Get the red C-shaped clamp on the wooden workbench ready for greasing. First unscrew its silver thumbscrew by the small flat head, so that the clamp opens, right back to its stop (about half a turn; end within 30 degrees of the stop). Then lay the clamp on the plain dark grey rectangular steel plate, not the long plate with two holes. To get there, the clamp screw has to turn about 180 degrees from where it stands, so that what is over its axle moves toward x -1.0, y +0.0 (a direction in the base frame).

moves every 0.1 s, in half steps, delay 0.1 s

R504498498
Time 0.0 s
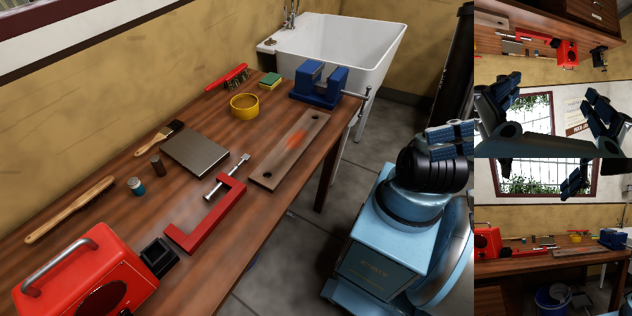C547 R555559295411542516470472409120

R499502504500502497500
R493508515498506493494
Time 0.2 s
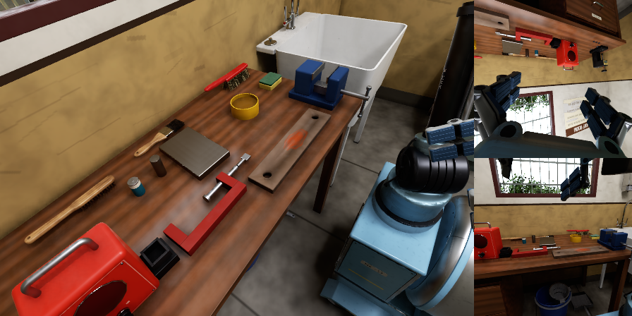C547 R555559295411542517470472409120

R485516534496514486500
R477526553493522481492
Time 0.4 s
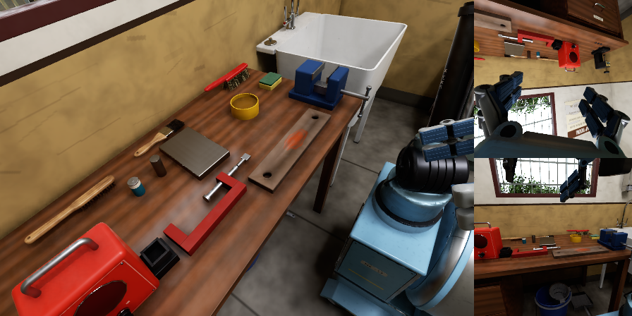C547 R554561298413546520465472410114

R468534570488528474500
R463540579485534472500
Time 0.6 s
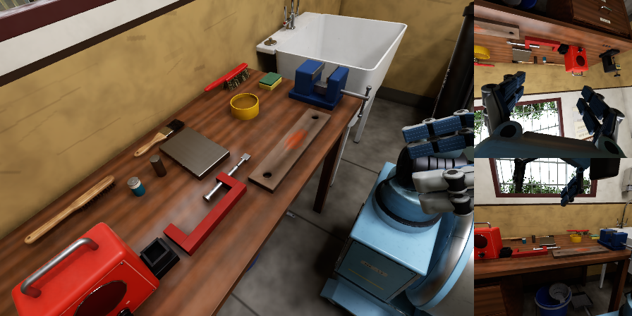C547 R551563303418552524458473414108

R462542583483536470494
R464542582479534472500
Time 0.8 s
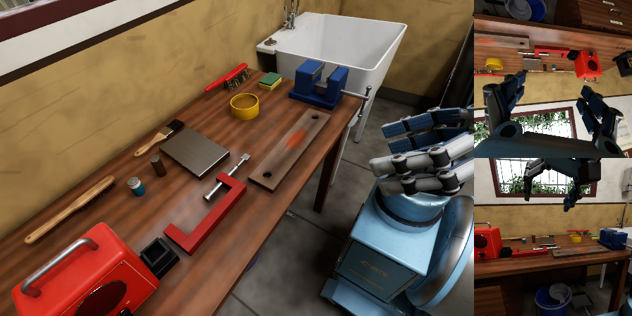C547 R546569314430564532442473423102

R463542579478534474500
R465542577477534478493
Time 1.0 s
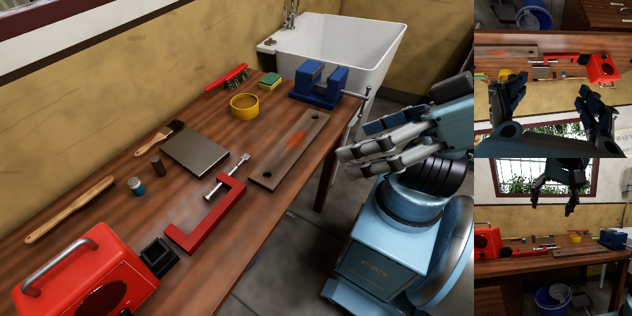C547 R542573322440573534431474433101

R464544574477532481500
R466544576474532484492
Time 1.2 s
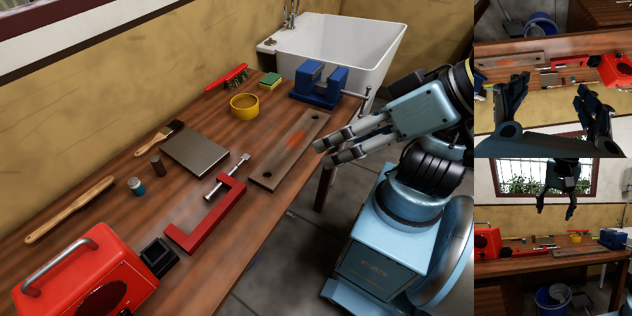C547 R539577328447578534423474441094

R466544573473532486500
R464546574472534487500
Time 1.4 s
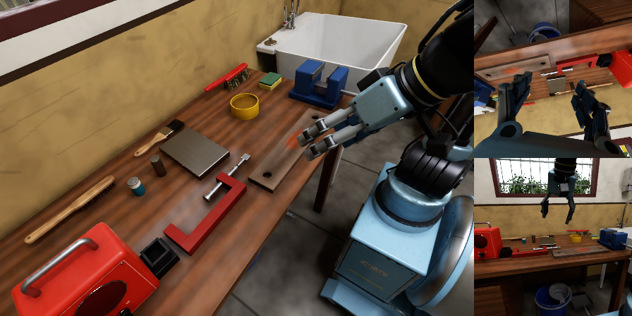C547 R534583337458585531414474455087

R463548573472534490494
R462548575471534491500
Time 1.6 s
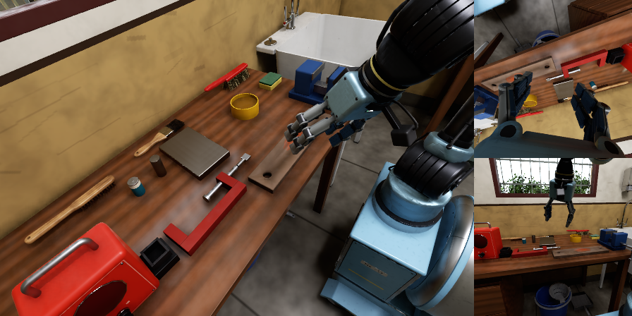C547 R530588344466590527409475469082

R463550576470536496500
R462552577468538497493
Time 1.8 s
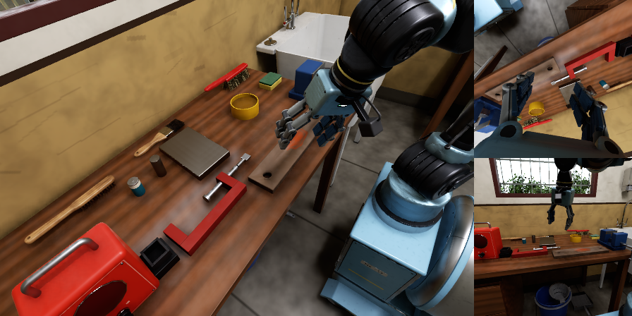C547 R528592350470593522406475479081

R461556579467538499500
R458558582466538500493
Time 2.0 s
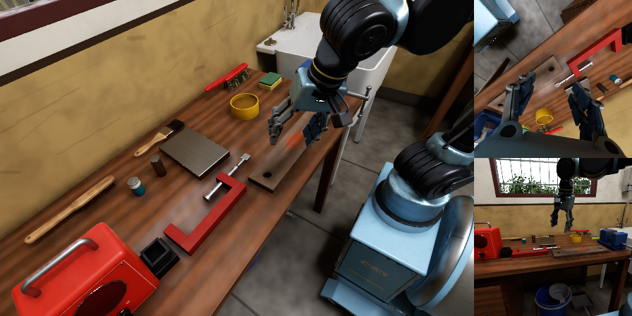C547 R523597358474595515403474495075

R456562588465542505500
R453568591464546509495
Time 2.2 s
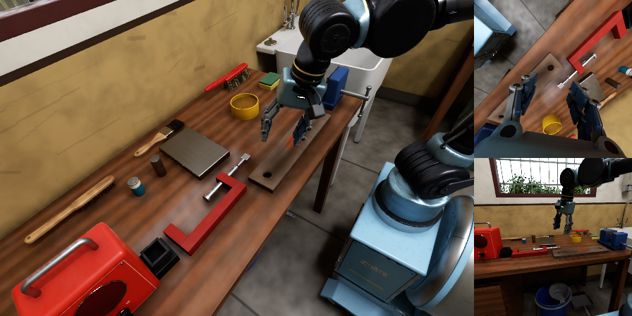C547 R519603366475597506404475511068

R454568590465546510500
R460564583469542513497
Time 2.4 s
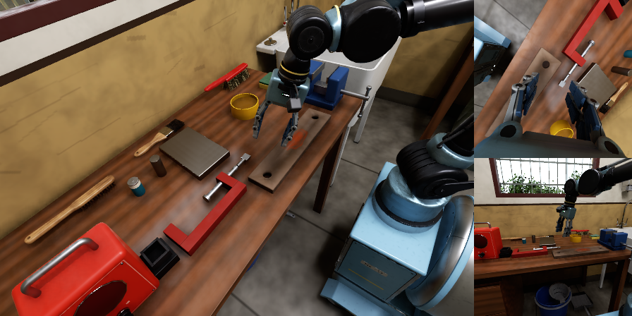C547 R513612377472596495409475534064

R464554572476536514500
R471546557481530513500
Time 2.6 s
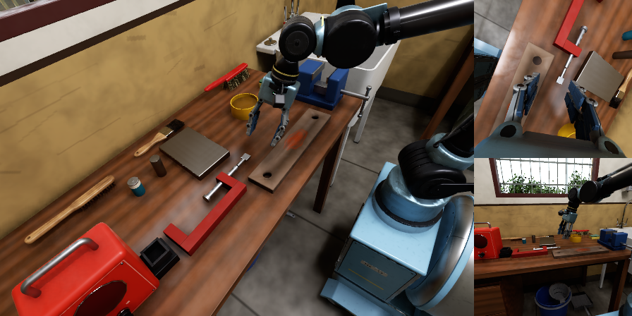C547 R509618385467594489416476548061

R480532540488522508500
R488520527492514506500
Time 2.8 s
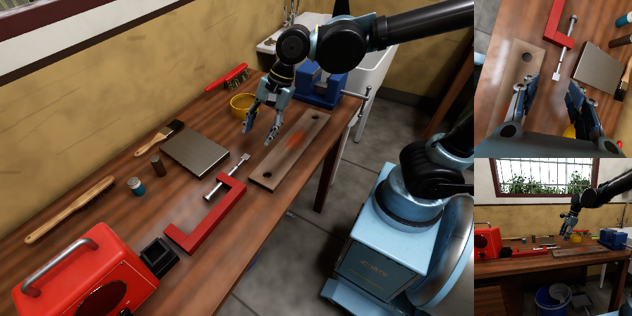C547 R507622388464592487420476555061

R494510513
R499504504499504502500
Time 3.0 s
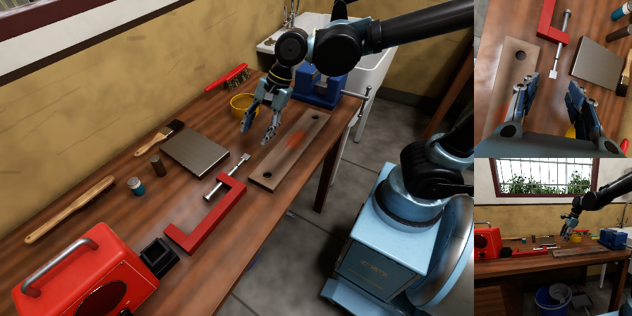C547 R505623391461591487423476559061

hold
hold
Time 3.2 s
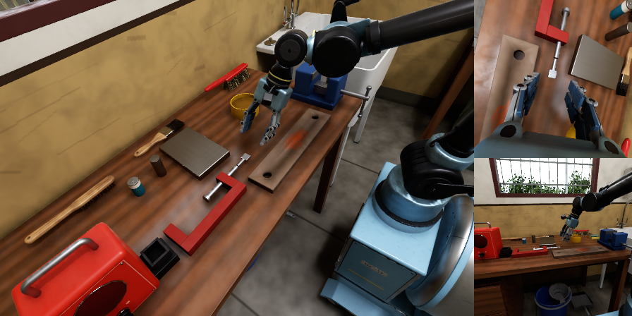C547 R505624391461591487423476560061

hold
hold
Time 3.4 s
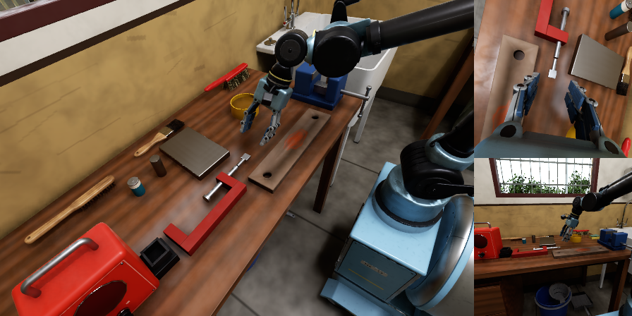C547 R505624391461591487423476560061

hold
R501496496
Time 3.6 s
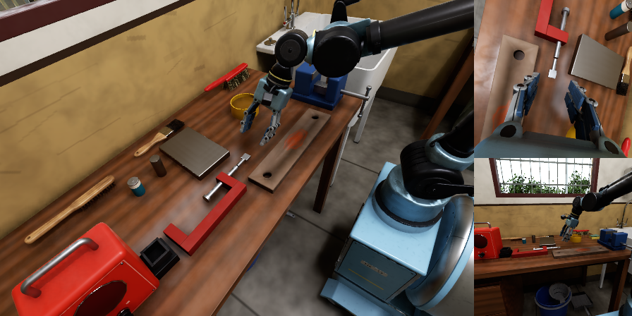C547 R505624391461591487423476560061

R501494496
hold
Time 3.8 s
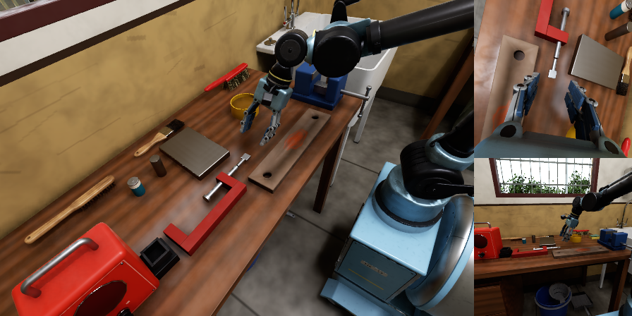C547 R505624391461591487423476559061

hold
R501500498500500500461
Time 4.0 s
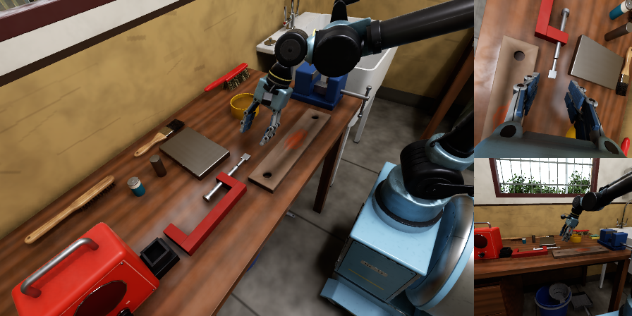C547 R505623391461591487423476559061

R494506495
R485516490
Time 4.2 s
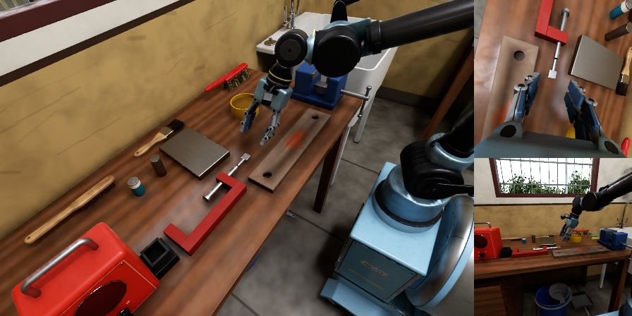C547 R505624391461591487423476559042

R470530480
R462540474
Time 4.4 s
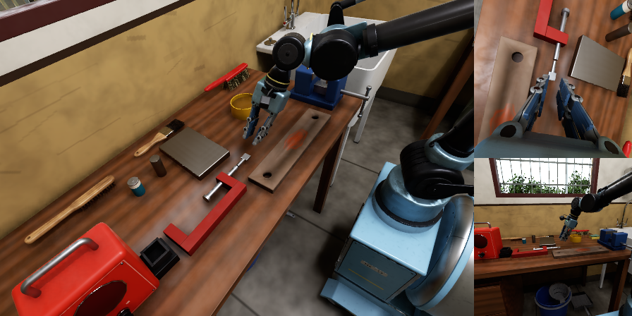C547 R503626390461591487423476559022

R461544475
R470540483
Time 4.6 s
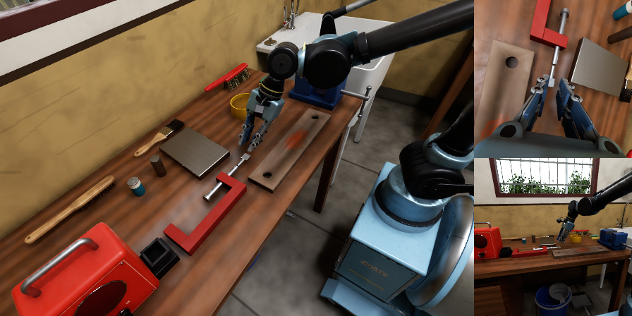C547 R498632386461591487423476560022

R479532488
R488524493
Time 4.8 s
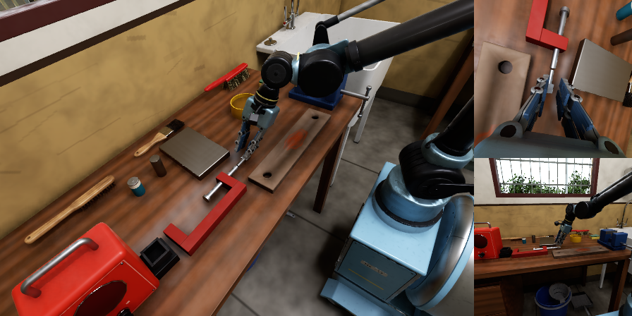C547 R495636385461591487423476559022

R495516496
R500512497
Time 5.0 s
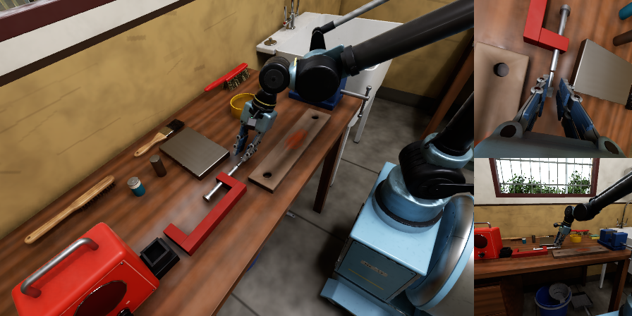C547 R495638385461591487423476559022

R501510498
R501510498
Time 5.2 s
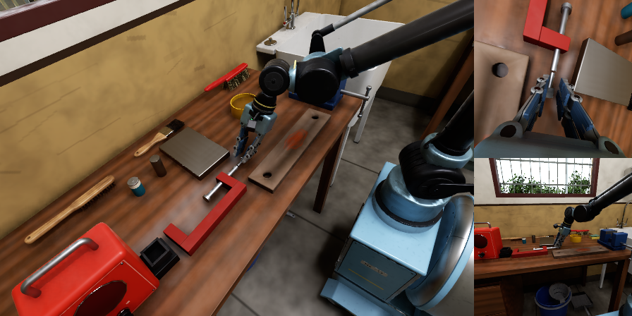C547 R495638385461591487423476559022

R500512500
R500512500
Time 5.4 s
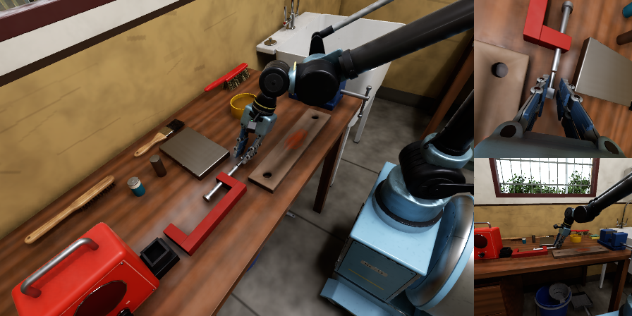C547 R495640385461591487423476560022

R499510502
R500506500
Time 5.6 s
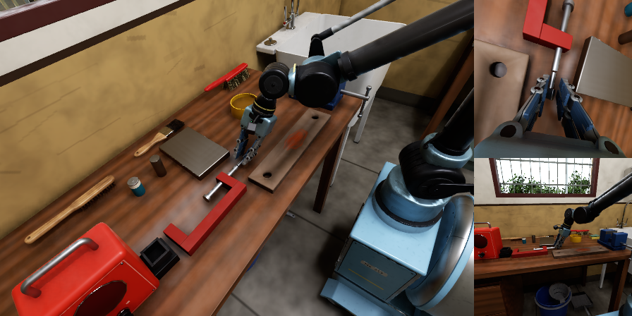C547 R494641385461591487423476560022

R503500497
R507496495
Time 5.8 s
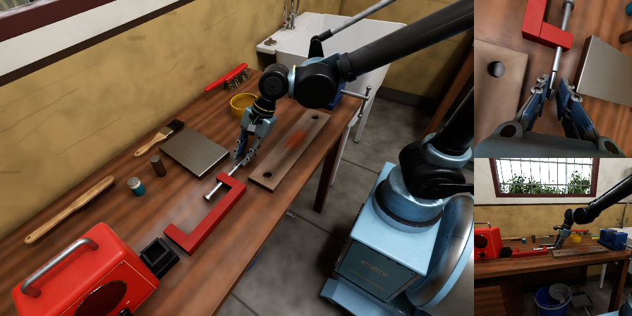C547 R494642385461591487423476560022

R508492494
R509488492
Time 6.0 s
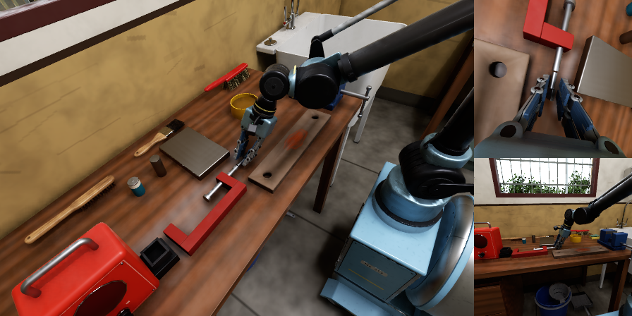C547 R495641385461591487423476560022

R509488492
R509488492
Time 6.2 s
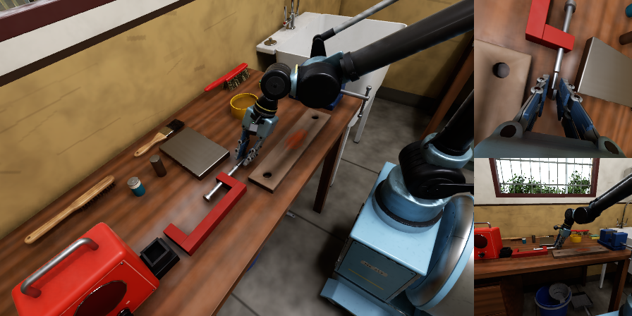C547 R496640384461591487423476560022

R508490494
R509492492
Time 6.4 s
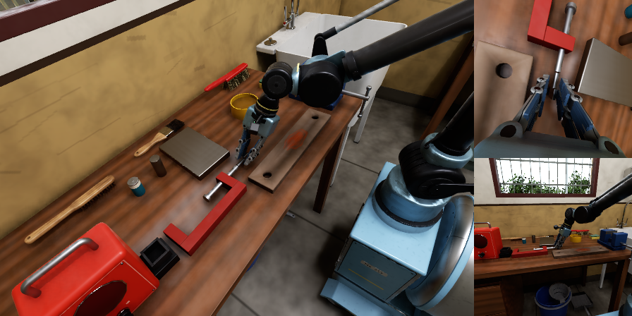C547 R496640384461591487423476560023

R510496490
R512498489
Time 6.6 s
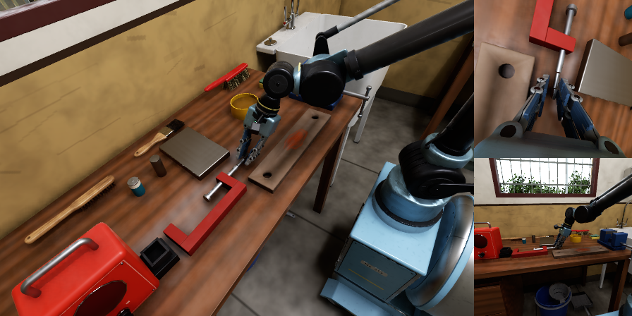C547 R497639383461591487423476560023

R512500489
R510502490
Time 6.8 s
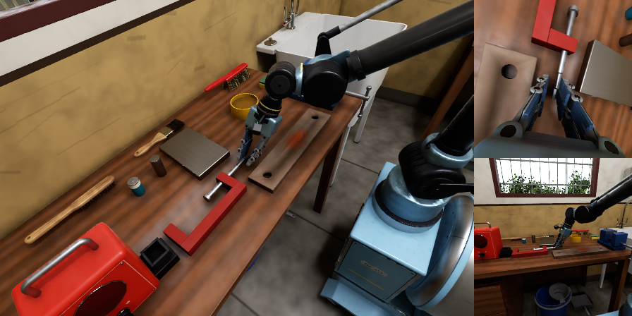C547 R498639382461591487423475559023

R509504492
R509506492
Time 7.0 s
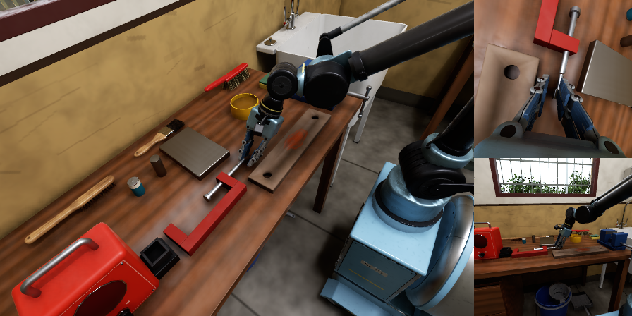C547 R499640382461591487423475559023

R506508492
R505508494
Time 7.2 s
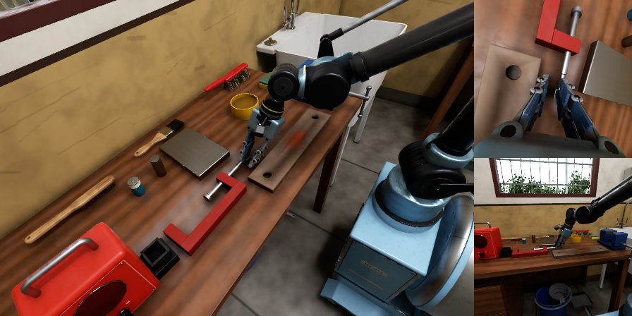C547 R499640381461591487423475559024

hold
hold
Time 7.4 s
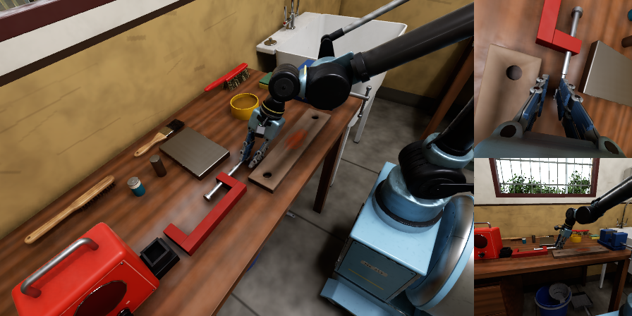C547 R500640381461591488423475559024

hold
R503492497498500496500
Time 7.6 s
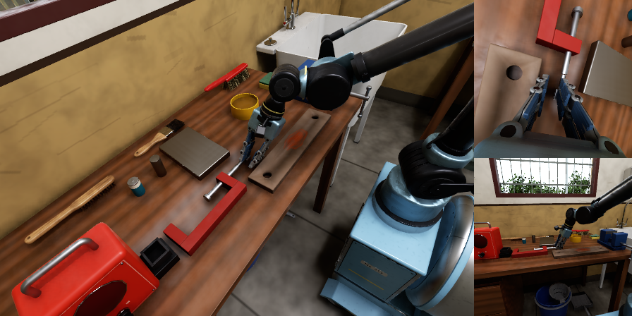C547 R500640381460591488423474559024

R504474495499500492500
R499452489501502483500
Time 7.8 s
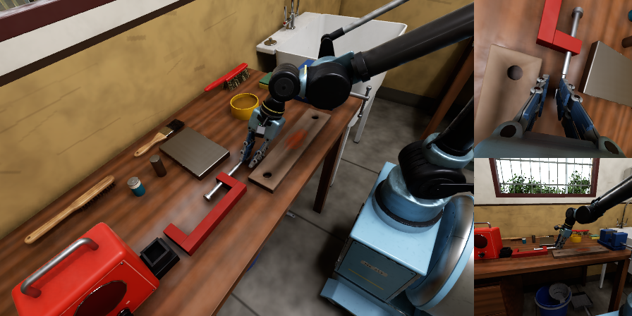C547 R500638381463592488423476559022

R491438477506502474508
R472454446507502472500
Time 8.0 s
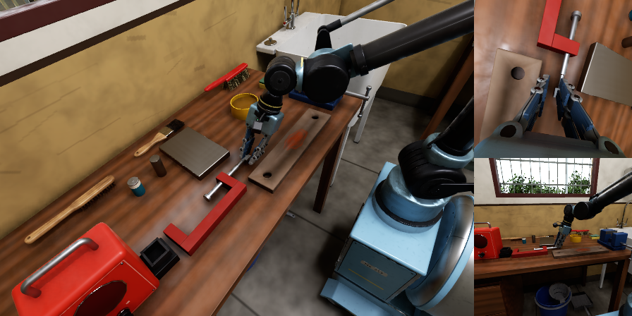C547 R500634380468594489422480559023

R454476415506502477510
R442494398507502479500
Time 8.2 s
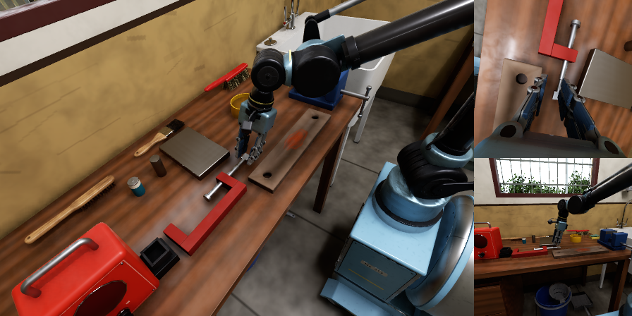C547 R495630372478597493421487559036

R442498395505502481507
R442500395502502481500
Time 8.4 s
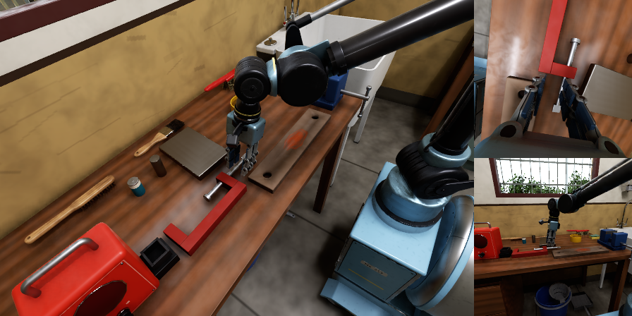C547 R491630364483599496420489560039

R442500395502502481506
R445498403504502483500
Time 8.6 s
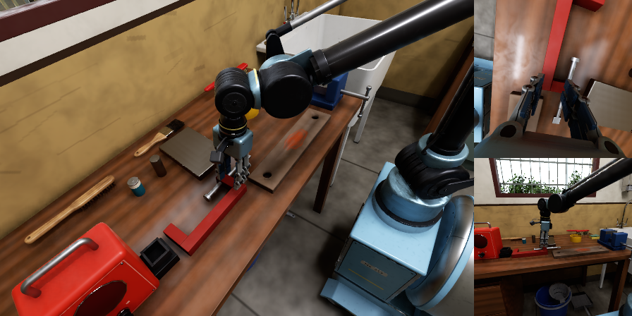C547 R485630353490599497420494560045

R452498414504502485500
R467500436500500490500
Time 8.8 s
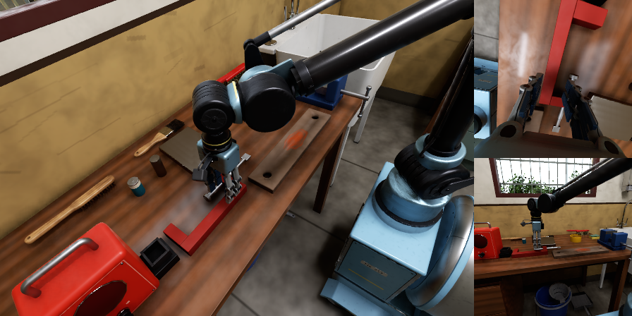C547 R480629344496600500421497561048

R478500458499500494500
R491498480500500497500
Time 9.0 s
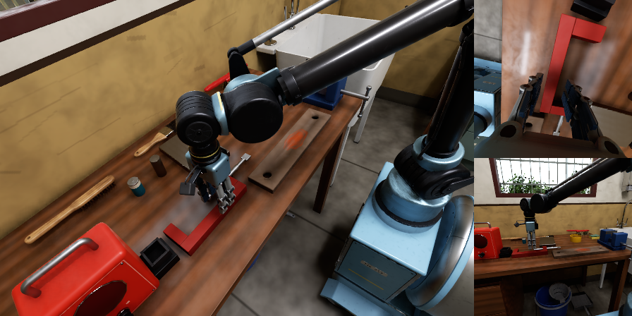C547 R477630338499600500421499561048

hold
R501498498
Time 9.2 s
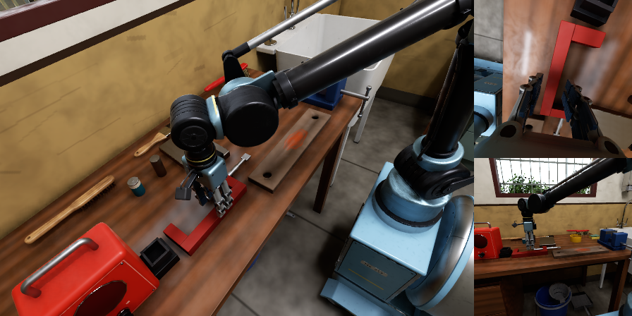C547 R476630336500600501421500561048

hold
hold
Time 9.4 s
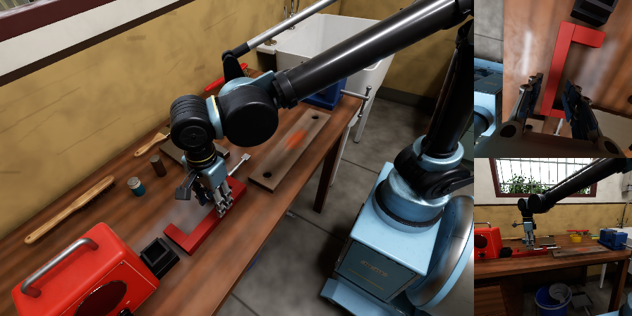C547 R476630336500600500421500561048

R502508501
R503520503500502500497
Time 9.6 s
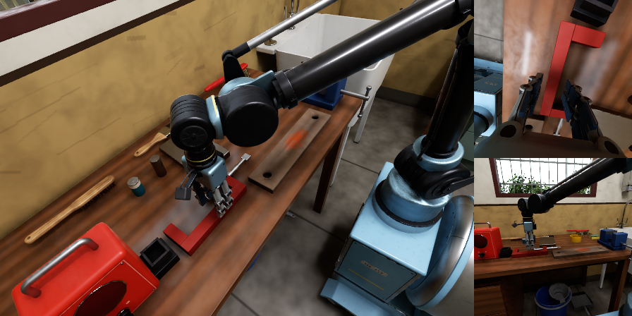C547 R476630337500600500421500561048

R505536504
R505544504
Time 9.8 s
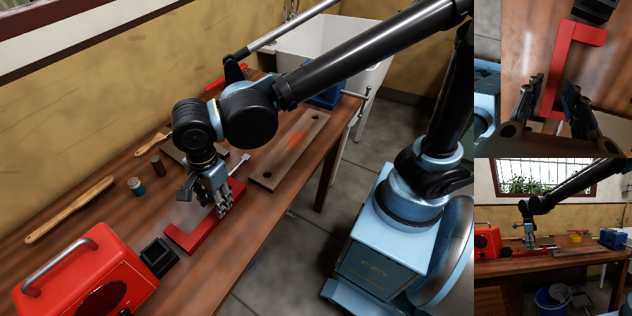C547 R476634337500600500421500562045

R502546501
R501542498
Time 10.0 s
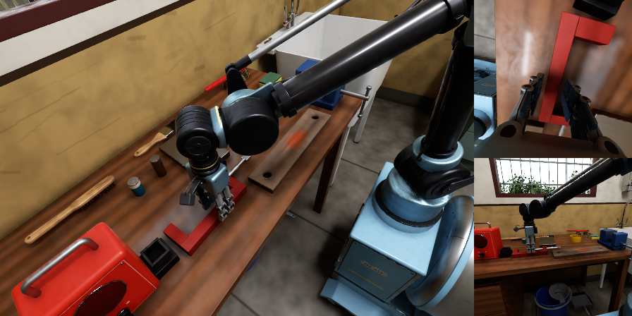C547 R476638338500600500421500562045

R501534498
R501526498
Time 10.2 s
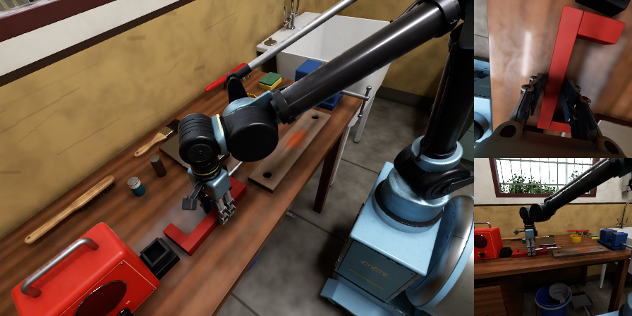C547 R476642337500600500421500562045

R501514498
hold
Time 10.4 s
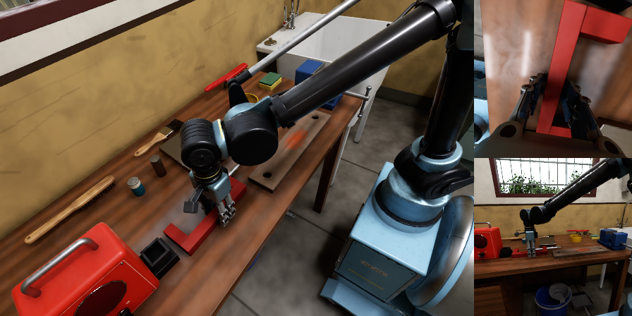C547 R476645337500600500421500562045

hold
R501498498500500500460
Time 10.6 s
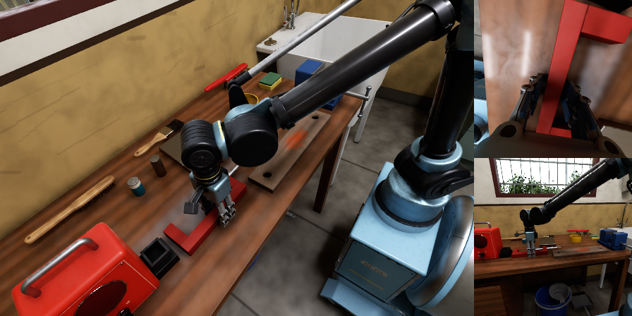C547 R476645337500600500421500562045

R501498498500500500460
R501498498500500500460
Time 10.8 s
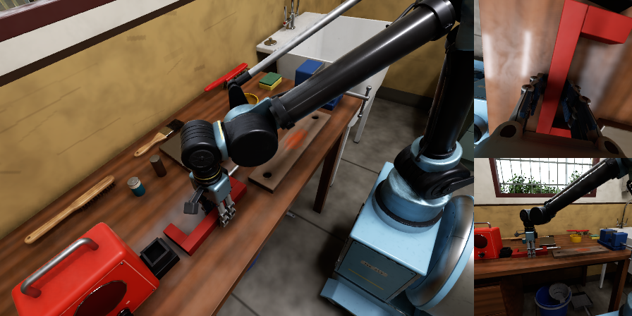C547 R476645337500600500421500562038

R503498500500500500470
hold
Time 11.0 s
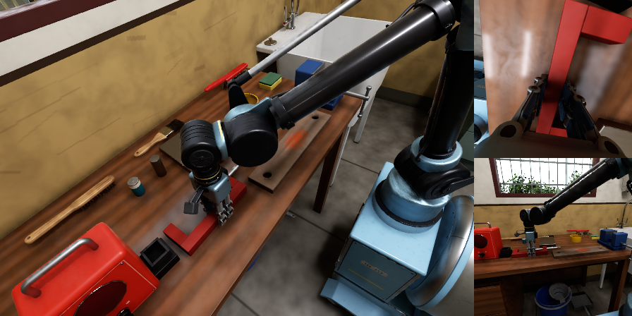C547 R476645337500600500421500561030

hold
R501496498
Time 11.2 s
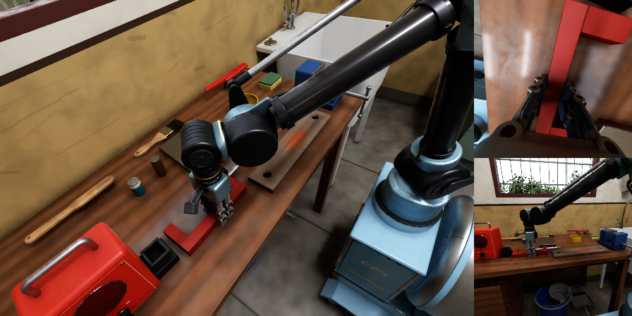C547 R476645337500600500421500561030

R501494498
R501490498
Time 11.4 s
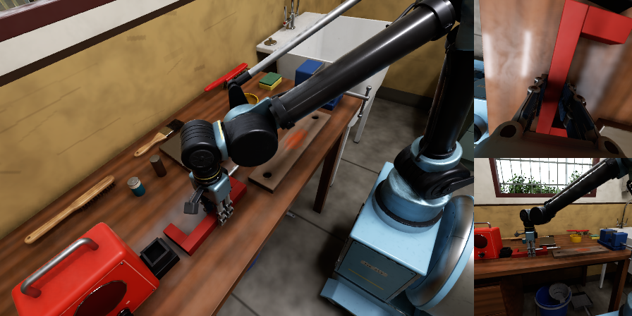C547 R476645337500600500421500561030

R501484498
R501478498
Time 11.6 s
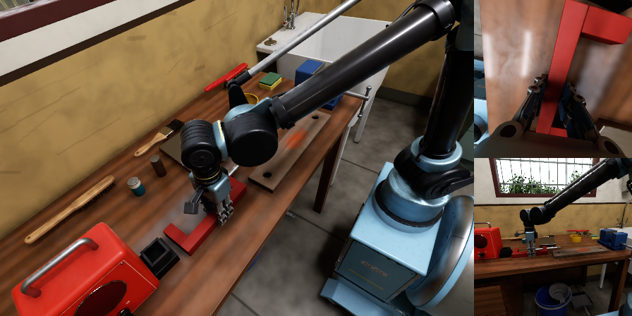C547 R476645337500600500421500561030

R501470498
R503468500
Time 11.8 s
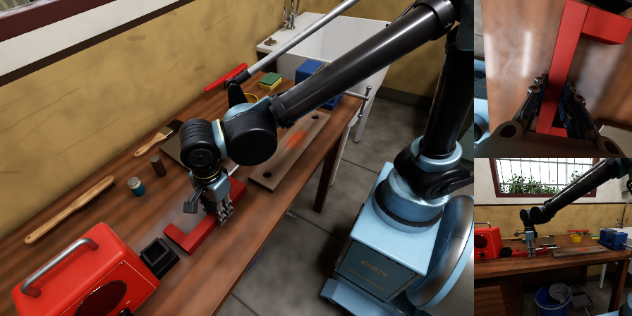C547 R476644337500600500421500561030

R503470500
R504474498
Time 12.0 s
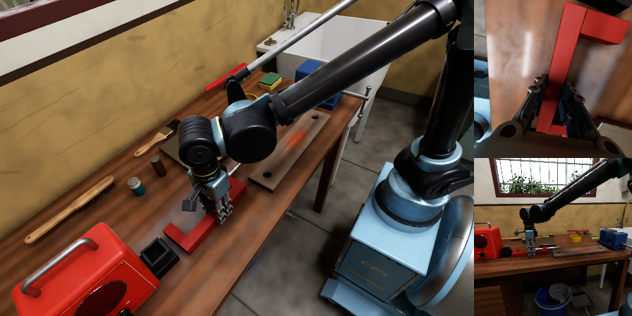C547 R476642338501600500421501562030

hold
hold
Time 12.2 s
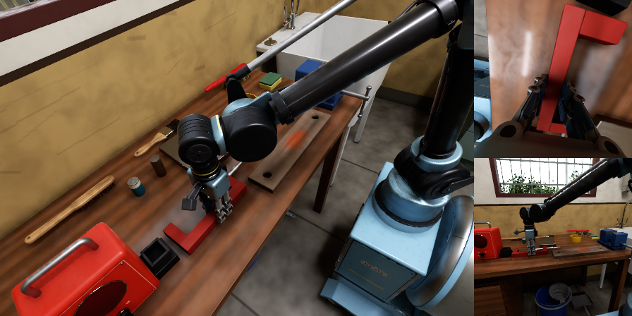C547 R476641337501600500421501562030

hold
hold
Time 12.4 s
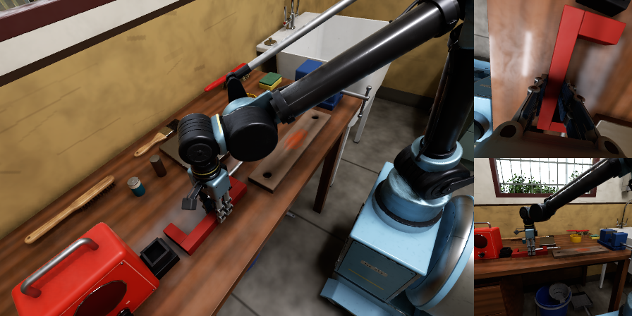C547 R476641337500600500421500562030

R501492498
R501498498500500500514
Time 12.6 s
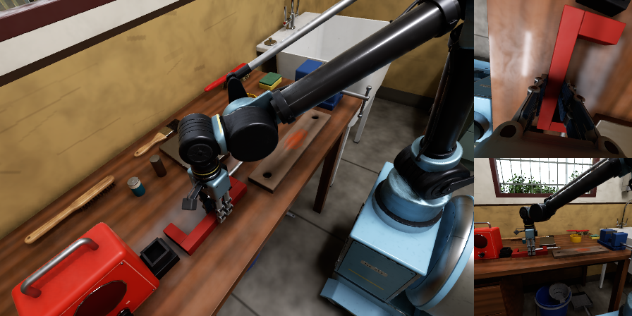C547 R476641337500600500421500562029

R501498498500500500512
hold
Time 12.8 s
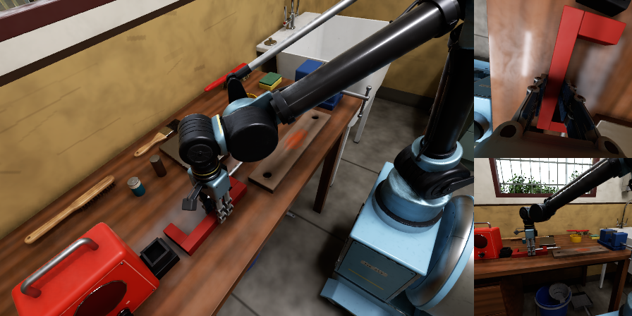C547 R476641337500600500421500562043

hold
R501500498499500502500
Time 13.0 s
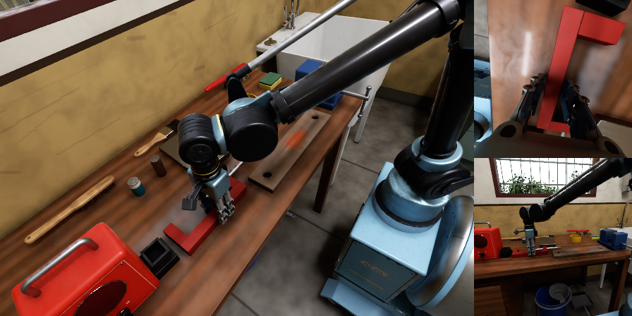C547 R476641337500600500421500562042

R501500498491500508500
R501500498482500516500
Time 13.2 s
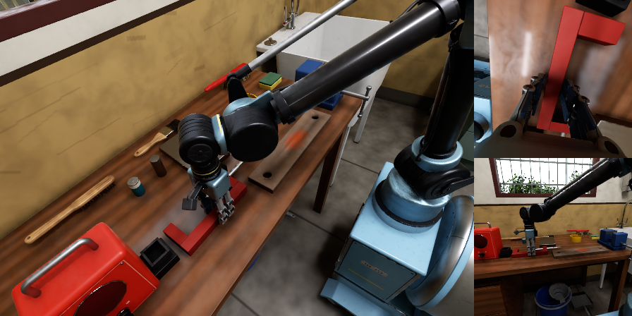C547 R476641337500600499421500562042

R501498498474500522500
R500500497470500524500
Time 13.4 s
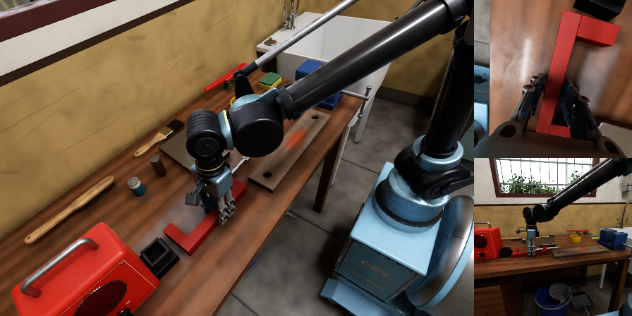C547 R476642337494599492421500561042

R500500497468500526500
R500500497468502526500
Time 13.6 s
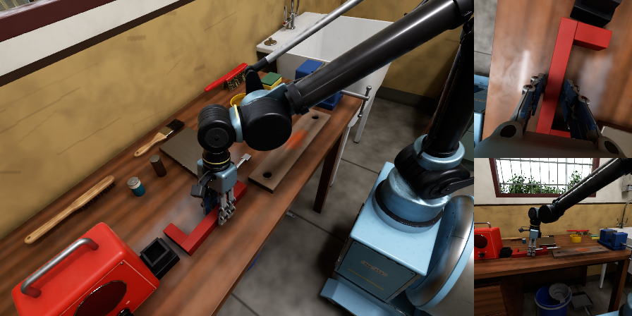C547 R476642337486597481421501561042

R500498497467502527500
R500498497470500527500
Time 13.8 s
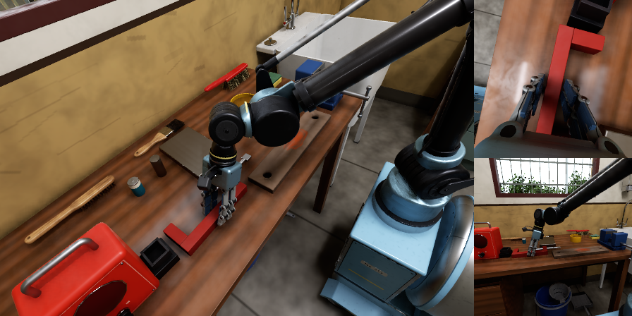C547 R476642337477593470422501562042

R500498497471500525500
R501500498475500521500
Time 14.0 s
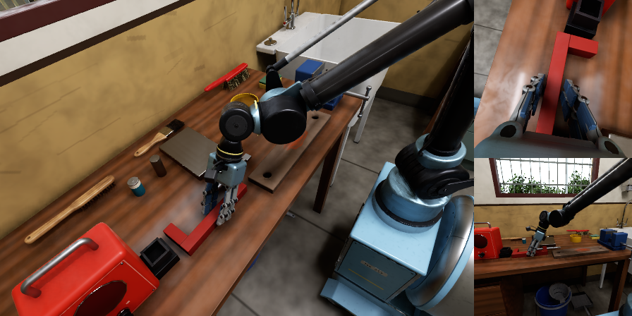C547 R475642336468585458421500562042

R502498501484500513500
R501498498
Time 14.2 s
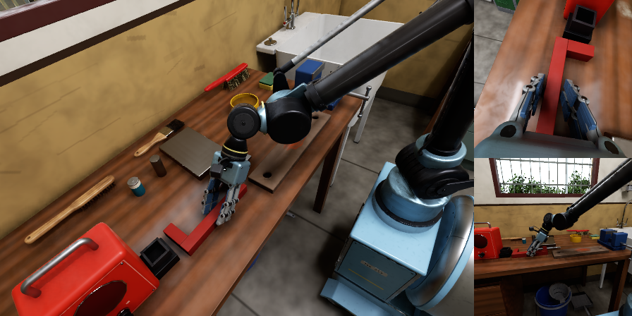C547 R475642336463580453421500562042

hold
R500498497500500500460
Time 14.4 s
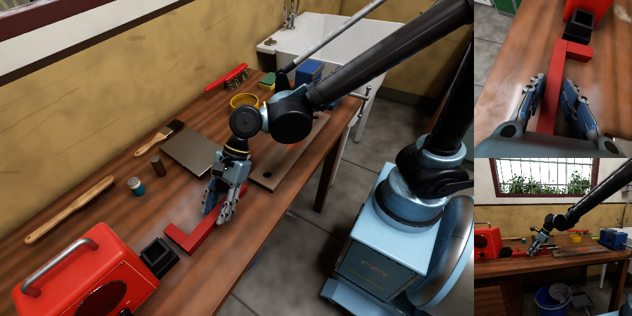C547 R475642336463580452421500562042

R501498498500500500460
R501498498500500500460
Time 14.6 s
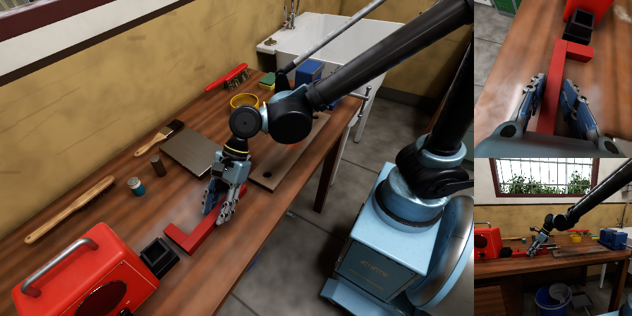C547 R475642336463580452421500562034

hold
hold
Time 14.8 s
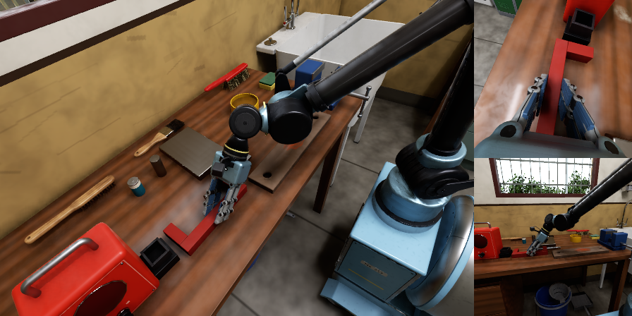C547 R475642336463580452421500562030

R500494500498502496500
R499490502494502492500
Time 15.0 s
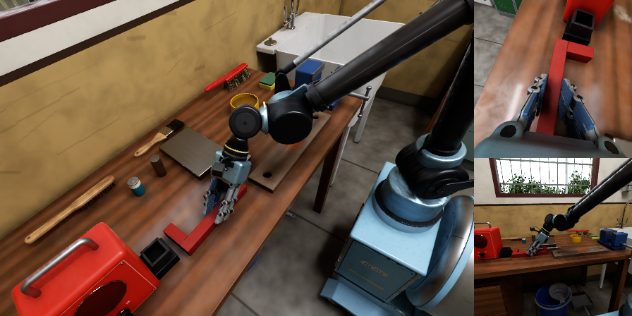C547 R475642336463580452421500562030

R496484505489502485500
R495476506484502482500
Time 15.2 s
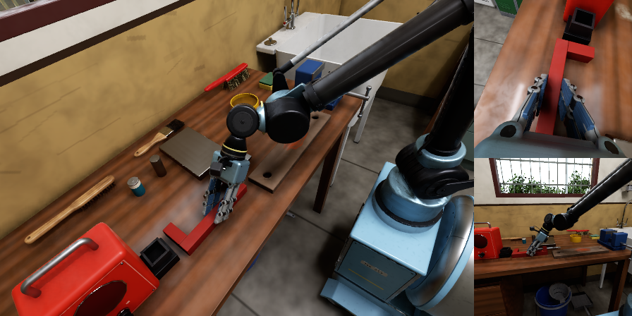C547 R475642336467580450421505561030

R494472508479502478500
R492470509478502474500
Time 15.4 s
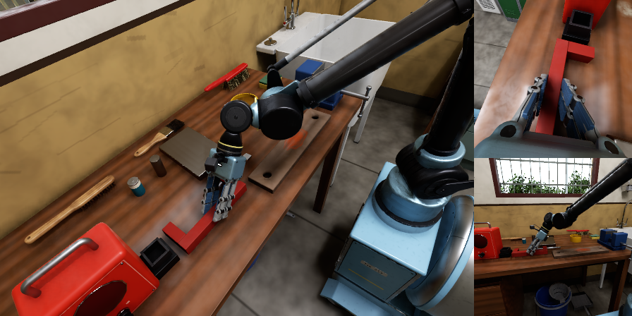C547 R474640337473579446422515561030

R488470511475502471500
R487470513474502468500
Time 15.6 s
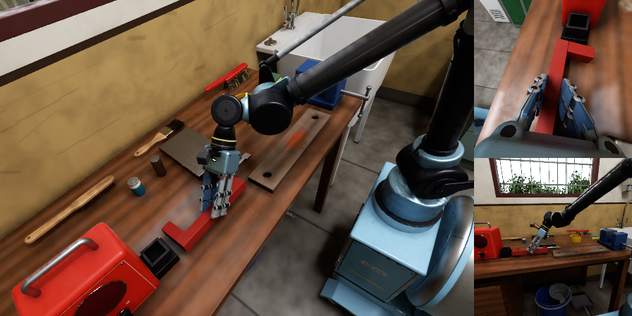C547 R473637338480577439424527559030

R486472514474502468500
R486474514476500470500
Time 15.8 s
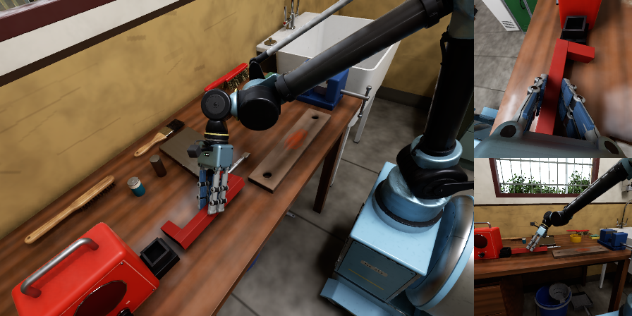C547 R472636339486574435427537557030

R484476516476500470500
R482478516476500470500
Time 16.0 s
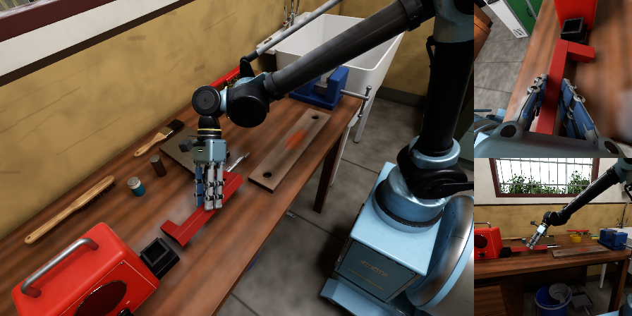C547 R470633340495569428432551553030

R480480517476502470500
R480482517476502470500
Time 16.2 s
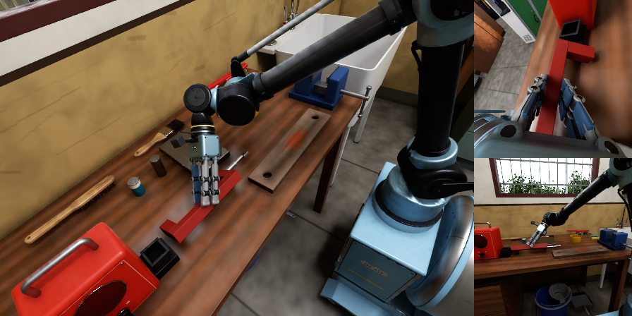C547 R469632342500564423436559549030

R480484517476500470500
R482486516477500471500
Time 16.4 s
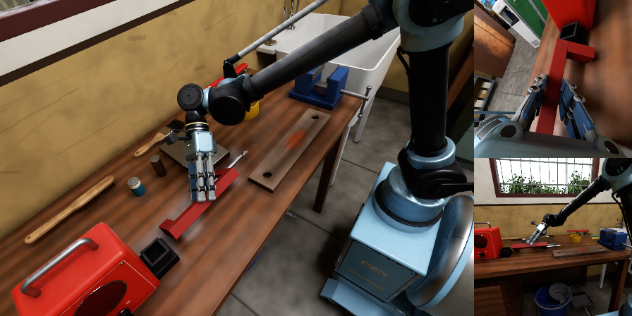C547 R467630343506557418443569544030

R483486514479500475500
R484486513482500478500
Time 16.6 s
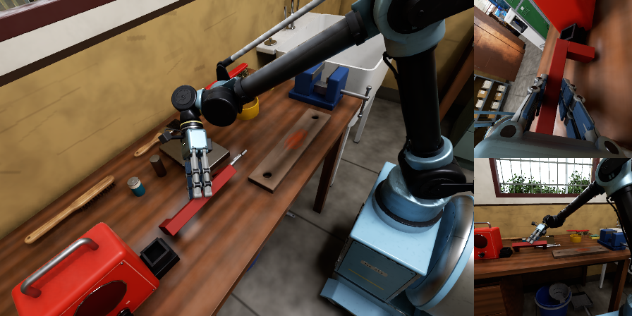C547 R464629345513548413452579537030

R488480511487500481500
R492474506490500487500
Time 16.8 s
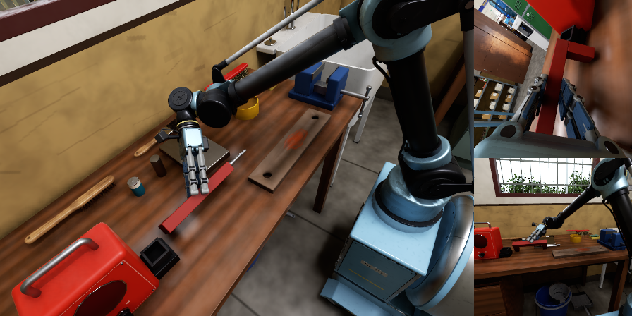C547 R463629346516543411458584533030

R497468503494502492500
R499468502
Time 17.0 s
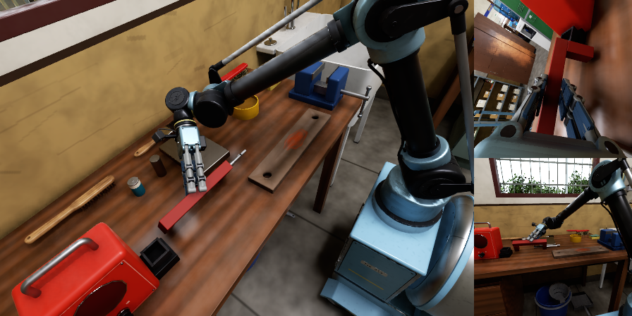C547 R462627347517542411460586533030

R502470501496500499500
R502474501
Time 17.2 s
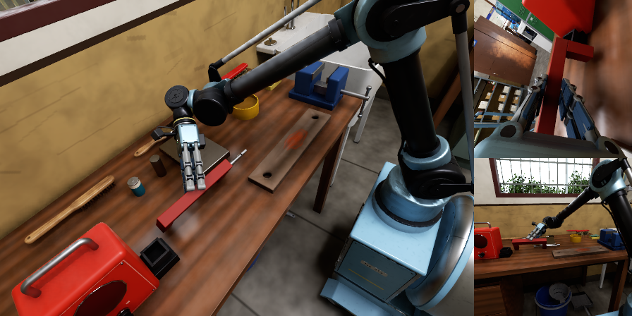C547 R462625347517541410460586532030

R502472504
hold
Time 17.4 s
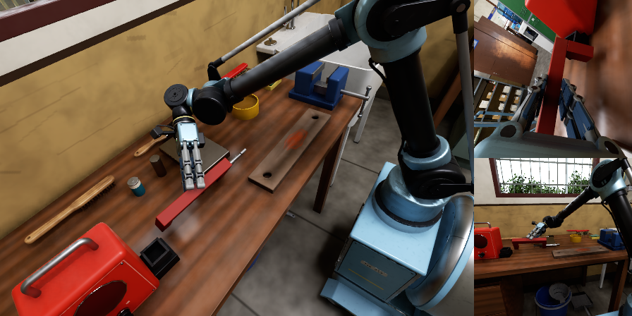C547 R462624347517540410460586531030

hold
hold
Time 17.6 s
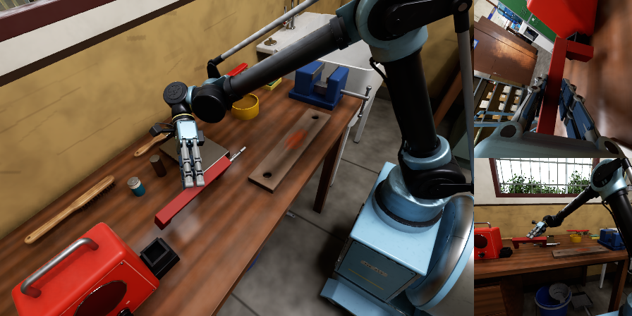C547 R462623347517541410460586531030

R503488500497500497500
hold
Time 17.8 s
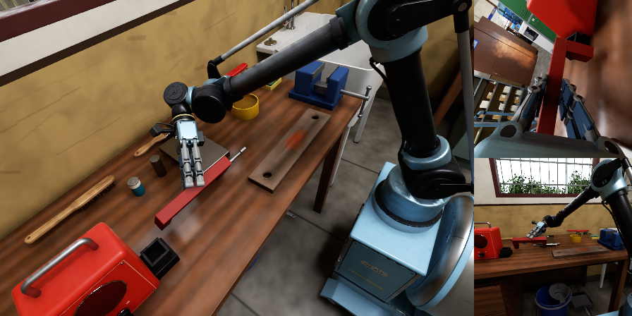C547 R462623347517540410460586531030

hold
R505482507500502497500
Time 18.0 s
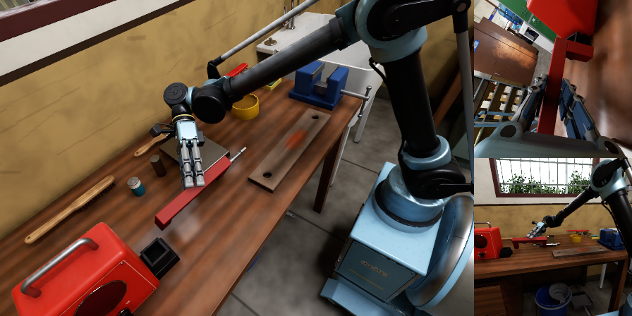C547 R462623347517540410461587531030

R507478514498506496500
R512472523497510495500
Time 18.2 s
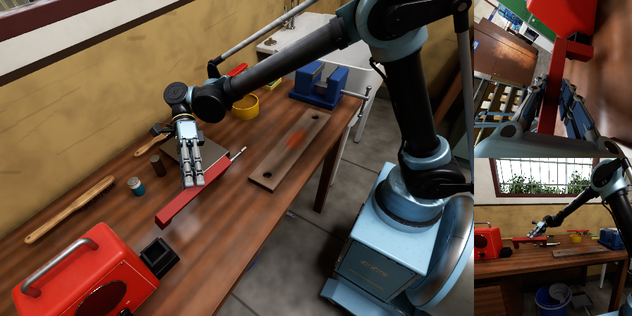C547 R462622348516540410462587532030

R514470530495514493500
R521468538495520493500
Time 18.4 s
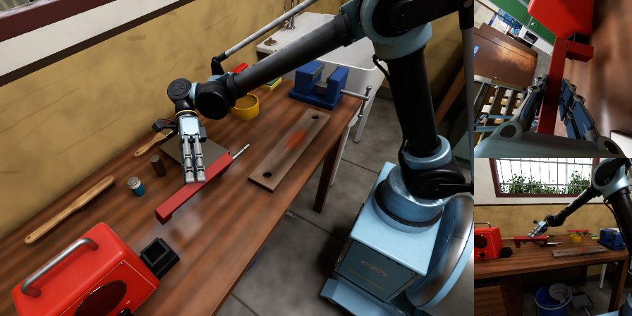C547 R463621350513539409464588532030

R524470546494526492500
R526474553492528491500
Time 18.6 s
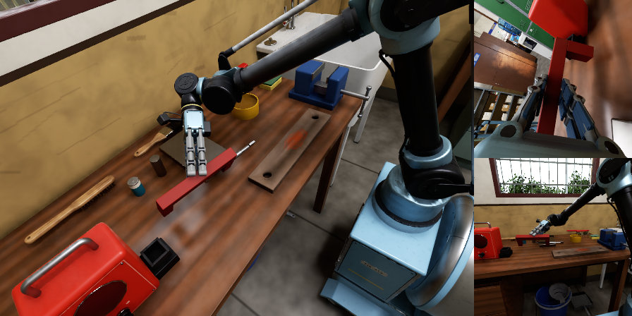C547 R465619354507538408469589534030

R524478556492530491500
R521482556491532492500
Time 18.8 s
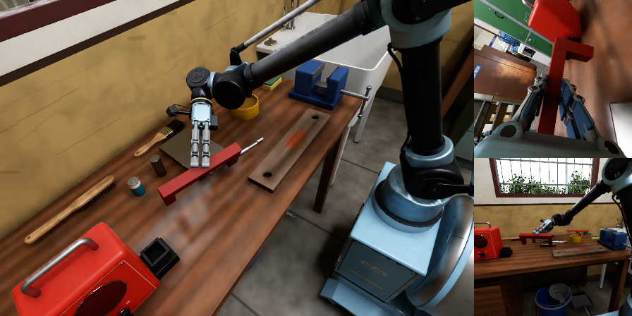C547 R467617359498536407476590535030

R522486555491532495500
R521488553493532496500
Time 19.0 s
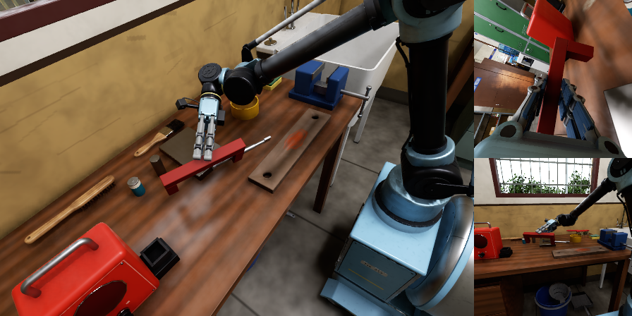C547 R469617366485533407483592536030

R520490551494532498500
R519488547494534498500
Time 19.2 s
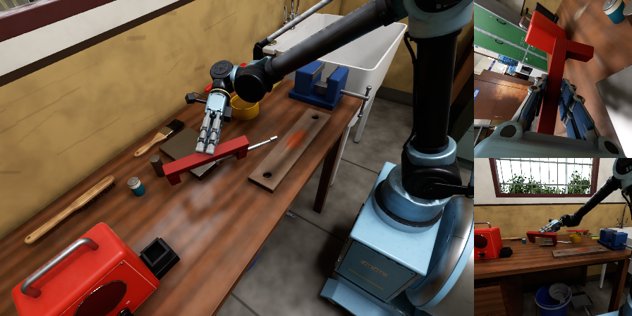C547 R470617370477532408487592536030

R516488544496534499500
R513488544498534499500
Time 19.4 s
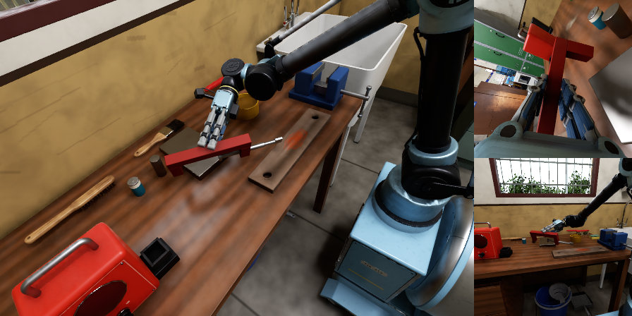C547 R472617376463532413493593537030

R508488543498532499500
R507488542497532500500
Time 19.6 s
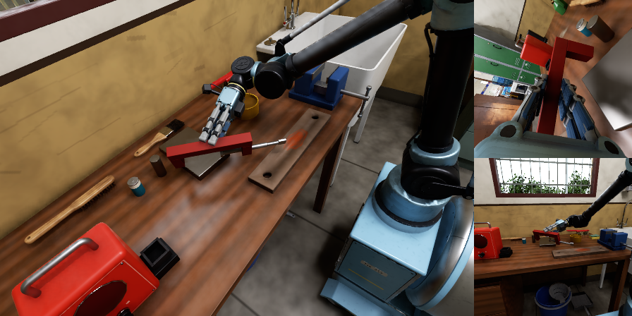C547 R472617380455532417497593538030

R502488541497534500500
R501488543497534500500
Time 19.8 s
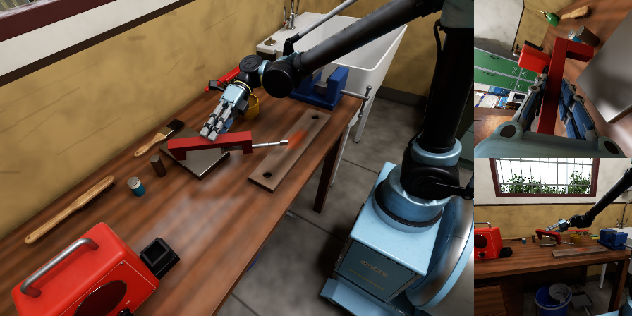C547 R472617384445532423501593538030

R498486540498534499500
R493488536500534500500
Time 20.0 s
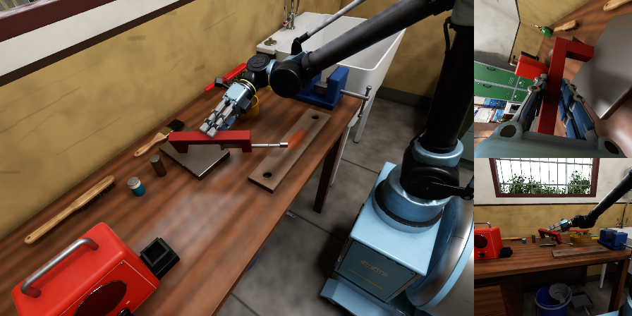C547 R472617388436532430506593537030

R490486534504534501500
R486488533506532499500
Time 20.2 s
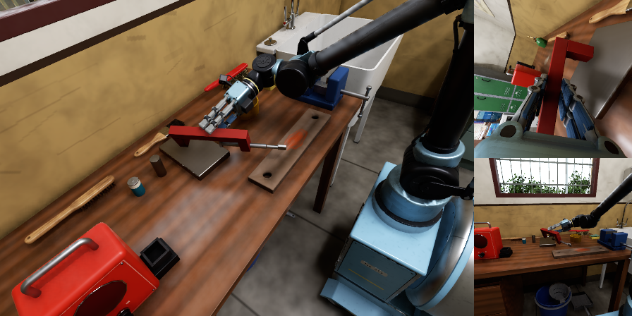C547 R471617392428533439511592537030

R484486531505532497500
R479488532505534497500
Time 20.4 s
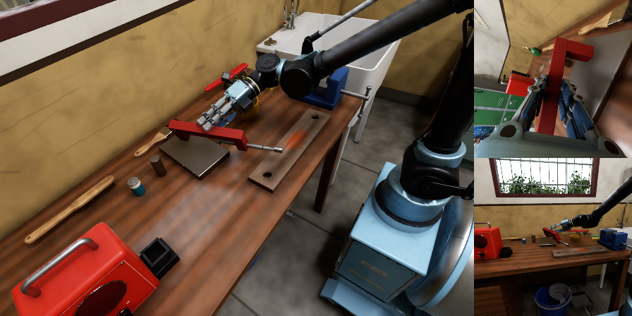C547 R469617395422536449516591539030

R477490531507534498500
R473492530506532499500
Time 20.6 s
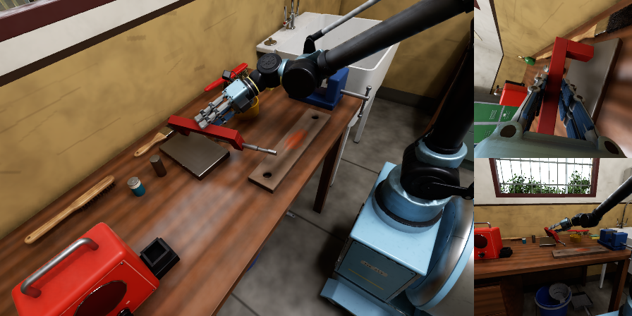C547 R466618400416539463524589539030

R473494527504530498500
R475496521504526498500
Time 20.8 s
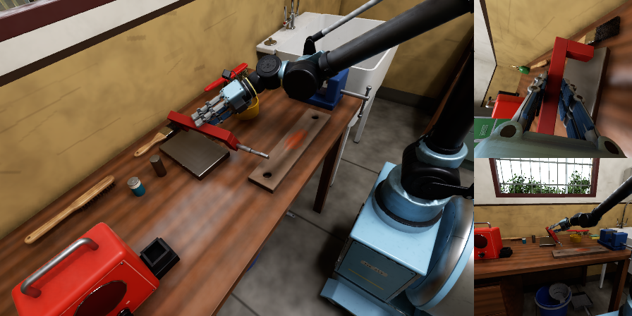C547 R462618403412541474529588538030

R480496517503520500500
R485496511500514500500
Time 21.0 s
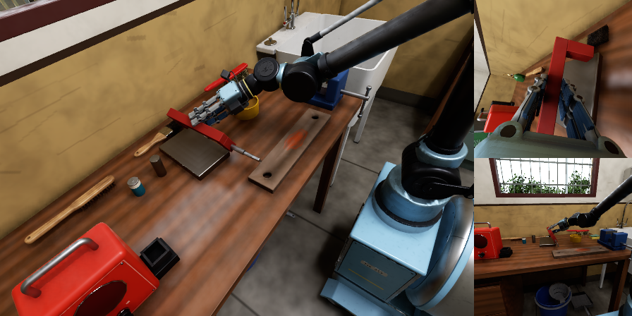C547 R460619404411542480533587537030

R491494508500508500500
R496498499504504498500
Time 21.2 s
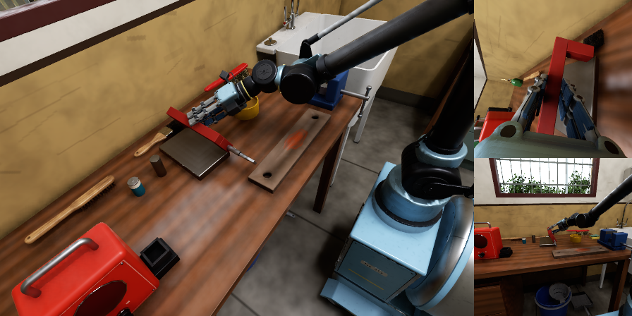C547 R459620406411543485535587535030

R498502496505500497500
R498504490508500494500
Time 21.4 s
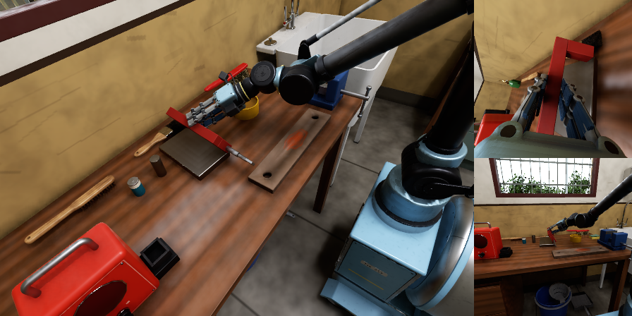C547 R458621405411545487537585537030

R495500488510500490500
R491496482517500486500
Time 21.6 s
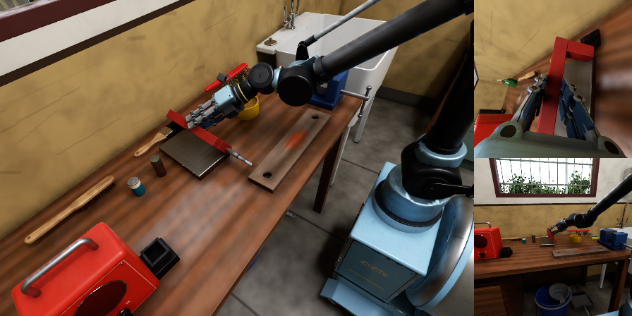C547 R457622405413547488539583540030

R488498480520498483500
R487500479522498479500
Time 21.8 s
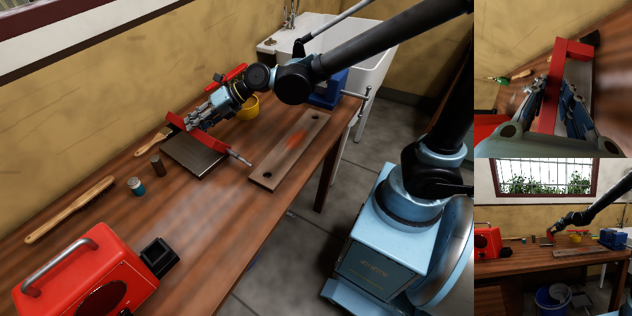C547 R456623404416554492545577545030

R486500476523498478500
R486502476523498478500
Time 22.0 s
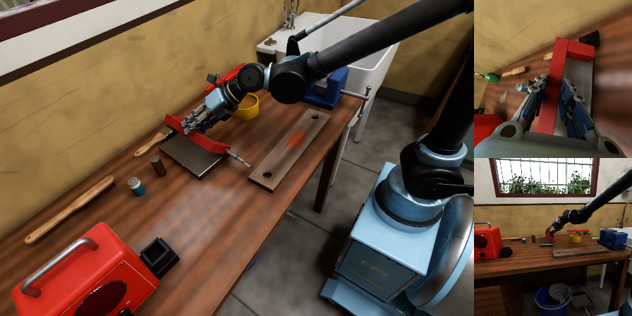C547 R454624402421561496550569552030

R486504476523498478500
R487504479525500476500
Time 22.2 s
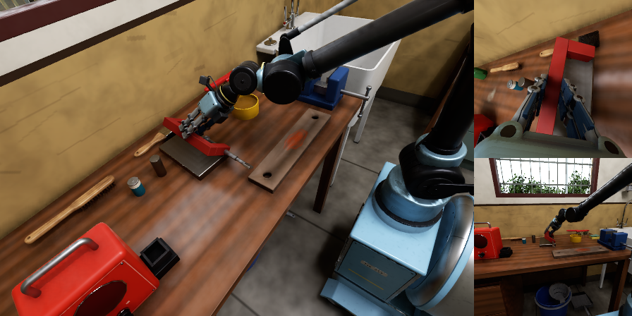C547 R453625400426567502556559558030

R488506477525500476500
R487506479525500476500
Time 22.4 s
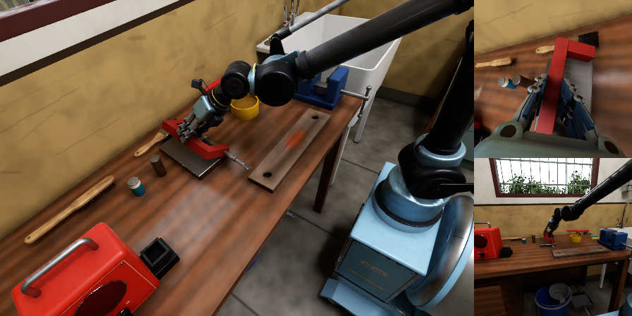C547 R451627398435575511562545564030

R489506478525498476500
R488512480526498478500
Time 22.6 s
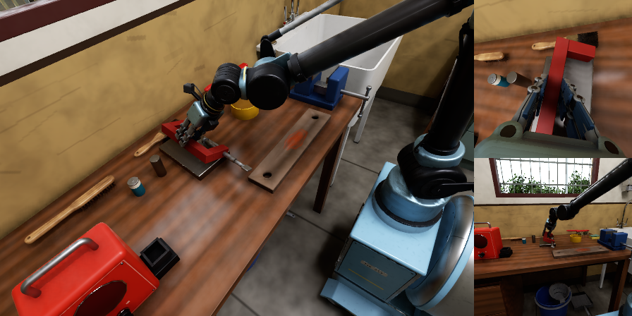C547 R449629396441579517565534568030

R490512481526500478500
R490512484525500479500
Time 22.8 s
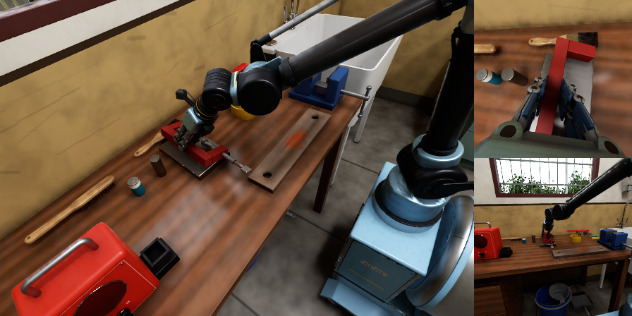C547 R448631394448582525567520571030

R493508486520500483500
R495506488517500486500
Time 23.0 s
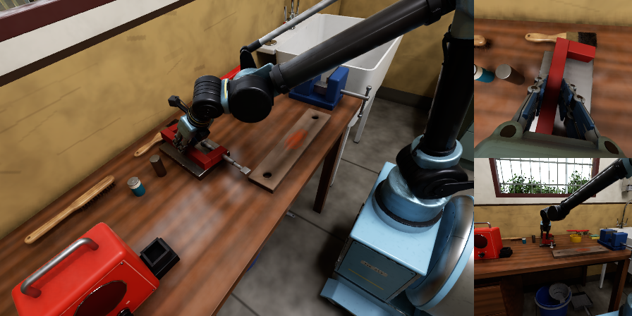C547 R447633393455583532569510572030

R498504490512498489500
R499502492508498494500
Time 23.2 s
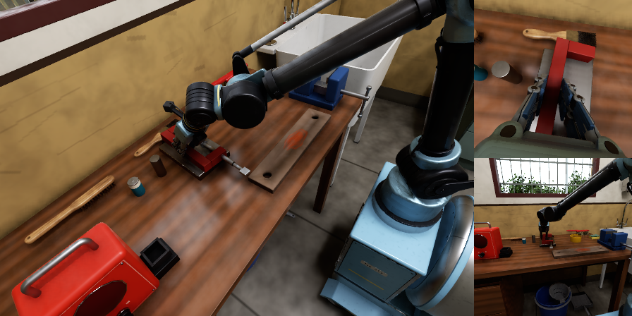C547 R446634393459583536569502573030

R501498496504500498500
R501500496
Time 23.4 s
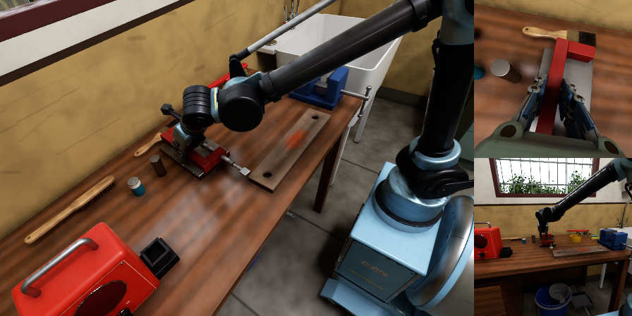C547 R446634393459583537569501573030

hold
hold
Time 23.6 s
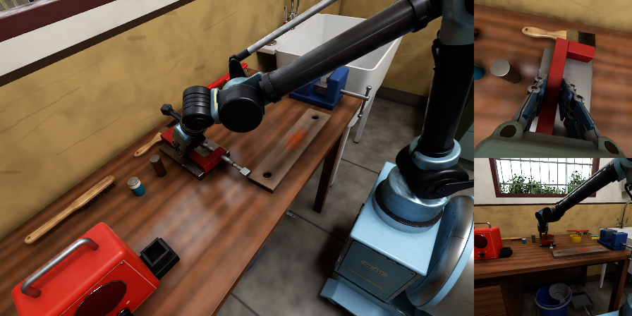C547 R446634393459583538569501572030

R503488497498500499500
hold
hold
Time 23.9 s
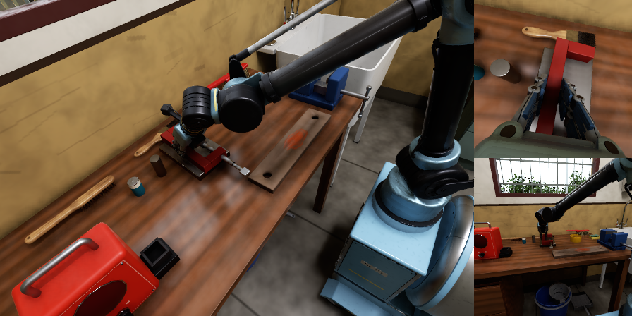C547 R446634393460583538569501572030

hold
R504488498498500499500
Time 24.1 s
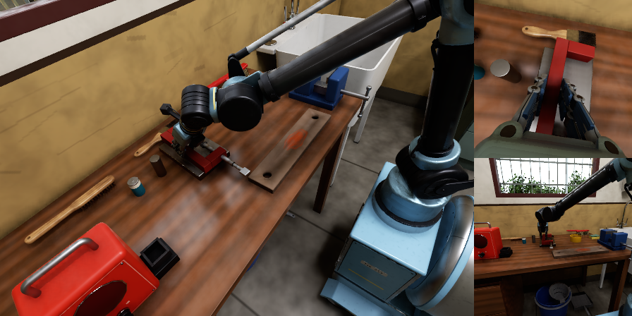C547 R446634393460584537569501572030

hold
hold
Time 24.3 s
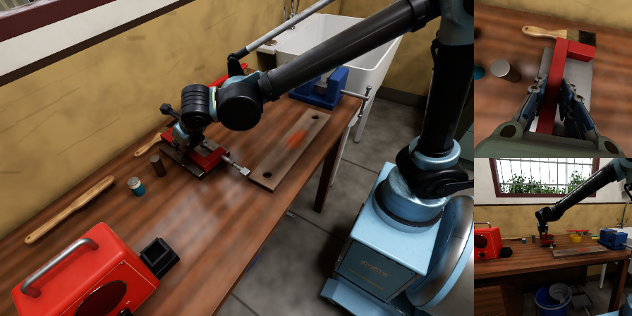C547 R446634393461585536569501572030

hold
hold
R503498500503500503516
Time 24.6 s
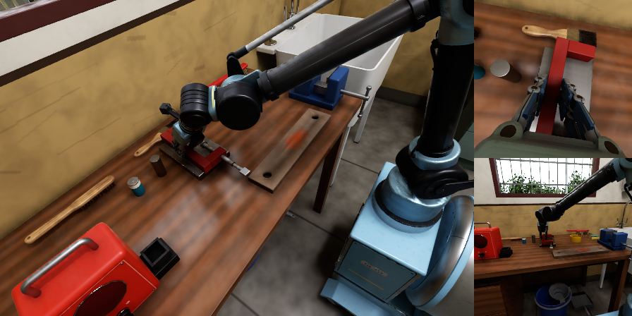C547 R446634393461585536569501572030

hold
R503498497
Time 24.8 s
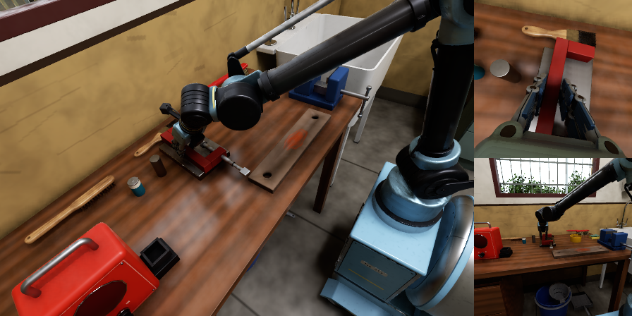C547 R446634393460584537569501573045

hold
R502496494502500501500
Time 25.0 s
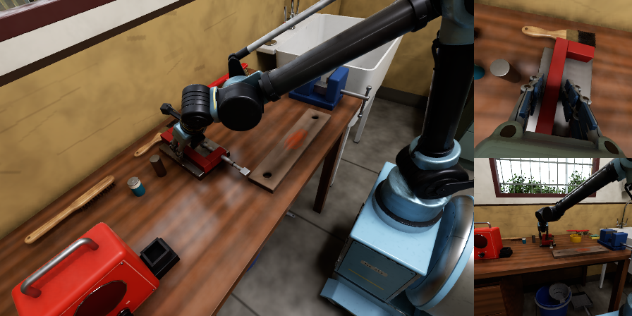C547 R446634393460584537569501572046

R508490491503498503500
R514476483
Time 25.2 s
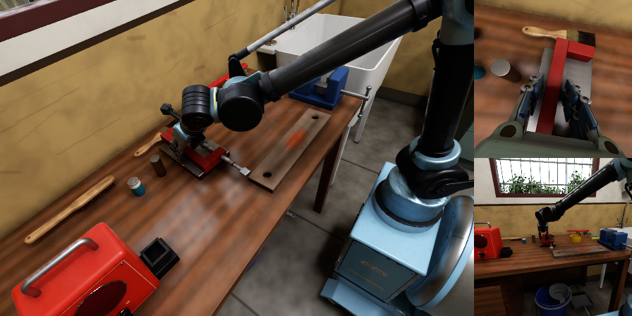C547 R446634392460583537569501573046

R523456475
R528436469498500496512
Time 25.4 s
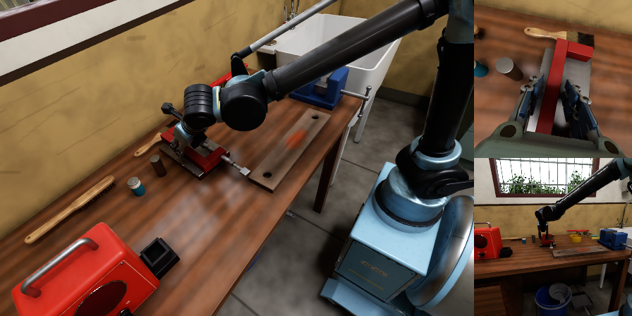C547 R449630390459583538568501573046

R532418467492500491500
R534412468487500487520
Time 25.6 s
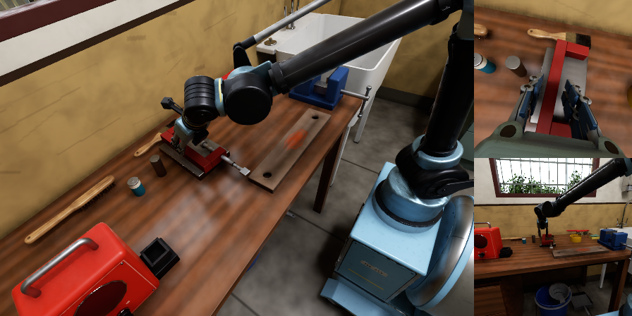C547 R451624388460584537568500573051

R531414471487500487500
R525430476490500490504
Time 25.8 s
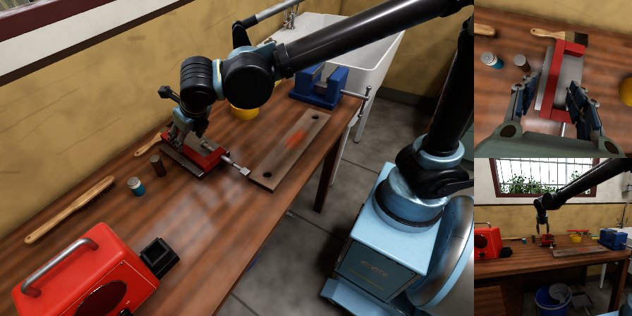C547 R455616385465587533568500573066

R517452483494500492500
R512472489495500496500
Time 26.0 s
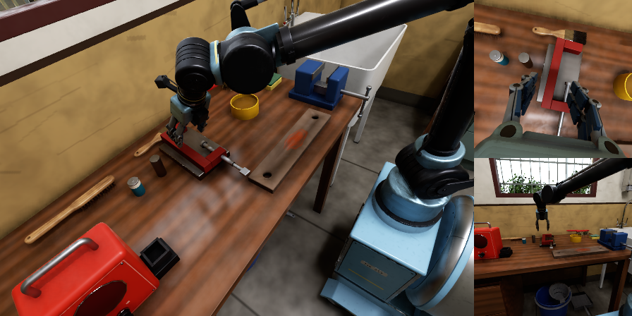C547 R457609383468590530568500573069

R505486494
hold
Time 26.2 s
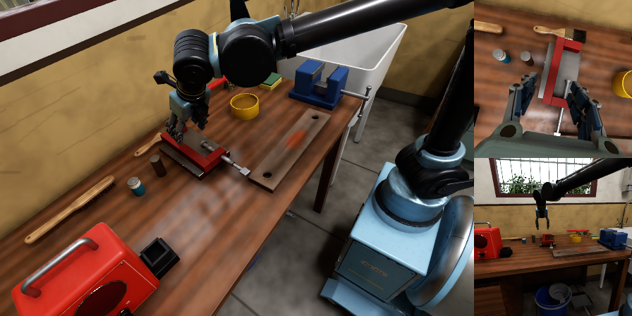C547 R458607382469590529568500573069

hold
hold
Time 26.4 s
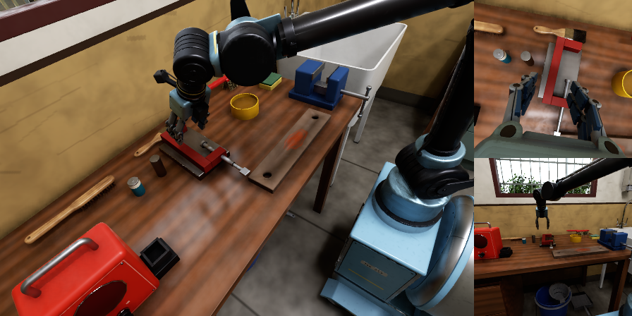C547 R457607382469590529568500573069

hold
hold
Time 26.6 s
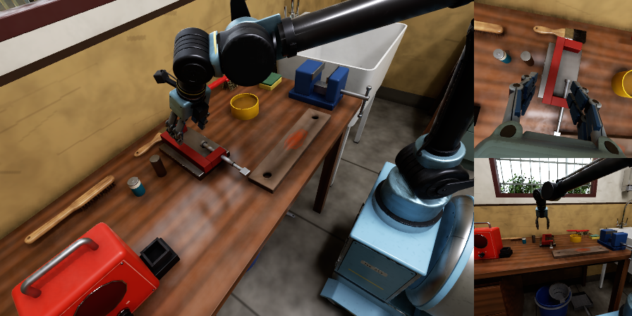C547 R457607382469590529568500573069

hold
hold
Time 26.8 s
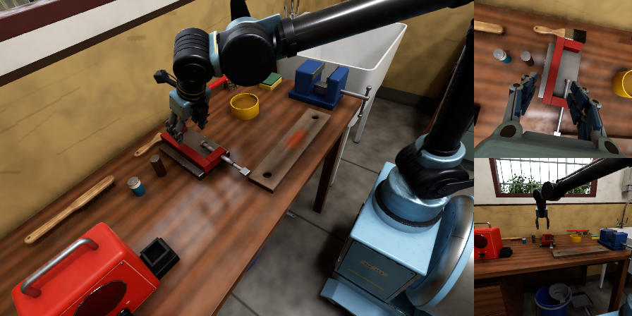C547 R457607382469590529568500573069

hold
hold
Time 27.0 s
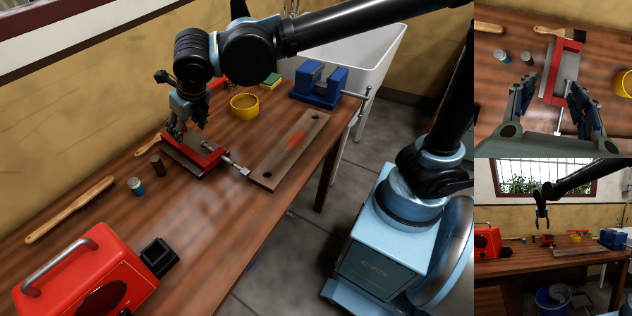C547 R457607382469590529568500573069

done
